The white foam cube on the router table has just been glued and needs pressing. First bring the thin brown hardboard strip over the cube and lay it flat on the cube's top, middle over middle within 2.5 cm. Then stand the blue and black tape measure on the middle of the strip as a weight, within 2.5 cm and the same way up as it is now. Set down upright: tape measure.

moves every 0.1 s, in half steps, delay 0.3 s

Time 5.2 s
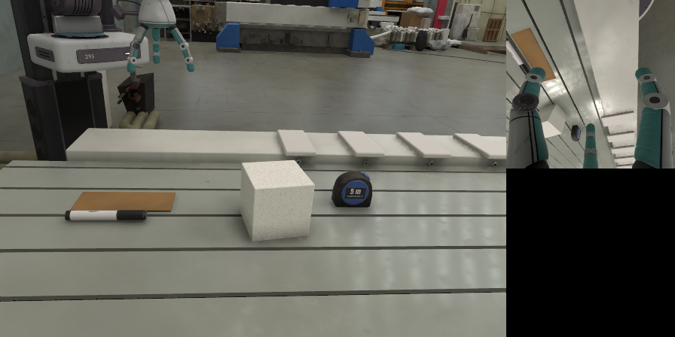C526 R450535449500600500565500576119t500431623i559534623m441534623e415446481

R497500500
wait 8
R498500494500498500500t500501500i499500500m501500500
R494508478500490500500t500505500i496498500m504498500
R491520457500478500500
R483536430500466500500t500504500i496498500m504498500
R476546409500456500500t500503500i497498500m503498500
R468550400499450498500t500503501i495497501m505497501
R462548400499448498500t500515503i479488503m521488503
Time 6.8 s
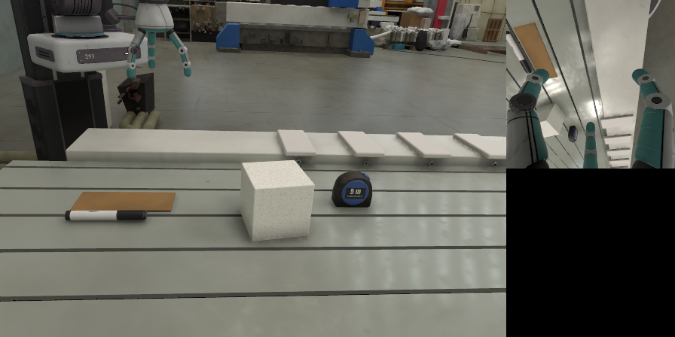C526 R449539441500600500554500584114t500437623i555532624m445532624e416451475

R455548401499450498500t500503501i495497501m505497501
R452546406499452498500t500513501i483490500m517490500
R453540419499458498500t500493497i510506497m490506497
R459532435499466498500
R469524453499476498500t500491498
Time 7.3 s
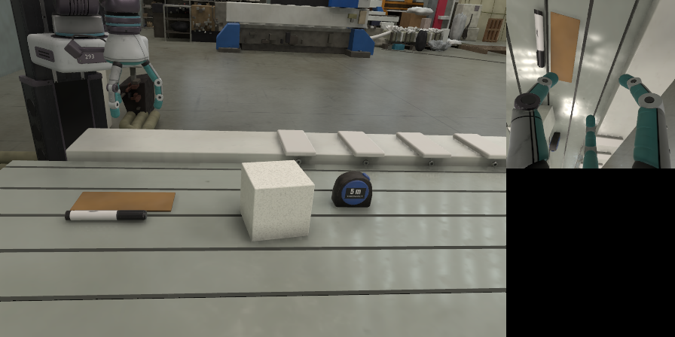C526 R440552416500600501513500599086t500447626i541524626m459524626e414466458

R478516469499484498500
R487508485499492498500
R493502495499496498500
hold
hold
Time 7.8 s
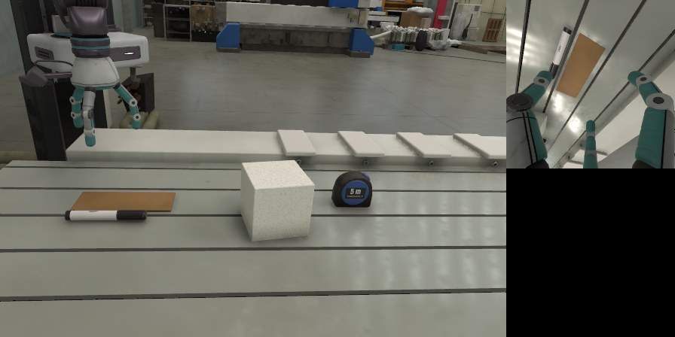C526 R433557405500600500493500600106t500439623i552530623m448530623e410475451

hold
hold
hold
R498498501
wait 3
R498502501
R498514501e500514500
R498530501e500530500
R497546500e500544500
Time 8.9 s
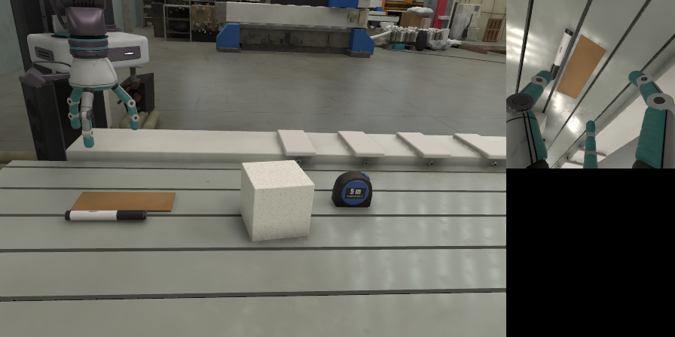C526 R433558405500600500493500600107t500439623i552530623m448530623e410475451

R497550500e500546500
R498548501e500546500
R498544501e500544500
R498540501e500542500
R498538501e500540500
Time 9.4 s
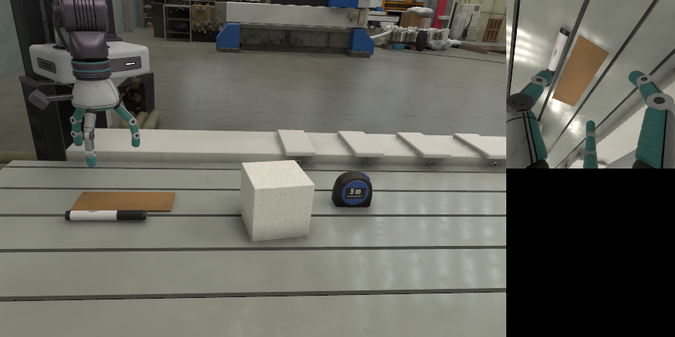C526 R433569405500600500493500600107t500439623i552530623m448530623e410485451

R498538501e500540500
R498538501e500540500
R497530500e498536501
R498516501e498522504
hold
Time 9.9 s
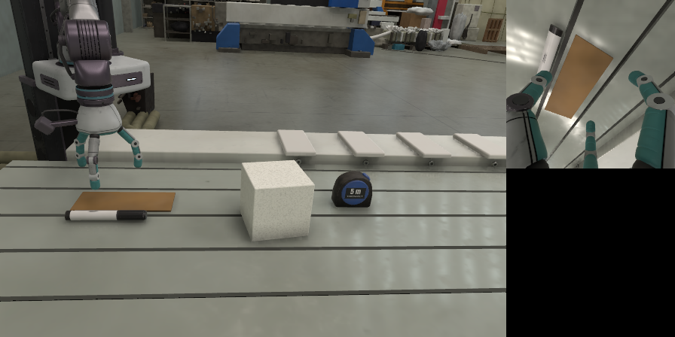C526 R433579405500600500493500600107t500439623i552530623m448530623e410496451

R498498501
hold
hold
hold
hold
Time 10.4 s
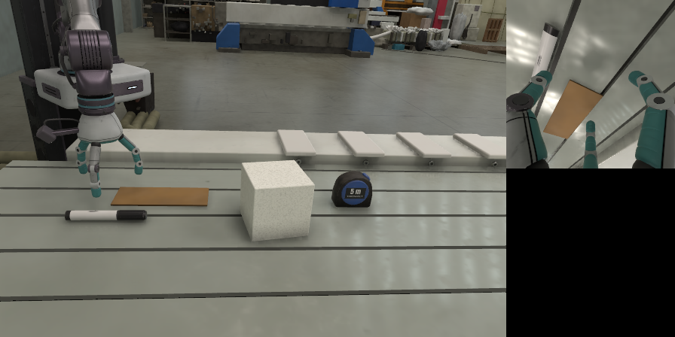C526 R433581405500600500493500600107t500439623i552530623m448530623e410499451

R512502505
R529504509
R551504516
R561506521
R560506522
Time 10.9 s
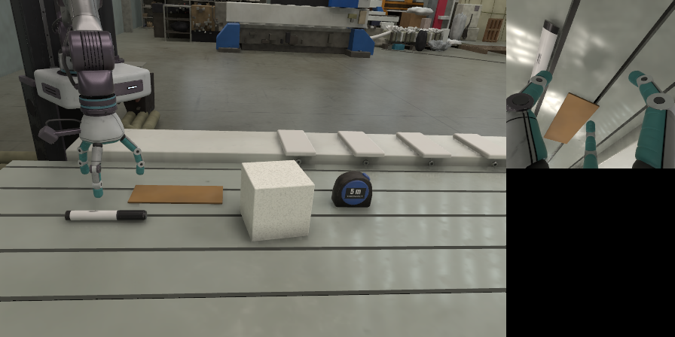C526 R436581406500600500493500600107t500439623i552530623m448530623e412499452

R550506520
R534502515
R522500510
R511500506
hold
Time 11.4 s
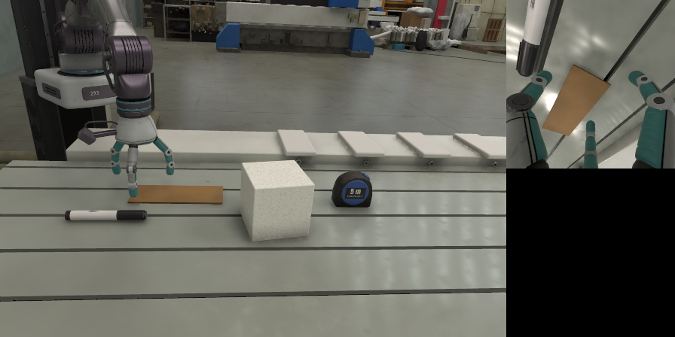C526 R449583411500600500493500600107t500439623i552530623m448530623e419503454

hold
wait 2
R514498507
R528498513
R530496513
R523496511
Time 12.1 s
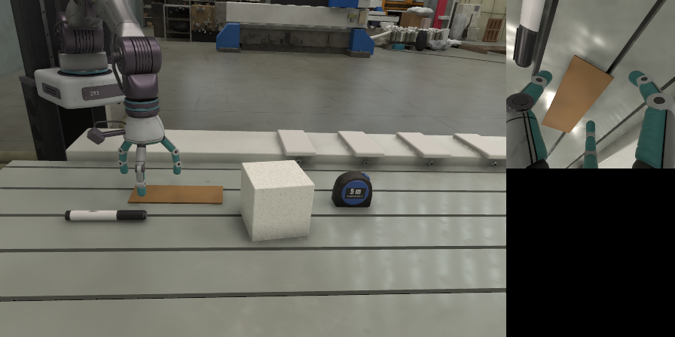C526 R452583412500600500493500600107t500439623i552530623m448530623e421504455

R512498508
hold
hold
hold
R498510501500502500500
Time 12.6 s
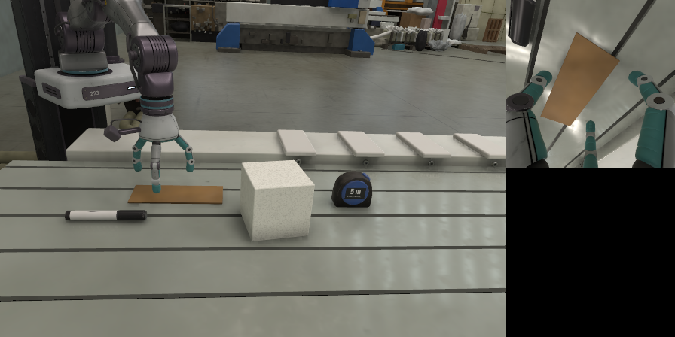C526 R457583414500600500493500600107t500439623i552530623m448530623e424505456

R500520503
R500524503
R498522501
R497514500
hold
hold
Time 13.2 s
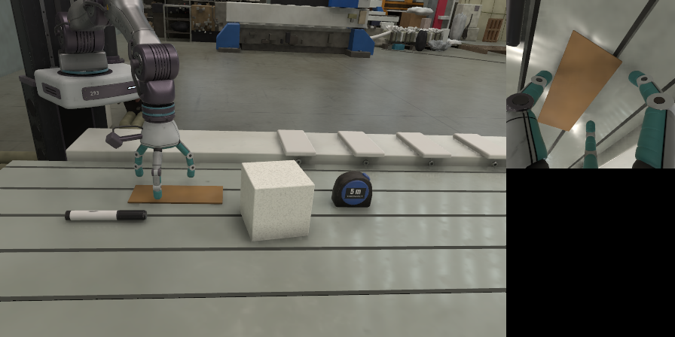C526 R457587414500600500493500600107t500439623i552530623m448530623e424508456

hold
R497500500
R496504498
R495508497
R496508498
R497506500
R498506501
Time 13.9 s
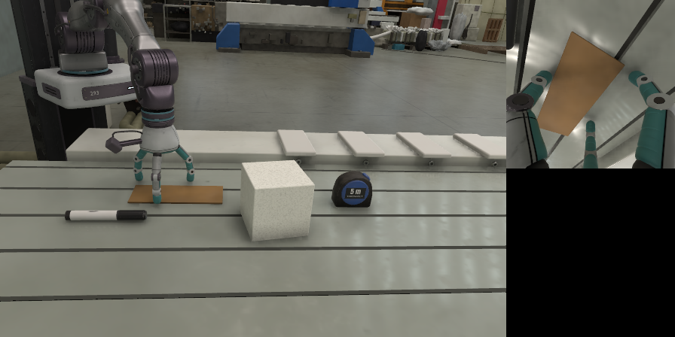C526 R457589414500600500494500600107t500439623i552530623m448530623e424509455

R497506500
R498498501
Rm499500500
hold
R497500500
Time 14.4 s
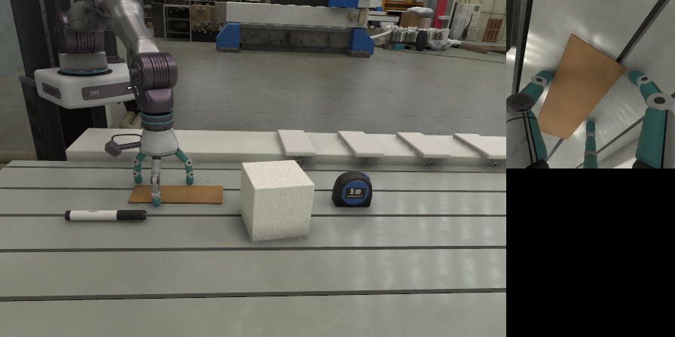C526 R457590414500600500494500600107t500439623i552530623m448530623e424510455

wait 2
Rt500507500i493496500m507496500
Rt500512500i489494500m511494500
Rt500511500i489494500m511494500
R498502501t500506500i489493499m511493500
Rt500497501i497498501m503498501
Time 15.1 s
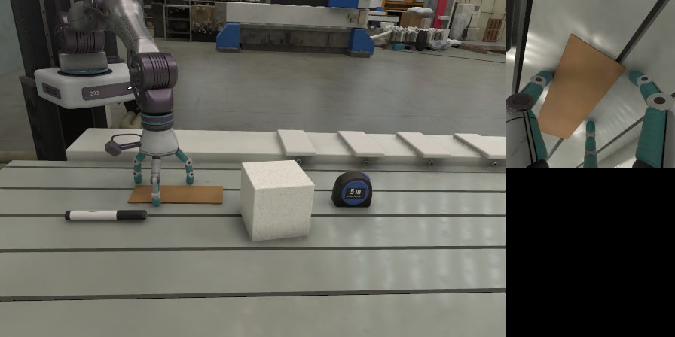C526 R457590414500600500494500600101t500443623i549528623m450529623e424509455

Rt500500501i495497501m505497501
R499502498
Rt500507500i492495500m508496500
R499502498i492495500m508495500
Rt500507500i492495500
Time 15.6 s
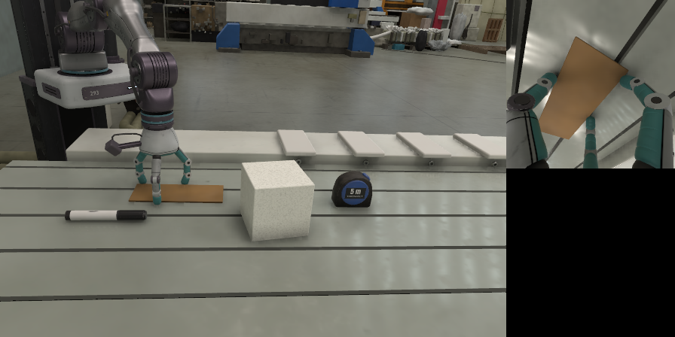C526 R457589414500600500494500600087t500446624i541524623m459524623e424509455

R497502500
hold
Rt500508500i492495500m507496500
hold
Rt500506500i494496499m506497499
Rt500508500i491495499m508496499
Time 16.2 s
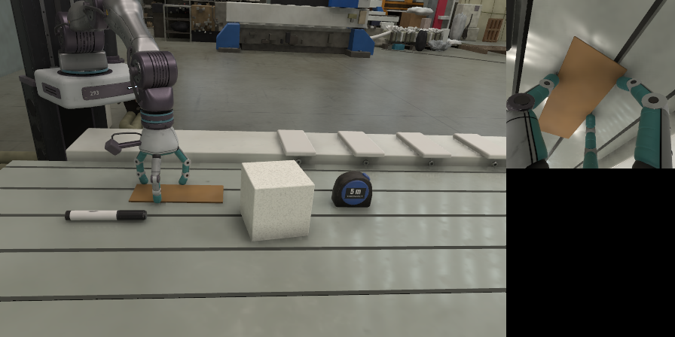C526 R457589414500600500494500600077t500450623i537521623m464521623e424509455

R499504498t500511500i488493498m511494498
hold
Rt500513500i488493497m511493497
Ri489494497
hold
Ri491494498m509494498
Rt500514499i490494497m510494497
hold
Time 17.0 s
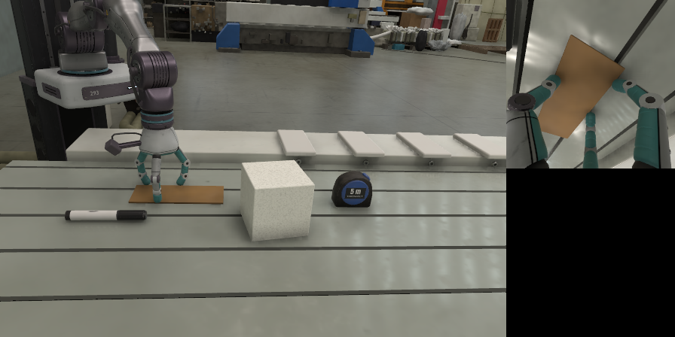C526 R457589414500600499494501600070t500450623i533519622m467519622e424509455

R497504500
hold
Ri492495498m508495498
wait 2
R497500500
R497492500
R497480500
R500466500i493495498m507495498
R506450498497506497500i493495498m507494498
R513434494496512495500i493494498m507494498
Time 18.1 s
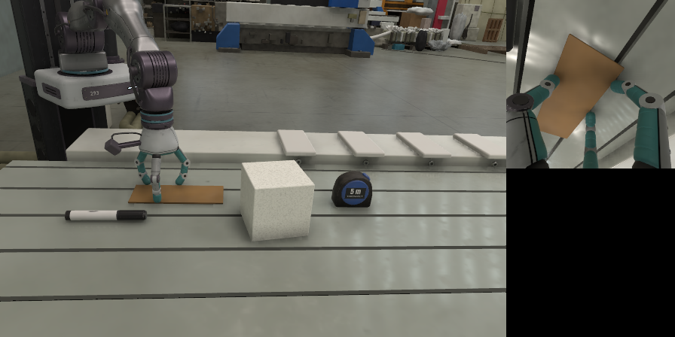C526 R457588414500600500493500600069t500449623i531518621m469518622e424508456

R525416489491522492500i493494498m507494498
R535404485489530488500i493494498m507494498
R546404483485538483500i494494499m506494499
R556418482484544479500i494494499m506494499
R564444481486548475500i494494499m506494499
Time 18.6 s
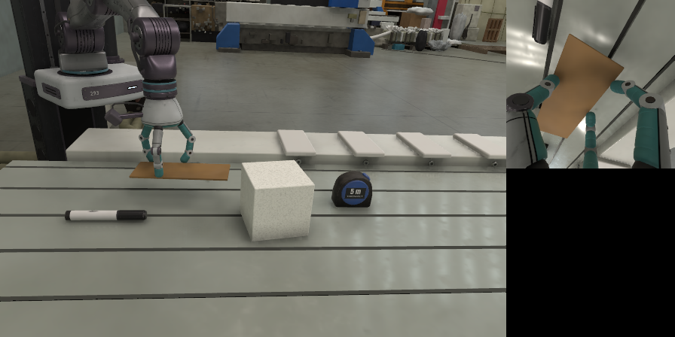C526 R462570412505600494508506600068t500449623i531518621m469518621e424500459

R566470482488550471500i494494498m506494498
R569486482489550467500i494494498m505493498
R569492485491550465500i495494498m505493498
R570494486494548463500i495493499m505493499
R572494488497548460500i495493499m505493499
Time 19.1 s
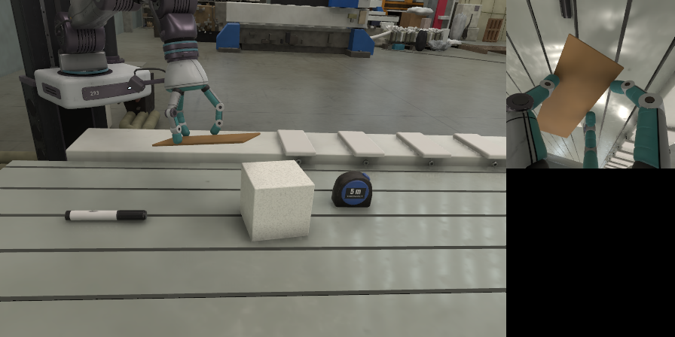C526 R478557407521595477550510586068t500449623i531518621m469518622e427501461

R573494489498546459500i495493499m505493499
R571496490501542459500i496493498m504493498
R563506493502536463500i496493498m504493498
R549516495502528469500i496493498m504493498
R529526496503514482500i496493499m504493499
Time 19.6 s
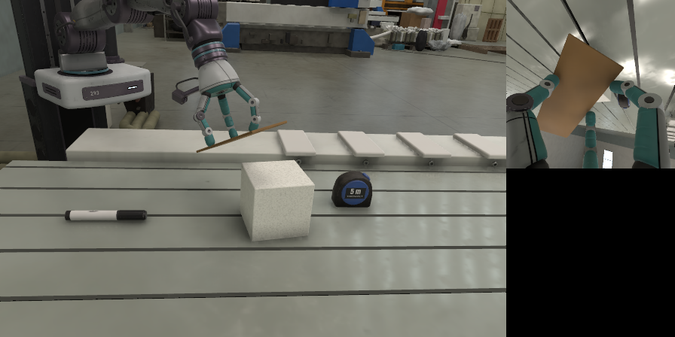C526 R497556403538585463580489559068t500449623i530517621m470518622e433509463

R511526498t500515500i497493499m504493499
R502518499499500498500i497493499m503493499
Ri497493499m503493499
Ri497493499m503493499
Ri498493499m503492499
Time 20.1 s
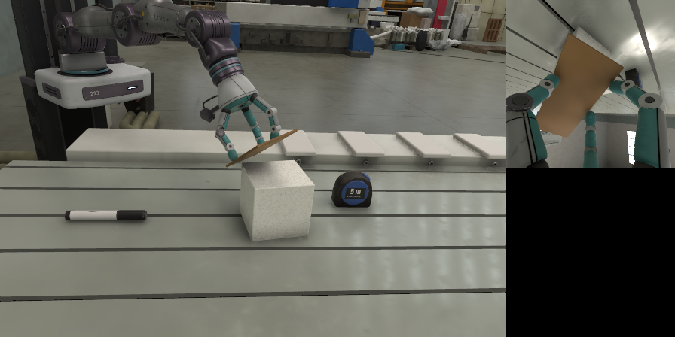C526 R504561402545580459585477548068t500448623i530517621m470518622e435518463

Ri498493499m503492499
Ri498493499m503492499
R494500500i498493499m502492499
Ri498493499m502492499
Ri498493499m502492499
Ri498493499m502492499
Ri498493499m502492499
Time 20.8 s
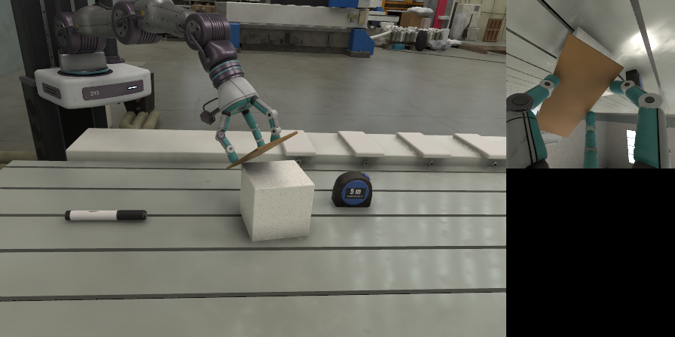C526 R504561402545579459585477548068t500448623i530517621m470518622e435516463

Ri498493499m502492499
R496500501i498493499m502492499
R496504501i498493499m502492499
R497504500i498493499m502492499
R497506500i498493499m502492499
Ri498493499m502492499
Ri498493499m502492499
Ri498493499m502492499
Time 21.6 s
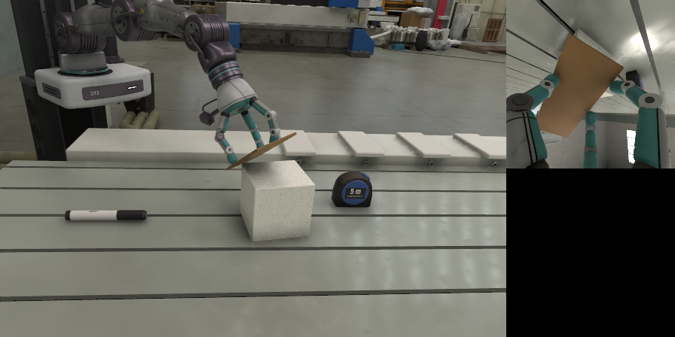C526 R504562402545579459585477548068t500448623i530517621m470518622e435516463

Ri498493499m502492499
Rt500514500i497495499m503494499
Rt500507501i499497500m501497500
Rt500499500i500500501m500500501
Rt500497500i502501502m498501502
Rt500495499i504502502m496502501
Rt500493500i512507502m489506502
Rt500496500i513508500m489507500
Rt500500501i510506500m490506500
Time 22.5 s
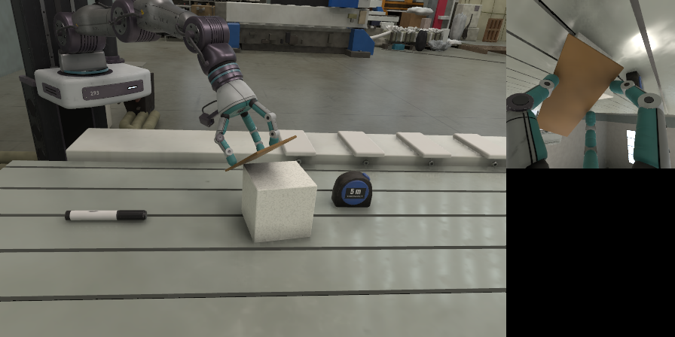C526 R504562402545579459585477548070t500447623i531518622m468518623e435516463

hold
Rt500503501
hold
Rt500502500
hold
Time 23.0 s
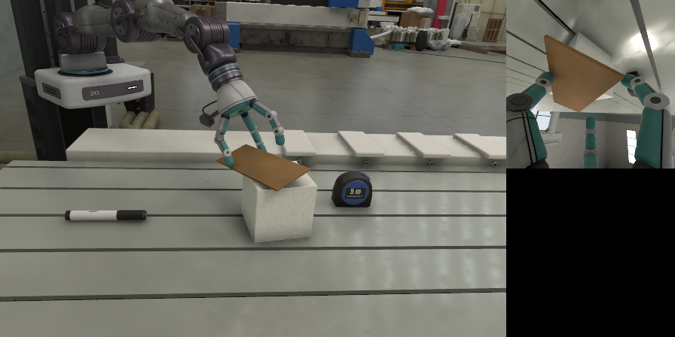C526 R504562402545579459585477548093t500443623i544526624m456525624e435516463

hold
Rt500501500
Rt500499500i502501500m497502500
Rt500498500i503502500
R497496500t500497499
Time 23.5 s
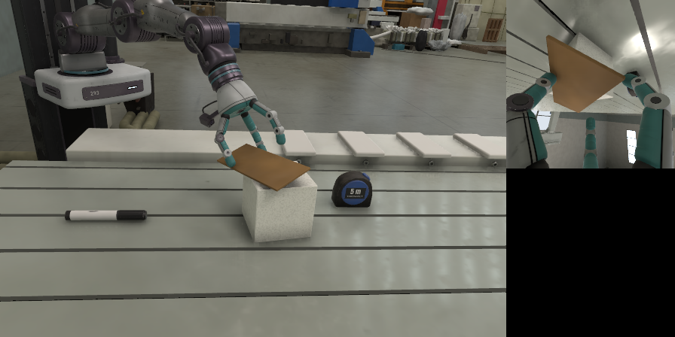C526 R504562402545579459585477548093t500445623i545526624m455526624e435516463

R497494500t500496499
R497492500
R498492501t500497500
R498490501
R497484503t500499501
R493476504499500498500
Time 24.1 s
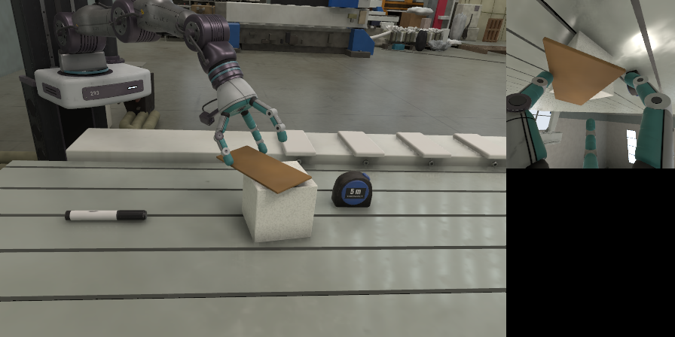C526 R504561402545579459585477548100t500440622i548527624m453527624e435516463

R488460508498502494500t500505501
R484442512495506488500t500506500
R482438513500520476500
R481448512511538461500
R481466509520550450500
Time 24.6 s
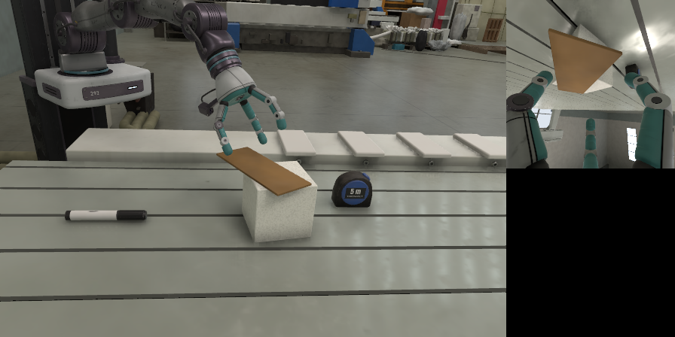C526 R503553403548577457584474547098t500443623i548527624m453527624e433503466

R484480506525552443500
R487486503526552442500
R487488503531548441500
R487490503532546440500
R487490503531544438500
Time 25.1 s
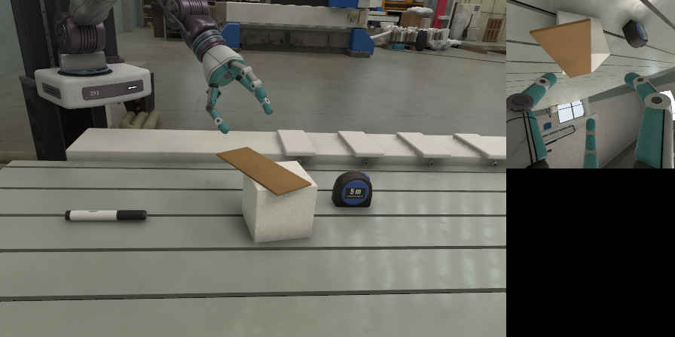C526 R499545405558562447575435506096t500445623i548527624m453527624e427488470

R487488503532540437500
R488490505534538436500
R488490505535534434500
R489490502535532434500
R489490502537528433500
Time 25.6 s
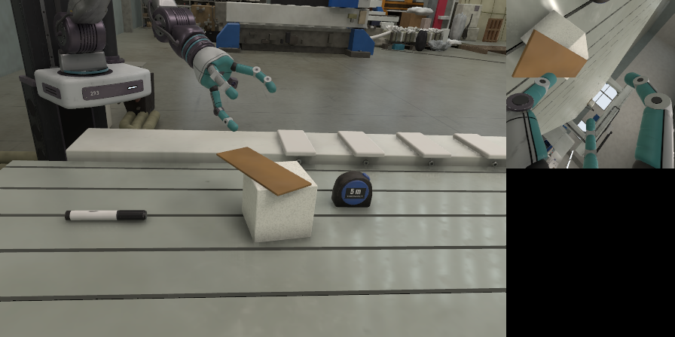C526 R497542406566545439525411462096t500445623i548527624m453527624e424484472

R487490503538526432500
R487490503535522437500
R489492502529516445500
R493494501521510457500
R494496500516508470500
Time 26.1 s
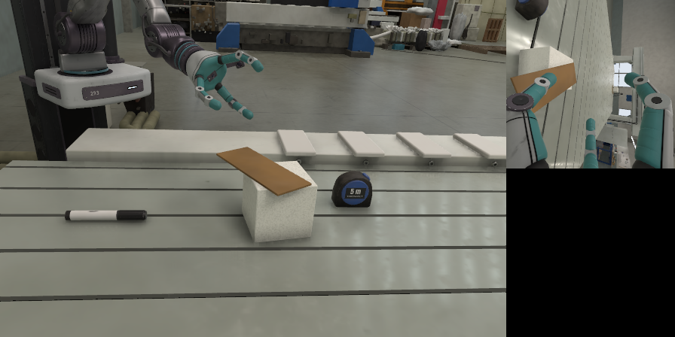C526 R495539406570526434465431436097t500445623i548527624m453527624e424484472

R494498500511504482500
hold
hold
hold
R497502500
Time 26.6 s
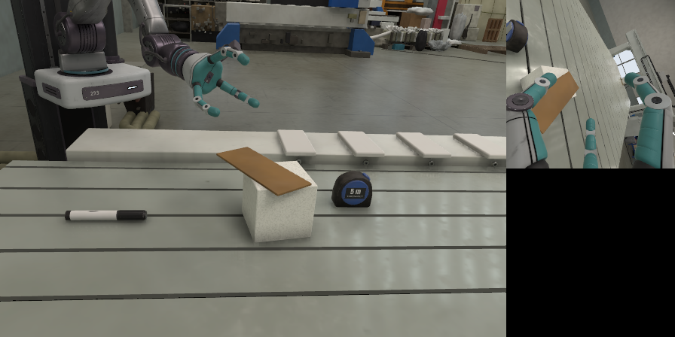C526 R494538406571518432447451431097t500445623i548527624m453527624e425485471

R497516500e500518500
R497534500e500536500
R497548500e502550499
R497552500e503552497
R497552500e503550497
R497544500e502546499
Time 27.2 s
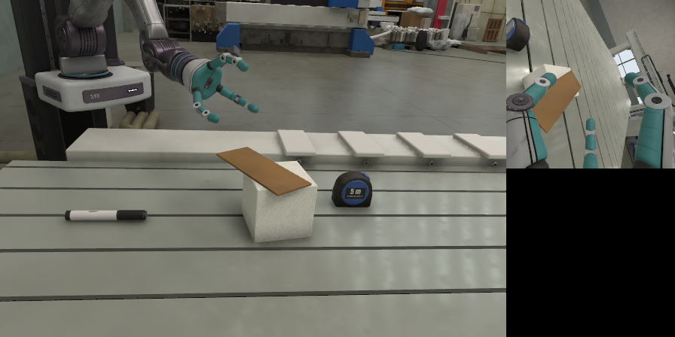C526 R494543406571518432447451431097t500445623i548527624m453527624e425491471

R497540500e500544500
R497534500e497540503
R497522500e495530504
hold
hold
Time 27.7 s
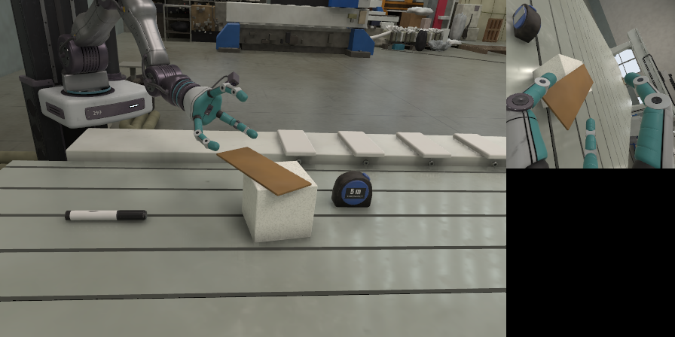C526 R494556406571518432447451431097t500445623i548527624m453527624e425503471

hold
hold
hold
R497502500t500494500i505503499m495503499
hold
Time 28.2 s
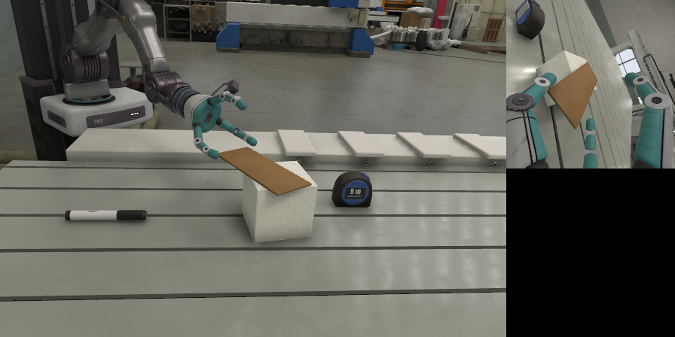C526 R494557406571518432447451431097t500445623i548527624m453527624e425505471

R497506500
R497508500t500499500m498501500
R495510497
R488508489499502498500
R475504477499506498500
R464502465500510500500
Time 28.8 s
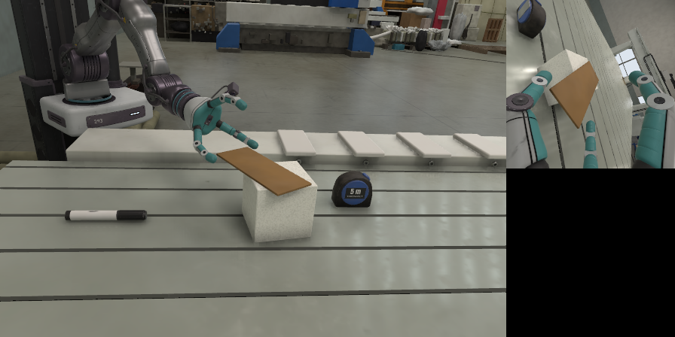C526 R494559406571518432447451431108t500439623i552530623m448530623e425506470

R456500459500512500500
R452500457500512500500
R456498462500510500500
R462498469500510500500
R474498480
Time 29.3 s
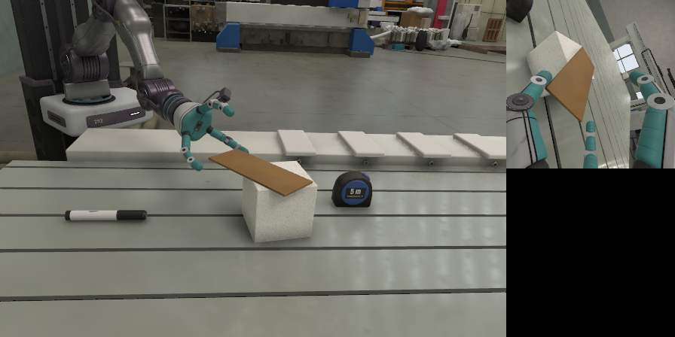C526 R487560399567517428442451435108t500439623i552530623m447530623e422507467

hold
hold
hold
R504498499
R513500499500498500500
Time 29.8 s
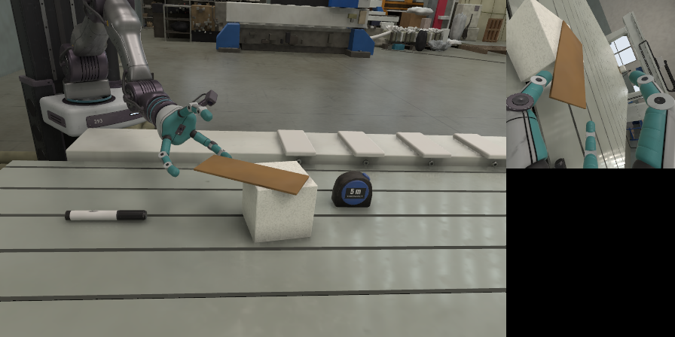C526 R481560394563518424439451438108t500439623i552530623m447530623e420507465

R526500496500496500500
R535500491500496500500
R533498498500496500500
R525498510500496500500
R521498524500494500500
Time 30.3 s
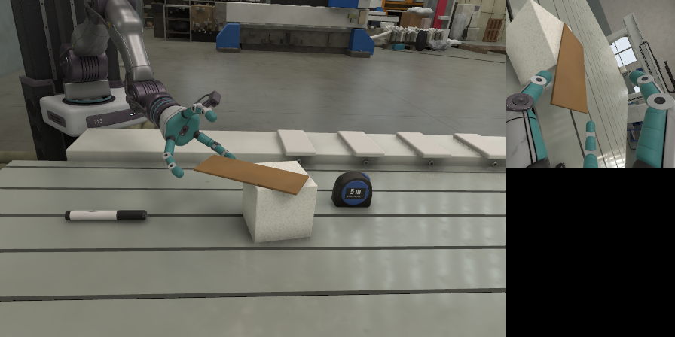C526 R484560393564518425440450437108t500439623i552530623m447530623e422509465

R525498531502492499500
R532498539502490499500
R533498543500490500500
R533500546499490498500
R531500544499490498500
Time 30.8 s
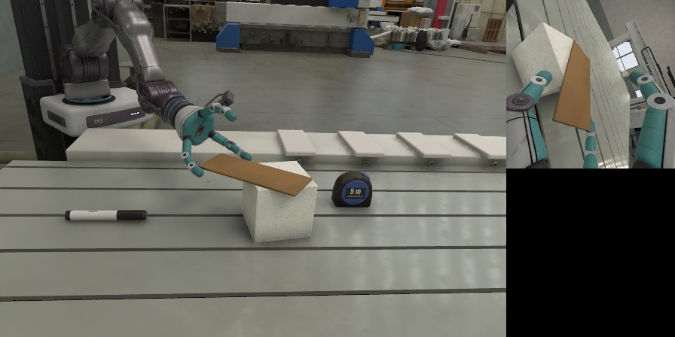C526 R492560397568518429443451434108t500439623i552530623m447530623e425509467

R530498543500490500500
R525498537500492500500
R514498525
R504500510500498500500
hold
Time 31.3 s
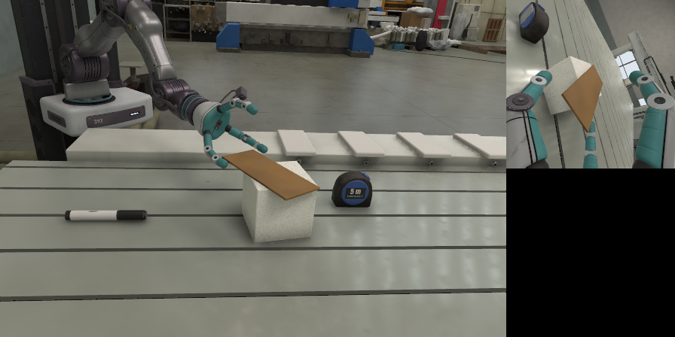C526 R500560408574518435449451429108t500439623i552530623m447530623e428508471

hold
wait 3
R500498500
hold
R497498500
hold
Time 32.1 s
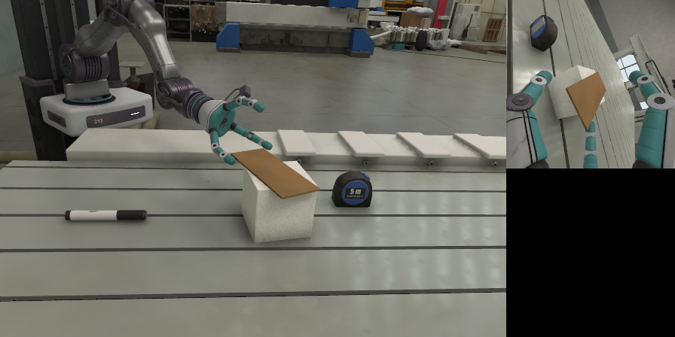C526 R502560410575517436450451429108t500439623i552530623m447530623e429508472

R497498500
R498498501
R501498504500498500500
R502498506
hold
R496500498
R492504491500502500500
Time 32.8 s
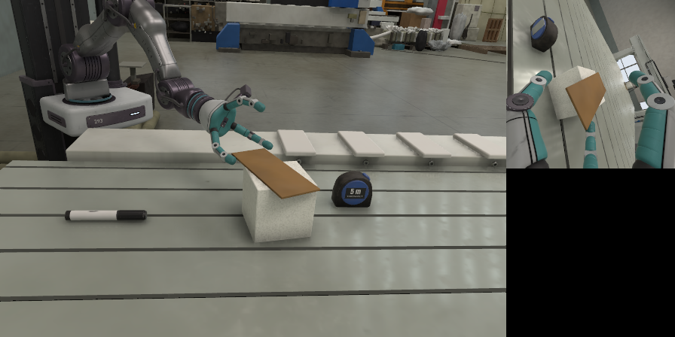C526 R502560411575518436451450428108t500439623i552530623m447530623e429508472

R490512485
R491520484502502499500
R495522486502502499500
R501518483500502500500
R502510485
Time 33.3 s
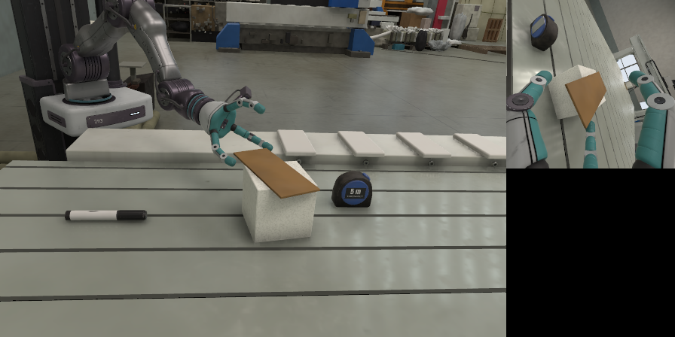C526 R501562409574518436450450429108t500439623i552530623m447530623e429510470

hold
hold
hold
Rt500516501i486492501m513492501
Rt500531502i479488502m521488502
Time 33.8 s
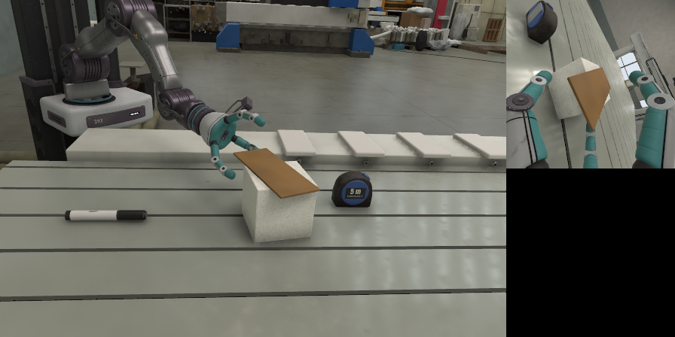C526 R502565406574518435449451429108t500439623i552530623m447530623e430513469

Rt500531500i484491503m521488501
Rt500522498i480488498m519489499
Ri480488496m515491498
Rt500504499i481489495
Ri484491496
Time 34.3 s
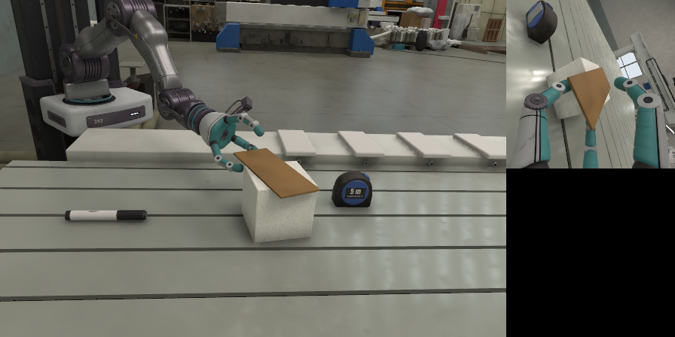C526 R502565406574518435449451429053t500473624i532518625m470518625e430513469

Ri486492496m502499500
Ri486492495
Ri487492494
Ri489494494
Ri490495494
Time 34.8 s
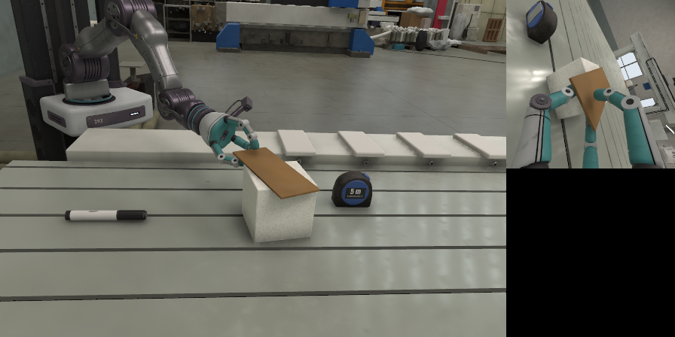C526 R502565406574518435449451429023t500476623i506504618m479512623e430513469

Ri487493491m501499500
Ri487493490m502499499
Rm503498499
Rt500502500m504498499
Rt500503499m505497498
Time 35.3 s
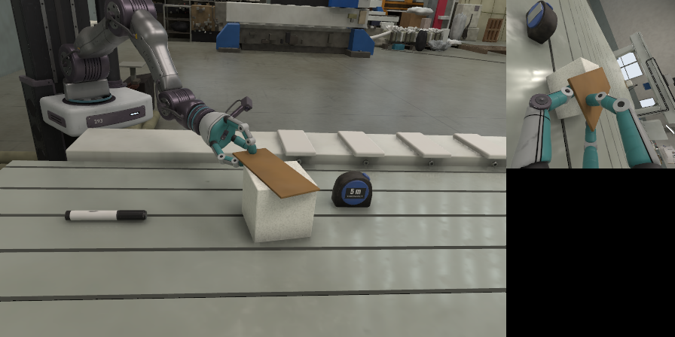C526 R502565406574518435449451429020t500475623i500500616m478512623e430513469

Rt500504499m506497498
R497492500
R497484500
R498474501
R501468504
R505466509499498498500
R506472510
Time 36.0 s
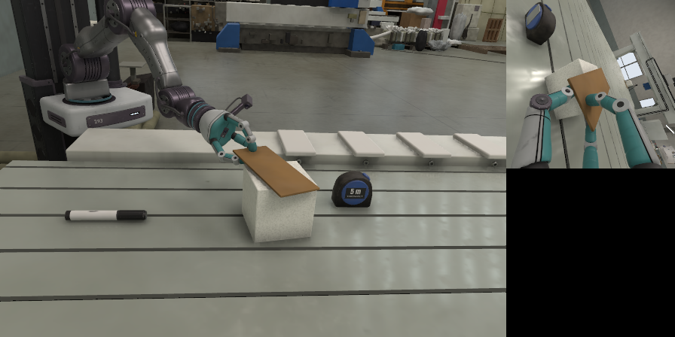C526 R502563406574518435449451429019t500476623i500500616m479512623e429512470

R505482506500498500500
hold
hold
hold
Rt500501500i491495490m501499500
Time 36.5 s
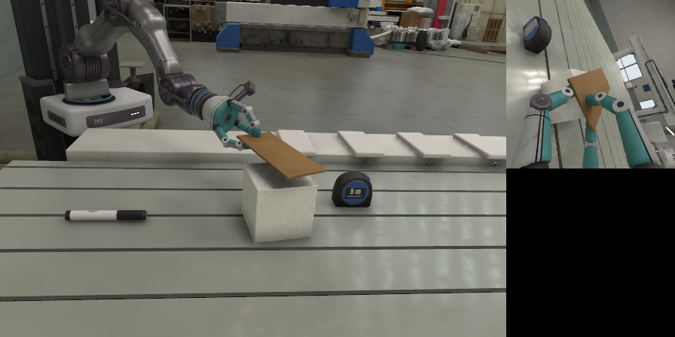C526 R504557408575518436450451429019t500476623i500500616m479512623e429508471

Rt500501499i490494489m502499500
hold
Rt500502498m504498499
Rt500504498m505497498
Rt500505499m506497498
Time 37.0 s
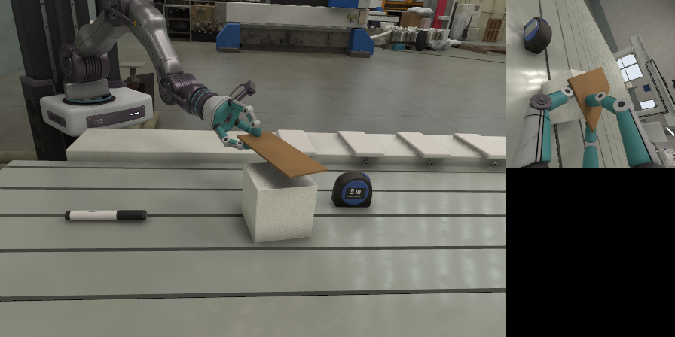C526 R504557408575518436450451429020t500475623i500500615m478513624e429508471

hold
hold
hold
R508496509499498498500
R523496517500494500500
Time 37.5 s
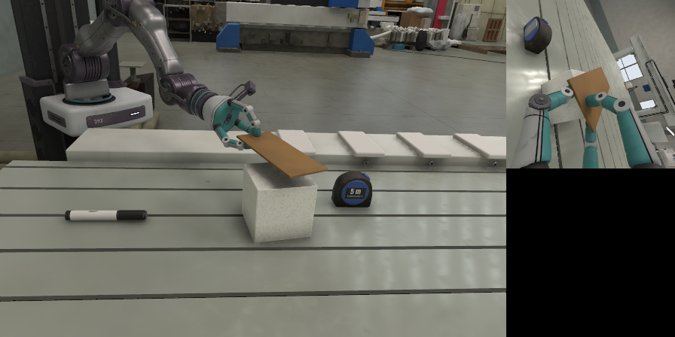C526 R504558408575518436450451429019t500476623i500500615m479512623e429508471

R548496530500490503500
R564496537498486504500
R577498530496486511500
R580508518496486520500
R565532501497490521500
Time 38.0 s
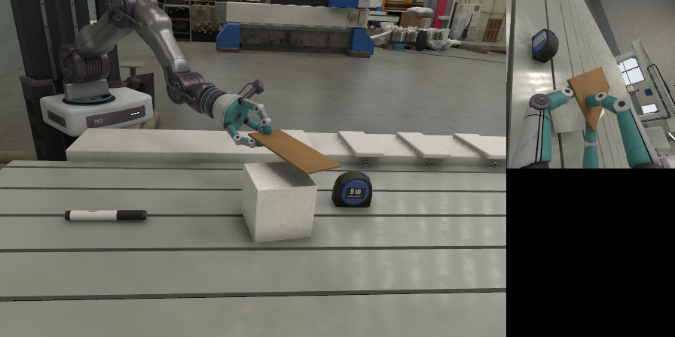C526 R513557413578519441456449426019t500476623i500500615m479512623e432510474

R546556492499494517500
R525562486501496513500
R512554487499498508500
R505540488500500506500
R502528490
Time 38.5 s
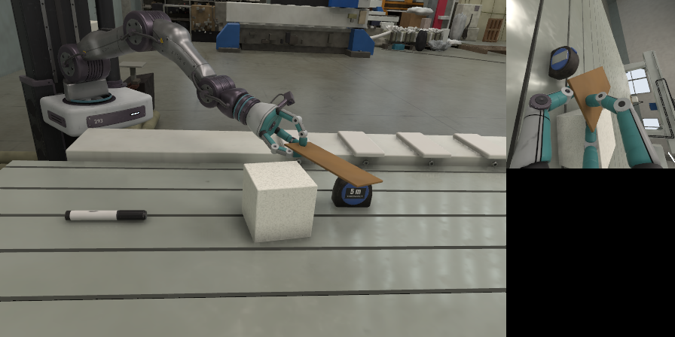C526 R528567414579530446470443424019t500476623i500500615m479512623e439525473

R499514496
R496504498500500500500
hold
hold
R498506494497500500500
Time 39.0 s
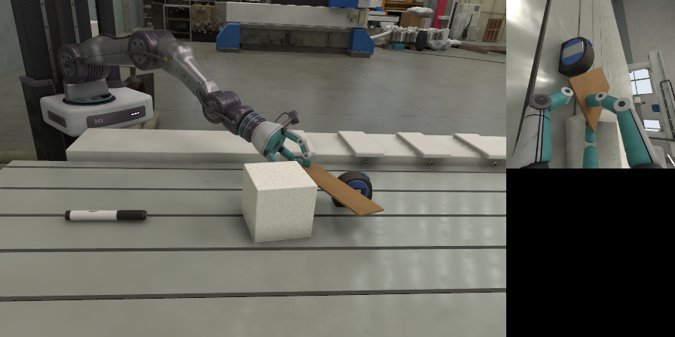C526 R529574412578532446472442424019t500476623i500500615m479512623e441531471

R498516491
R496528493497500500500
R496532495
R496530498
R498524501
R501514510500498500500
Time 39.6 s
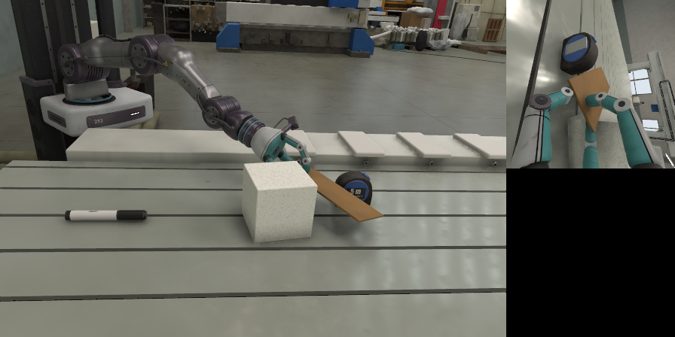C526 R529578411578532446472440425019t500476623i500500615m479512623e441536470

R505506517
R506500524500496500500
R505498530500494500500
R508496536500494500500
R509498540500494500500
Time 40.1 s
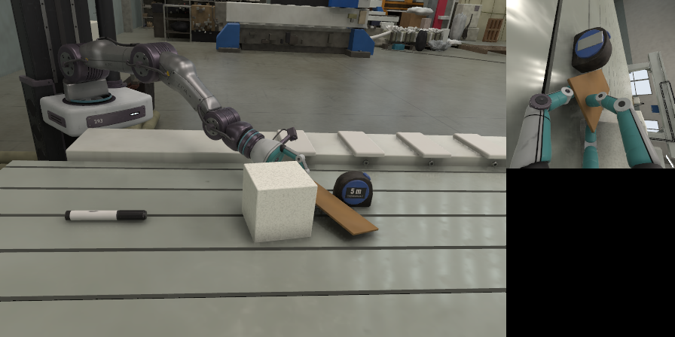C526 R529583413578532447473440424019t500476623i500500615m479512623e442538471

R509498540499494498500
R506498537499494498500
R505498530500494500500
R503498519
R502498499502500499500
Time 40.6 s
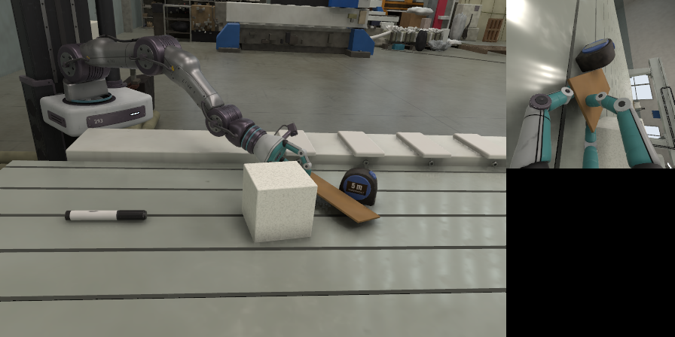C526 R532583422581531451477440423019t500476623i500500615m479512623e443534475

R501498480502502499500
R511498461500504500500
R520498453500504500500
R524498463
R520498483
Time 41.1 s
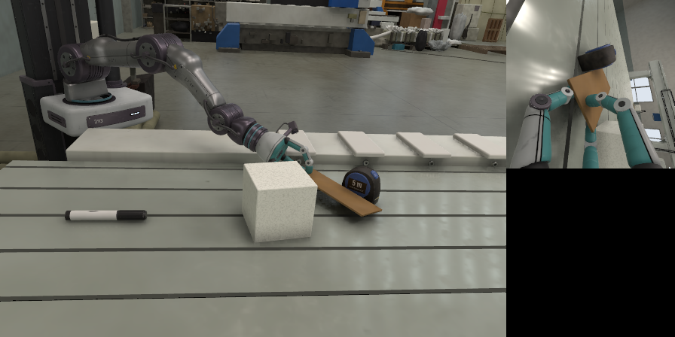C526 R533583422581532451477441423019t500476623i500500615m479512623e444537474

R515498505499498498500
R513498521499496498500
R512496529499494498500
R513496533499494498500
R513498533500494500500
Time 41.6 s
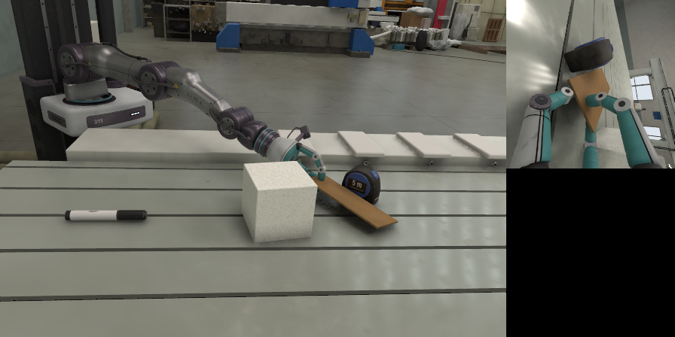C526 R539583418581532451477440423019t500476623i500500615m479512623e445550474

R512498532500494500500
R507498526
R503498516
R498498504
R493496492
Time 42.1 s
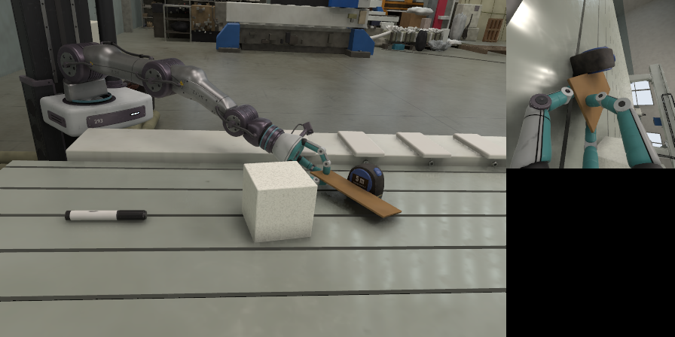C526 R542583425583532455480440422019t500476623i500500615m479512623e446547477

R488490486499502498500
R487480485499502496500
R488466489501504489500
R493454495504504483500
R500440506507502478500
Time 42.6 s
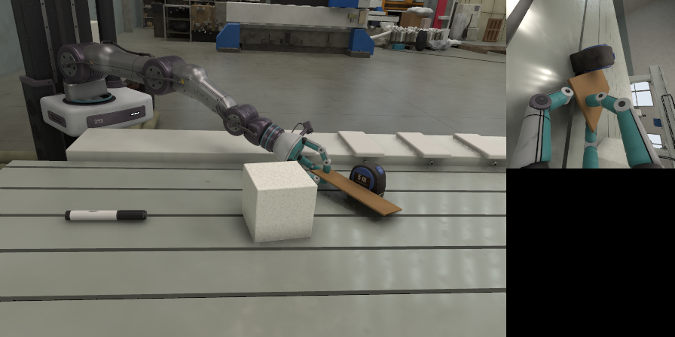C526 R542582425583531454480440423019t500476623i500500615m479512623e446545476

R507434517507500475500
R521452542507496481500
R534476563508490488500
R542494575508488493500
R542498578509488495500
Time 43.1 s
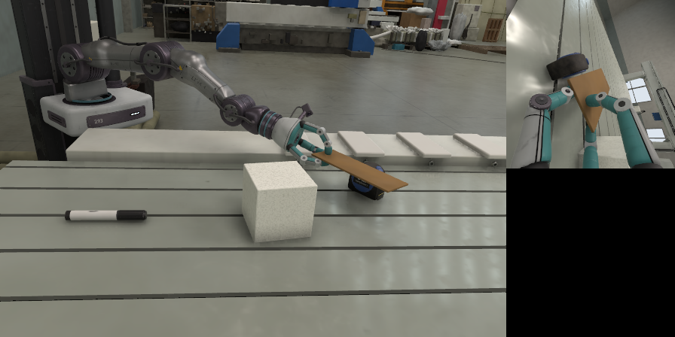C526 R542569426586519453469448421019t500476623i500500615m479512623e446536478

R536502575514490495500
R530504567519492497500
R520508549520494498500
R510506529517498498500
R502502514510500499500
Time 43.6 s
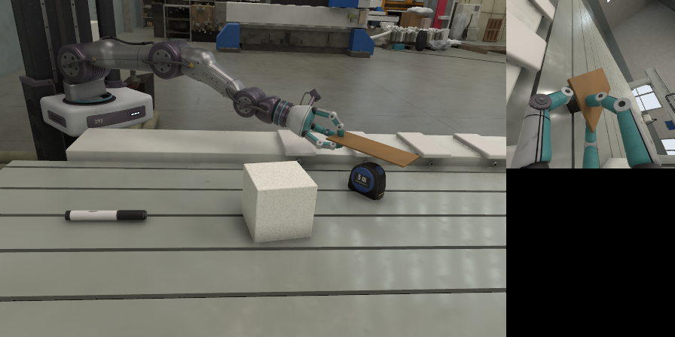C526 R553568445591519464474458413019t500476623i500500615m479512623e450539486

hold
hold
R496498498500500500500
hold
hold
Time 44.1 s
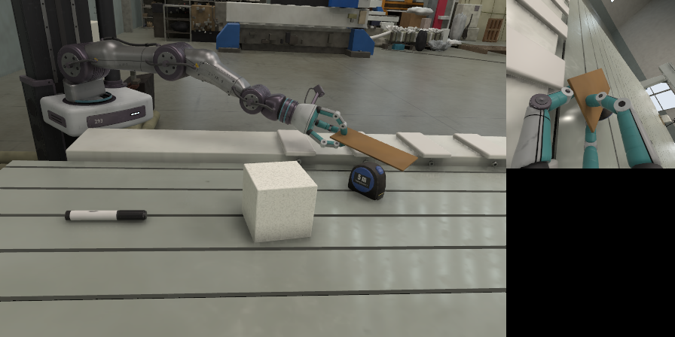C526 R555569451592522467475467409019t500476623i500500615m479512623e450540487

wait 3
R496508495511502501500
R499520493520506501500
R501526492525508502500
R499524490525508502500
R495514488517506501500
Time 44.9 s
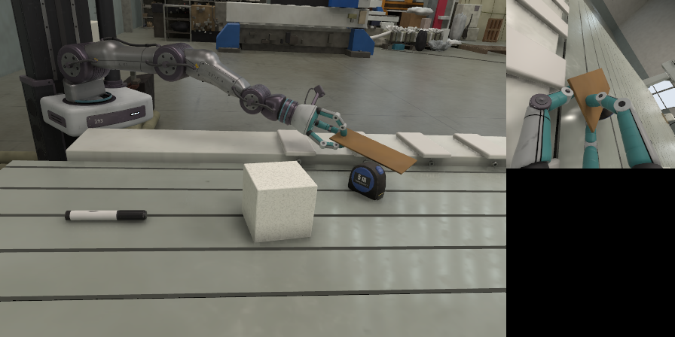C526 R555571450591525467474473407019t500476623i500500615m479512623e451542487

R492506488506504500500
R487500485
R480498483500504500500
R470496481500504500500
R463498479500504500500
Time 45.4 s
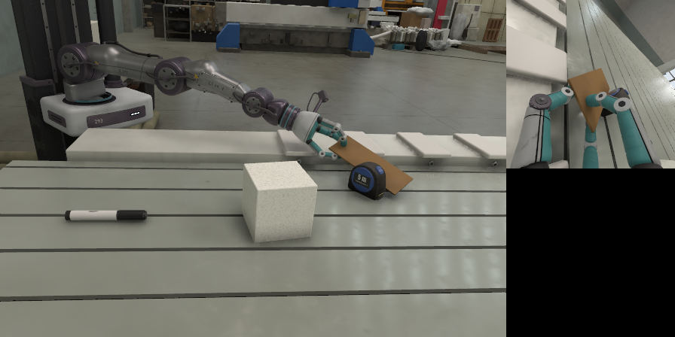C526 R555575447589530466470484406019t500476623i500500615m479512623e450548486

R460498476500506500500
R459498475500506500500
R458496476500506500500
R460496476500506500500
R466496479
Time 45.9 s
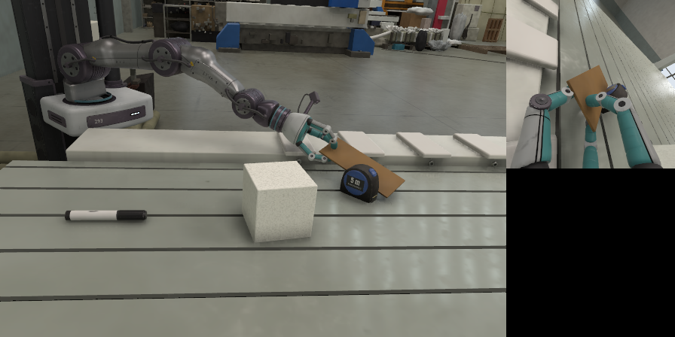C526 R547575443588530463466484407019t500476623i500500615m479512624e448535484

R471498483500504500500
hold
R491498492
hold
hold
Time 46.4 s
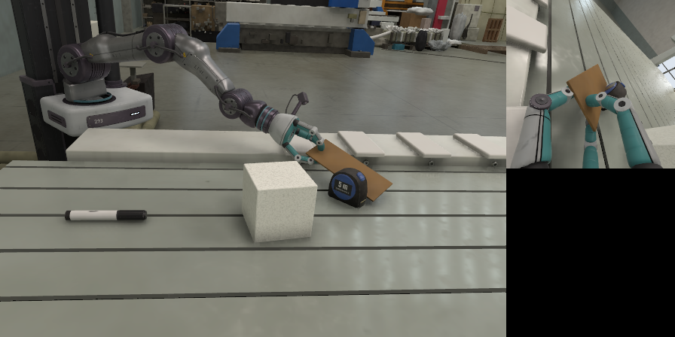C526 R540575439586530460463484409019t500476623i500500615m479512623e446528482

hold
hold
R496498495
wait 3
R489498494500502500500
R482498489
R474498486500504500500
R470498484500504500500
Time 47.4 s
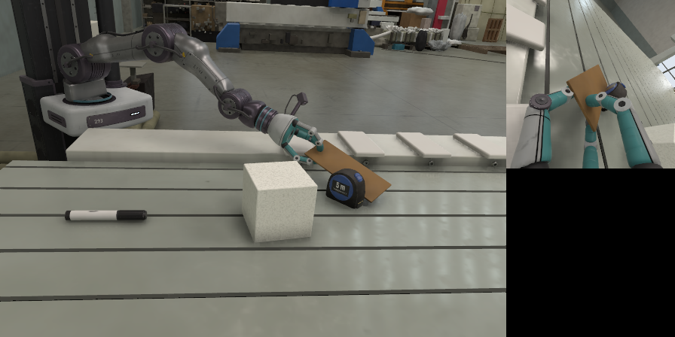C526 R540575438586530459463484409019t500476623i500500615m479512623e446528482

R466498482500506500500
R464498481
R469498482500504500500
R475496487500504500500
R489498496
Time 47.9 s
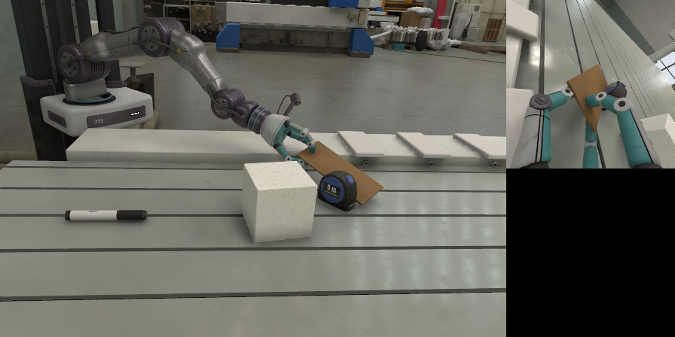C526 R534575435585530457460484410019t500476623i500500615m479512624e443524480

R500494506497498500500
R505486512492496499500
R506478513487494498500
R502482509490496498500
hold
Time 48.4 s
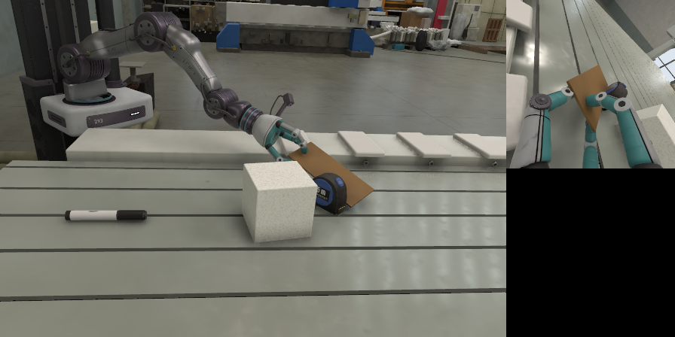C526 R531575434585530456459483410019t500476623i500500615m479512623e443522480

R497498500
hold
hold
hold
R497498500
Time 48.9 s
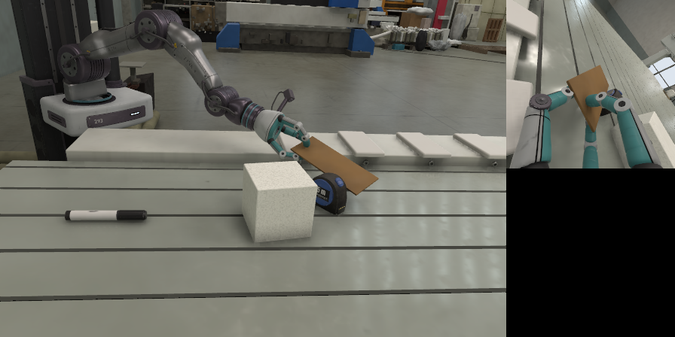C526 R532572436586527456461478411019t500476623i500500615m479512623e443521481

hold
R498498501
hold
R497498500
hold
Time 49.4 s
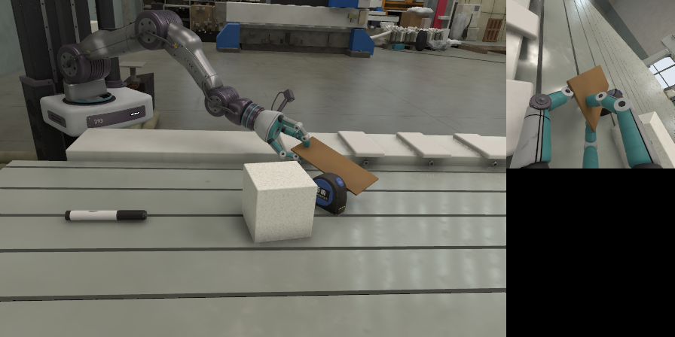C526 R532572436586527456461478410019t500476623i500500615m479512623e443521481

R496488498497500500500
R494474500490498501500
R489454496482496500500
R484436490473496503500
R471436473473500503500
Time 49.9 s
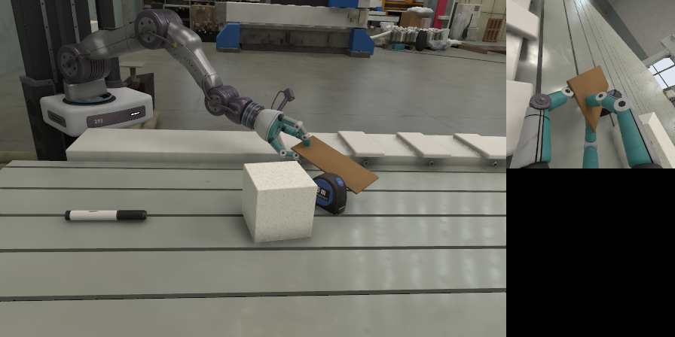C526 R532570436586526456462476411019t500476623i500500615m479512623e442520481

R451456447476508503500
R435478426483514502500
R427490417489516502500
R423496419491518502500
R419498420491518502500
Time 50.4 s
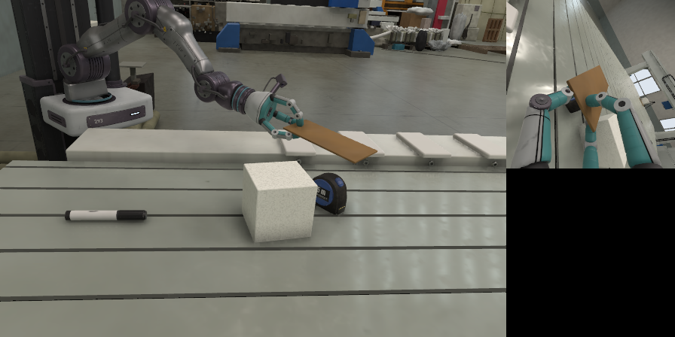C526 R523558427584518449460457419019t500476623i500500615m479512623e436512479

R425504427493516501500
R437512441494514502500
R456520456497510503500
R474526470498506501500
R487526482499504498500
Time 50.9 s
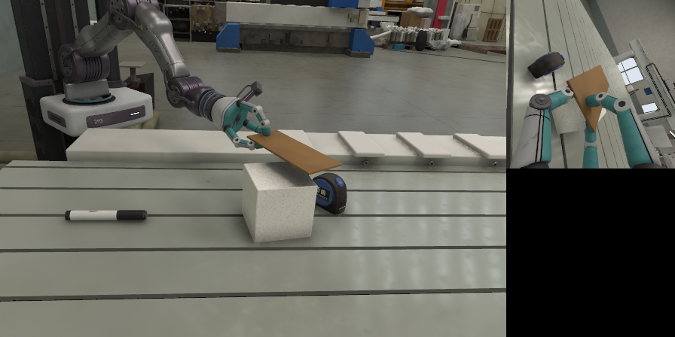C526 R506559409576516437450451428019t500476623i500500615m479512623e430511471

R492520491
R495512497
R496508498
R497504500
hold
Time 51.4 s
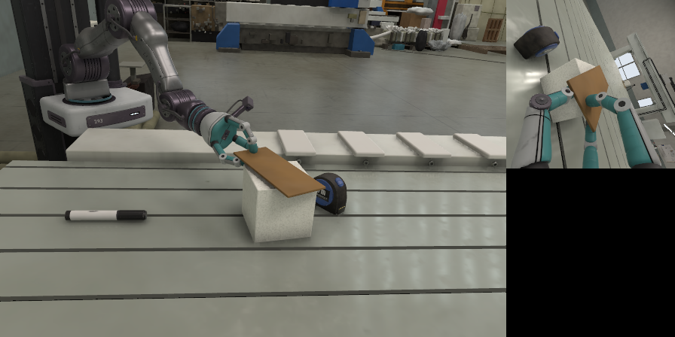C526 R503565404573515434448451430019t500476623i500500615m479512623e430515468

hold
hold
Rt500500501i507504506m501500500
Ri511507503
Ri512507504m501500499
Ri511507502
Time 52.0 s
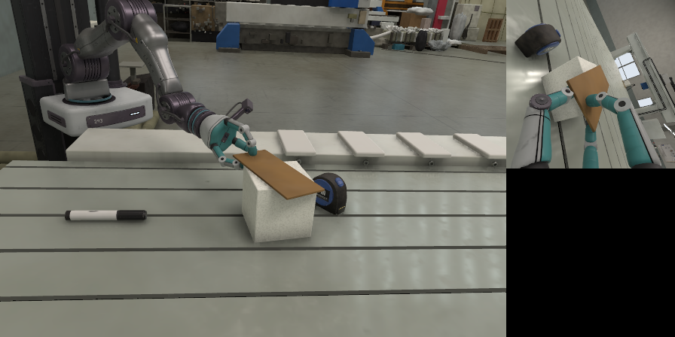C526 R502566404573515434448450431019t500476623i501500616m479512623e430515468

Ri513508503
Rt500500499i514508502
Ri514508501
Ri514508500m500500501
Ri513508500
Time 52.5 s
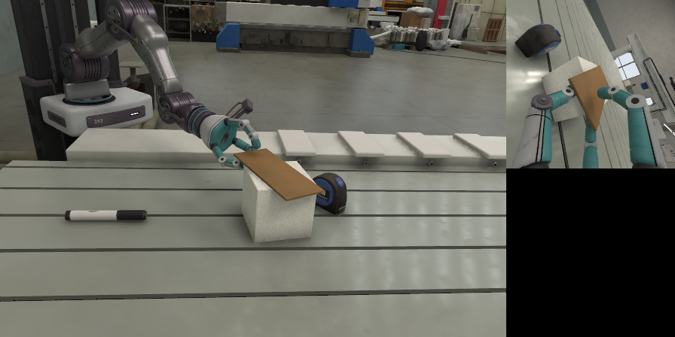C526 R502566404573515434448451430033t500476624i520511621m480512623e430515468

hold
hold
R494502502t500480500i503502502m483510500
R490506506
R485508516
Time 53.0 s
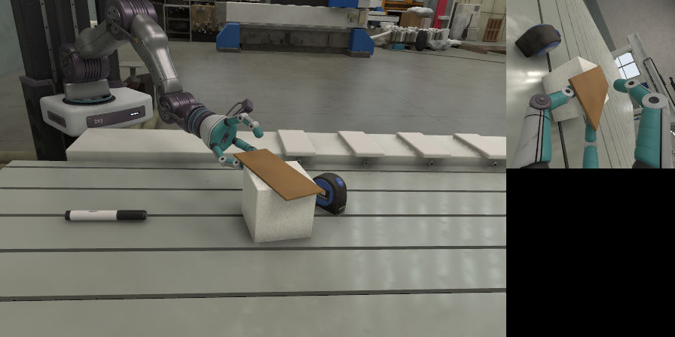C526 R502566404573515434448451431046t500476623i536521621m479512624e430515468

R484506525501498502500m493504499
R495502534501496502500t500498500
R513500542500492500500
R540498555497486500500
R565496565494482502500
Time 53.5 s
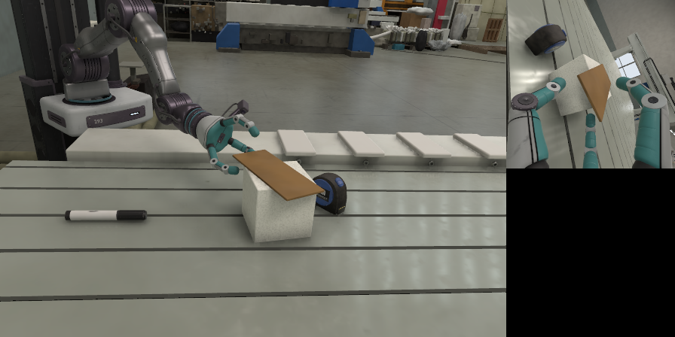C526 R500567409574516435449450430074t500457623i538522623m462522623e430513469

R581492559490480506500
R585490548485482508500
R573488526484486509500
R558486508482490510500
R540488497485494508500
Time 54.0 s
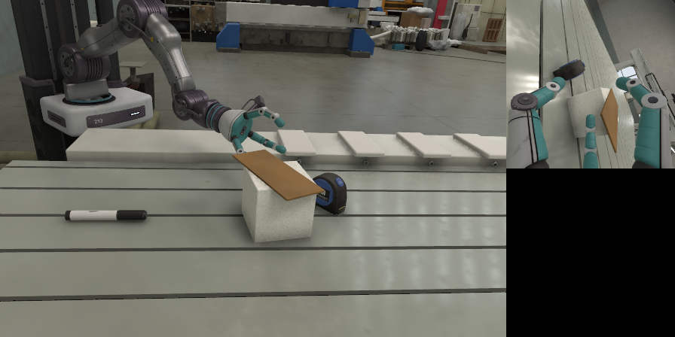C526 R517566423582515445461444427074t500456623i538522623m462522623e437516475

R526492496490496506500
R514494498494498502500
hold
hold
hold
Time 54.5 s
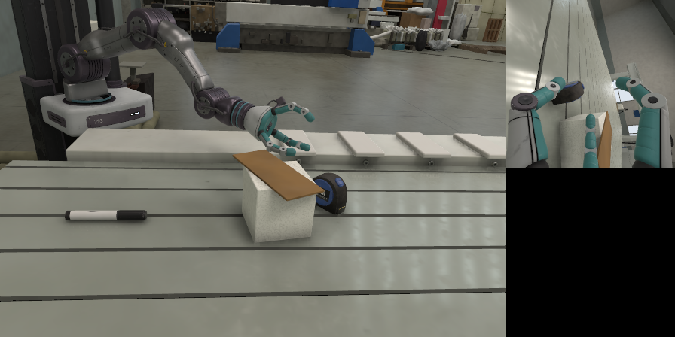C526 R527564423584514448469434432074t500456623i538522623m462522623e440521476

R497504500
R497516500e500518500
R497534500e500534500
R497548500e502546499
R497548500e502546499
R497544500e500544500
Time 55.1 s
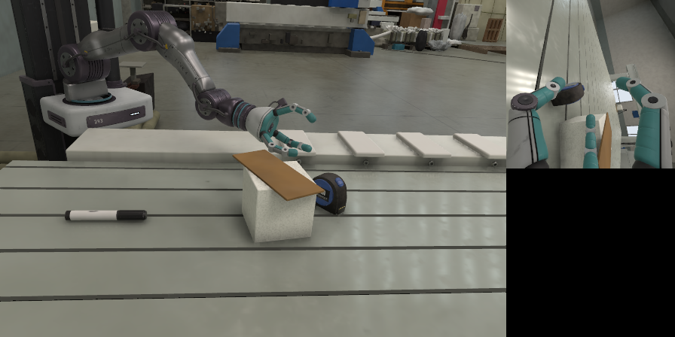C526 R527567423584514448469434432074t500456623i538522623m462522623e440524476

R497540500e500542500
R497532500e498536501
R497518500e497526503
hold
hold
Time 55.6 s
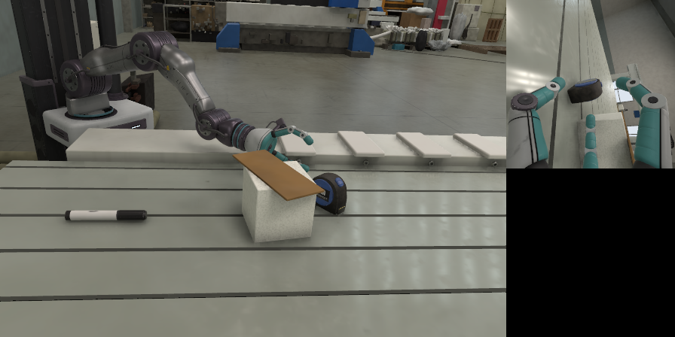C526 R527578423584514448469434432074t500456623i538522623m462522623e440535476

hold
hold
R504500489
R510500478499502498500
R516500467
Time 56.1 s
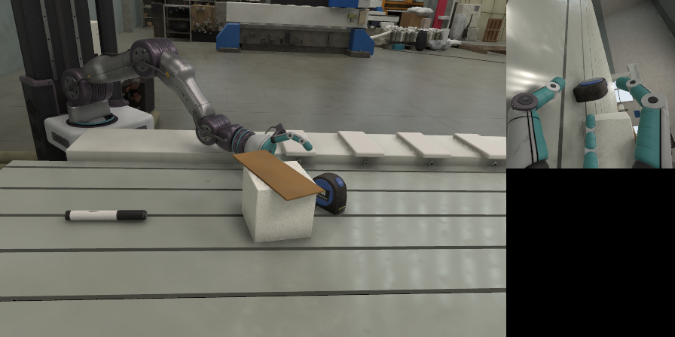C526 R527580423584514448469434432074t500456623i538522623m462522623e440537476

R522500462497502497500
R528498462499502496500
R531498465
R527498471499502498500
R521498479
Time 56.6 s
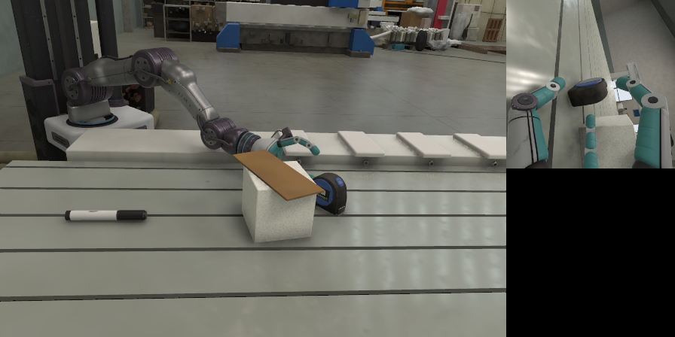C526 R532580417584512446467433433074t500456623i538522623m462522623e442547473

R515498484499500498500
R509498489
hold
R499498498
hold
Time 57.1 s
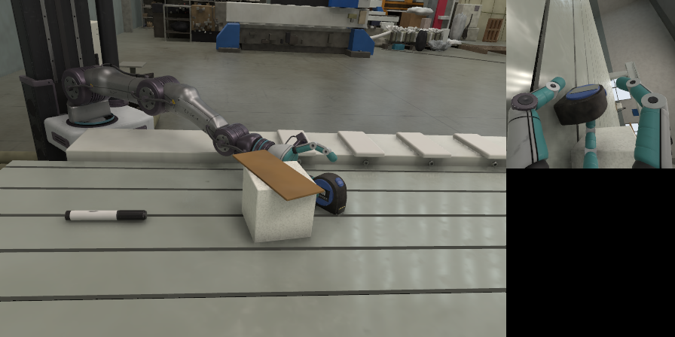C526 R538580411583511446466433434074t500456623i538522623m462522623e443563472

hold
Rt500509500m507496500
Rt500520501m514492501
Rt500519502m514492501
Rt500518500m514492500
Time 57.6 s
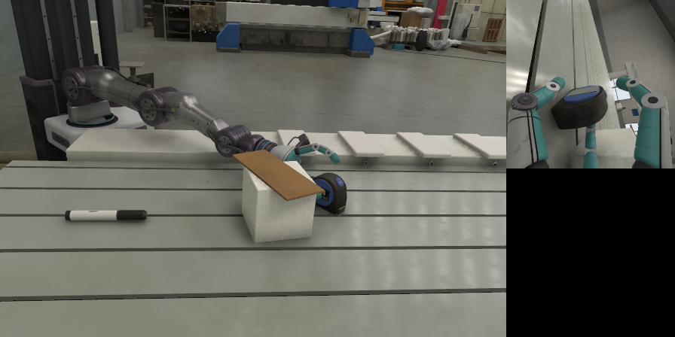C526 R539580410583511446466433434074t500457623i538522623m462522623e443565472

Rt500514499m515492498
Rt500513498m515491497
Rt500519495m517490495
Rt500524491
Rt500526488
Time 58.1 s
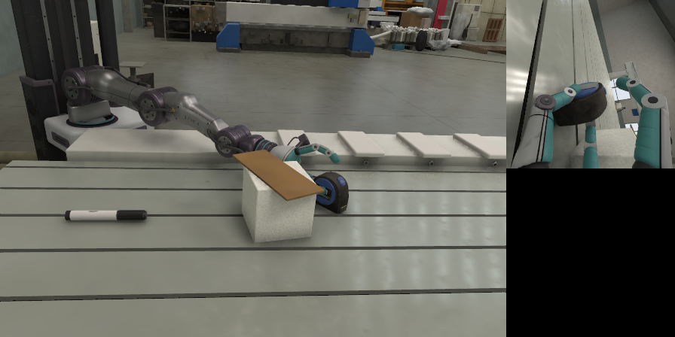C526 R539580410583511446466433434048t500479625i538522623m475514625e443565472

Rt500527484
Rt500522484
Rt500513488
hold
hold
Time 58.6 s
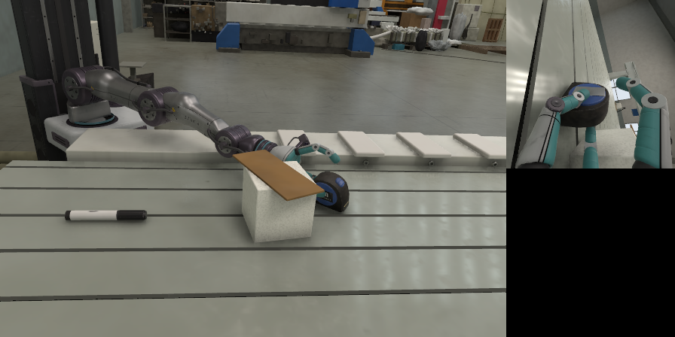C526 R539580410583511446466433434043t500497620i538522623m467519627e443565472

R496496501
hold
hold
R496496501
hold
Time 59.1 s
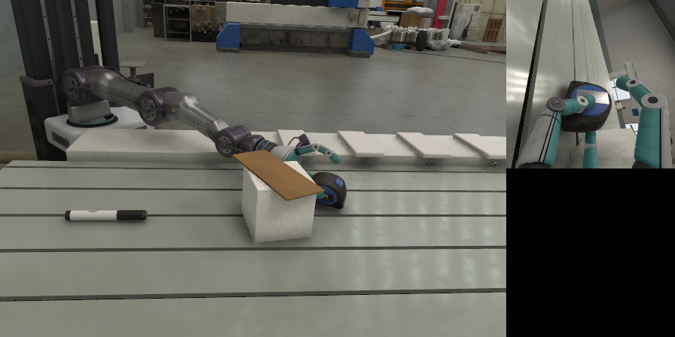C526 R539580410583511446466433434042t500500615i538522623m466520627e443564472

hold
R497494503
R497490505
R496482511491498505500
R496476514484496509500
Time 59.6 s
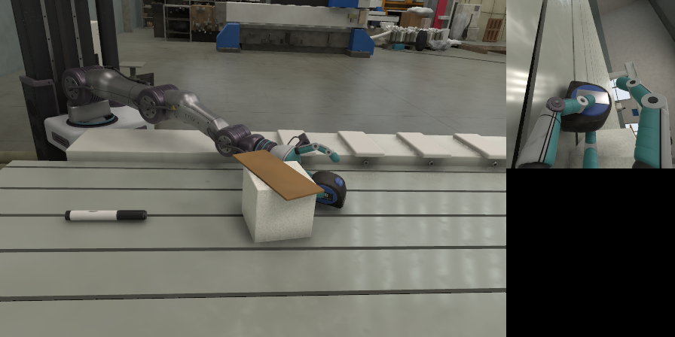C526 R539580411583511446466433434042t500500615i538522623m466520627e443563472

R496476514481496512500
R494480511482496510500
R494488505490498506500
hold
hold
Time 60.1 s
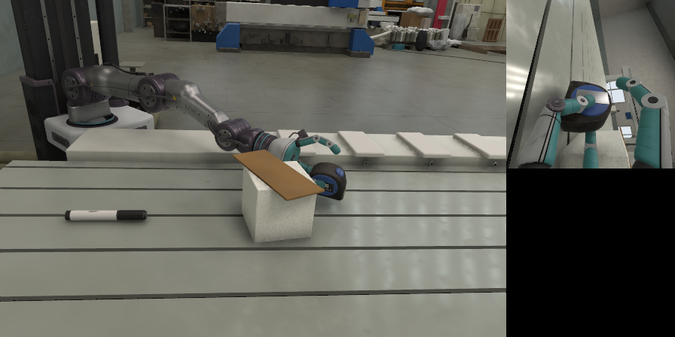C526 R539576413584511447472425440042t500500615i538522623m466520627e443554473

hold
hold
R496482501
R494464502
R490442504
R488428505
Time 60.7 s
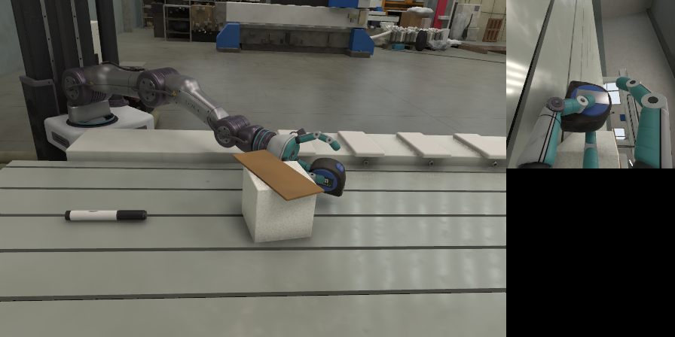C526 R538575414584511447473423442042t500500615i538522623m466520627e443553473

R486412505
R482408500501502502500
R470418481501504502500
R456438459500508500500
R443466441498512501500
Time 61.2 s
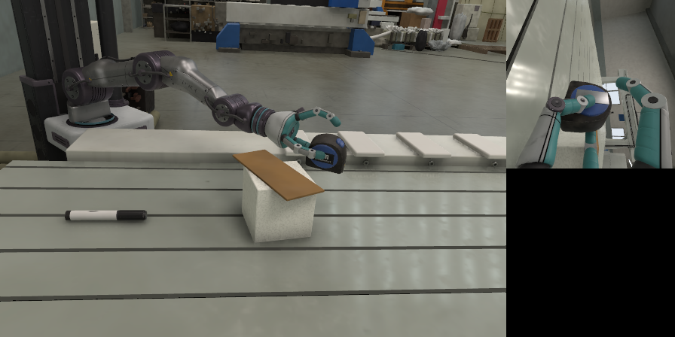C526 R536558415584511447473423442042t500500615i538522623m466520627e440539475

R435486432500514500500
R431498430500516500500
R431502433500516500500
R438508442500514500500
R450512456500510500500
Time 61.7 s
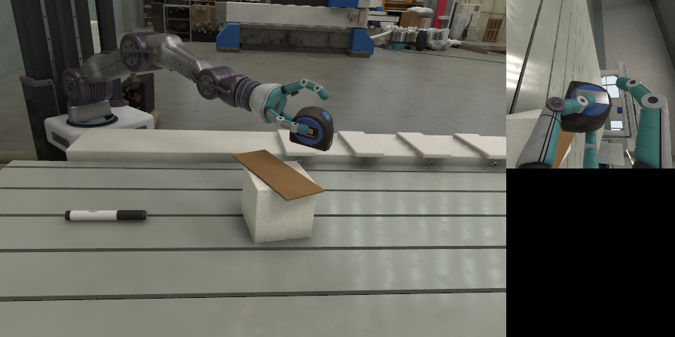C526 R524548403579512439469423444042t500500615i538522623m466520627e433532471

R468520472500506500500
R481520485
R490514495500502500500
hold
R496498498
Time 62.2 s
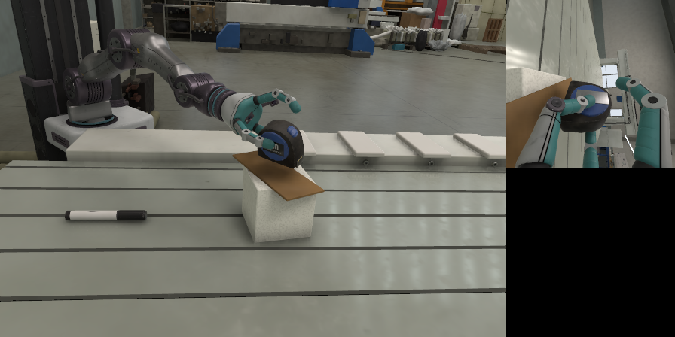C526 R513552391573512433464423447042t500500615i538522623m466520627e430532467

hold
R497498500
hold
R497500500
R497504500
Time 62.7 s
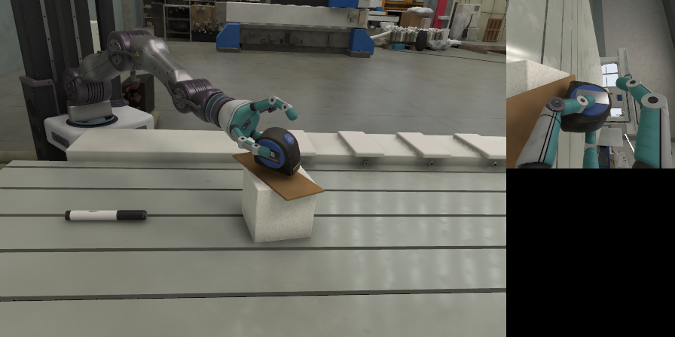C526 R512554391572512432464423447042t500500615i538522623m466520627e430532467

R497506500
R497506500
R497504500
R496502501
R496502501
R497498500
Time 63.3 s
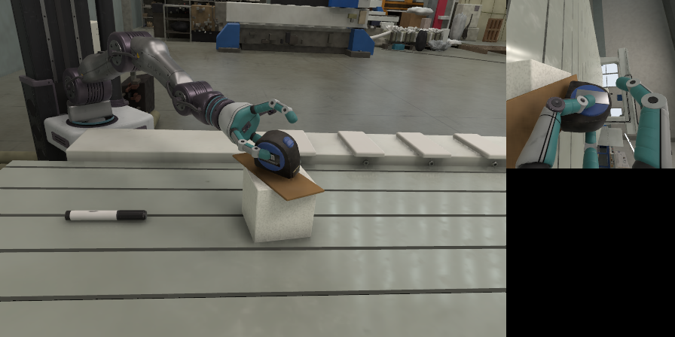C526 R513555391572512432464423447042t500500615i538522623m466520627e430533466

hold
hold
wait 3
Rt500491505m515492498
Rt500489500m487507499
Rt500488498m481511497
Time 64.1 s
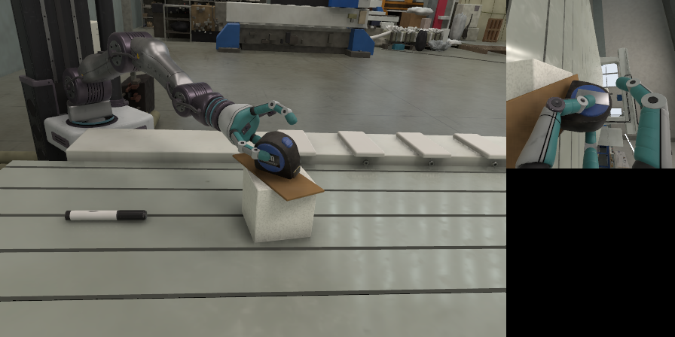C526 R512555391572512432464423447042t500500615i538522623m466520627e430533466

Rt500490496m479512497
Rt500497501m493504498
Rt500500506m504497499
Rt500501507m506497499
Rt500500505m505497499
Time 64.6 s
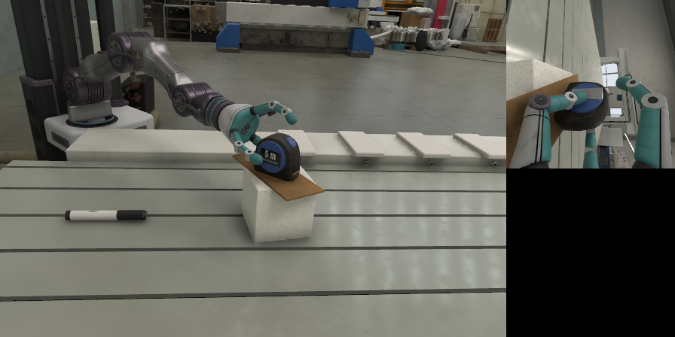C526 R512555391572512432464423448065t500485615i538522623m449529625e430533466

Rt500499503m504498499
hold
Rt500499501m501499499
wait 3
R498500501
hold
hold
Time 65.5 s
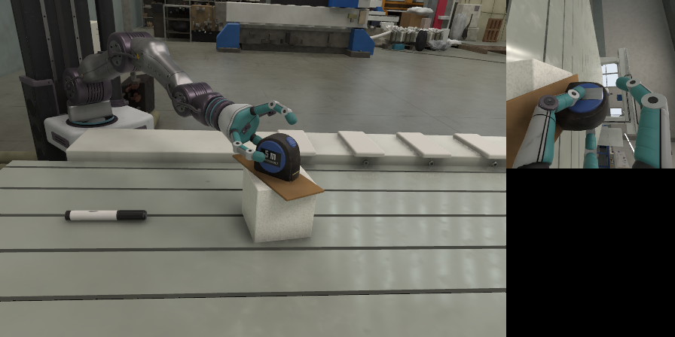C526 R512555391572512432464423448059t500484623i538522623m458524623e430533466

R497500500
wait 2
Ri511507500m492505500
Ri510506500
Ri510506500m492504500
Ri507504500m493504500
Ri507504500m494504500
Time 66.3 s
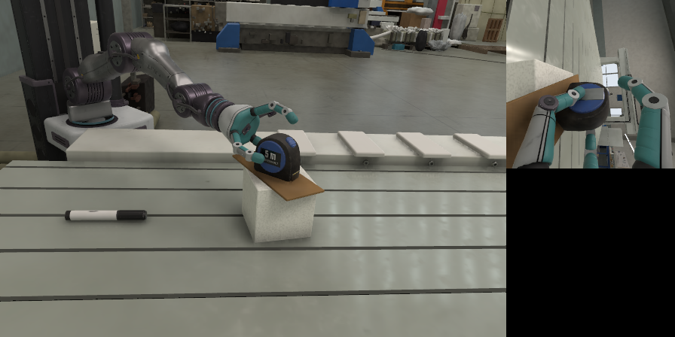C526 R513556391573512432464423447069t500484623i545526624m452527623e430533466

Ri506504500m495503500
Ri505503500
hold
hold
hold
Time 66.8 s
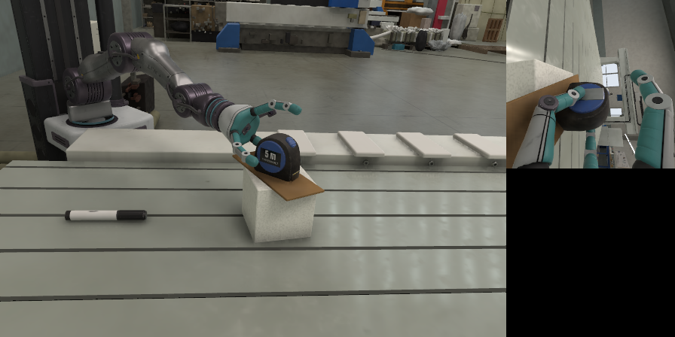C526 R513556391573512432464423447084t500484623i556532623m443533623e430533466

R497494503502500499500
R498492507503500497500
R493488514505500496500
R487484519506500495500
R480478526509500492500
R470472532511500491500
R461464537512502489500
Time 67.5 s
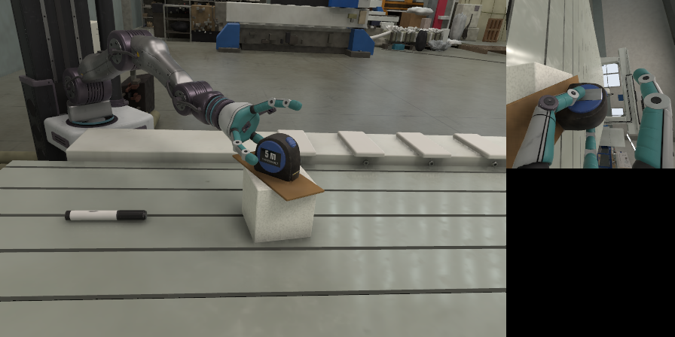C526 R512554393573512433463425446085t500484623i557533623m443533623e429529468

R456458541511502491500
R459458536508502493500
R467462529506500495500
R479476516503500497500
R491488505
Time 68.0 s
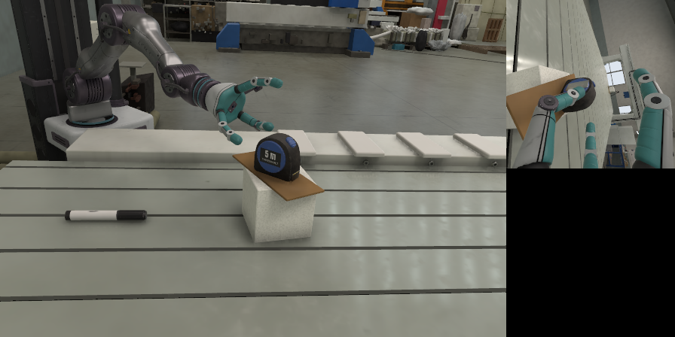C526 R504546401573512433456433440085t500484623i557533623m443533623e422514475

hold
hold
R497500500
hold
R494492502t500465503i501500500m499500500
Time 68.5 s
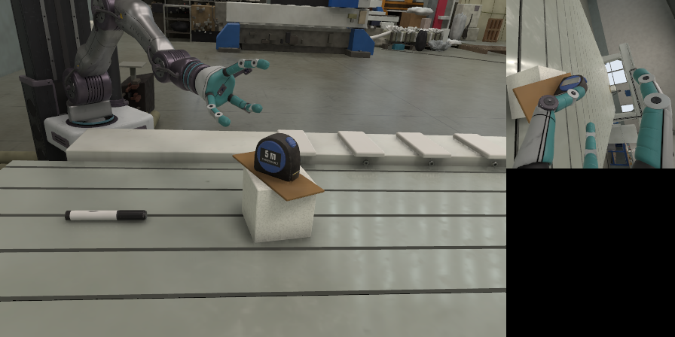C526 R501542404573512433455435439085t500484623i557533623m443533623e420511477

R490480506t500448500i503502500m497502500
R483466515
R477452520501500502500t500477496i501501500
R474442522504500505500
R476442518505500506500
R481450514507500505500
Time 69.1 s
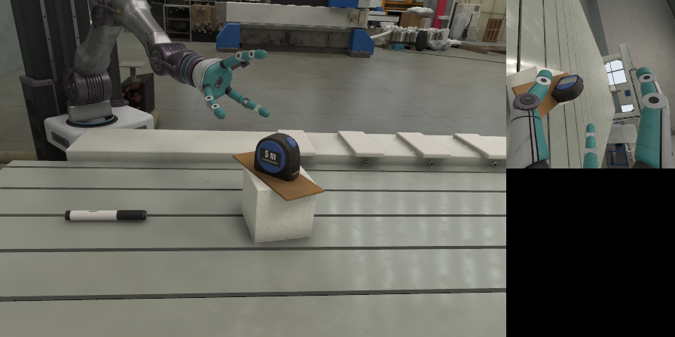C526 R498536407573513433455435439119t500434624i560535623m440535623e416507480

R487464509
R493478504501500502500
hold
hold
hold
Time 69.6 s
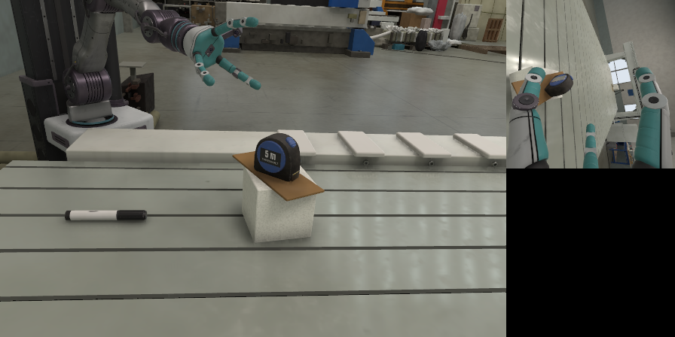C526 R494526410573518434458436436119t500431623i559534623m440535623e411502485

hold
hold
hold
hold
hold
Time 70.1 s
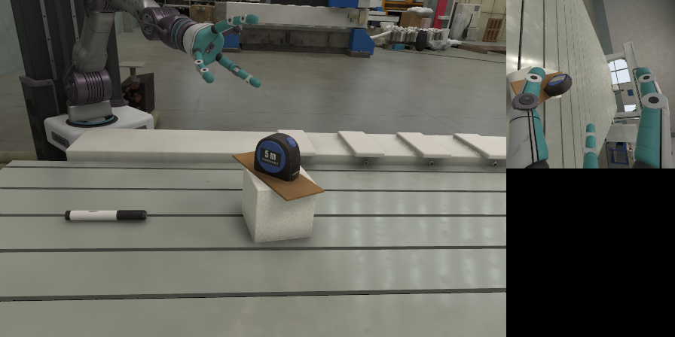C526 R494525410573518434458435436119t500431623i559534623m440535623e411502485

hold
hold
hold
hold
hold
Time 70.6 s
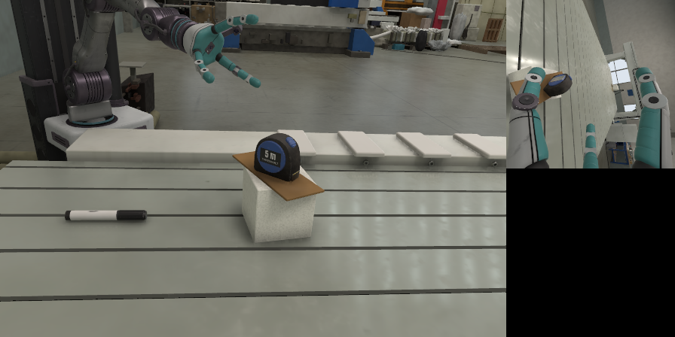C526 R494525410573518434458435436119t500431623i559534623m440535623e411502485

done
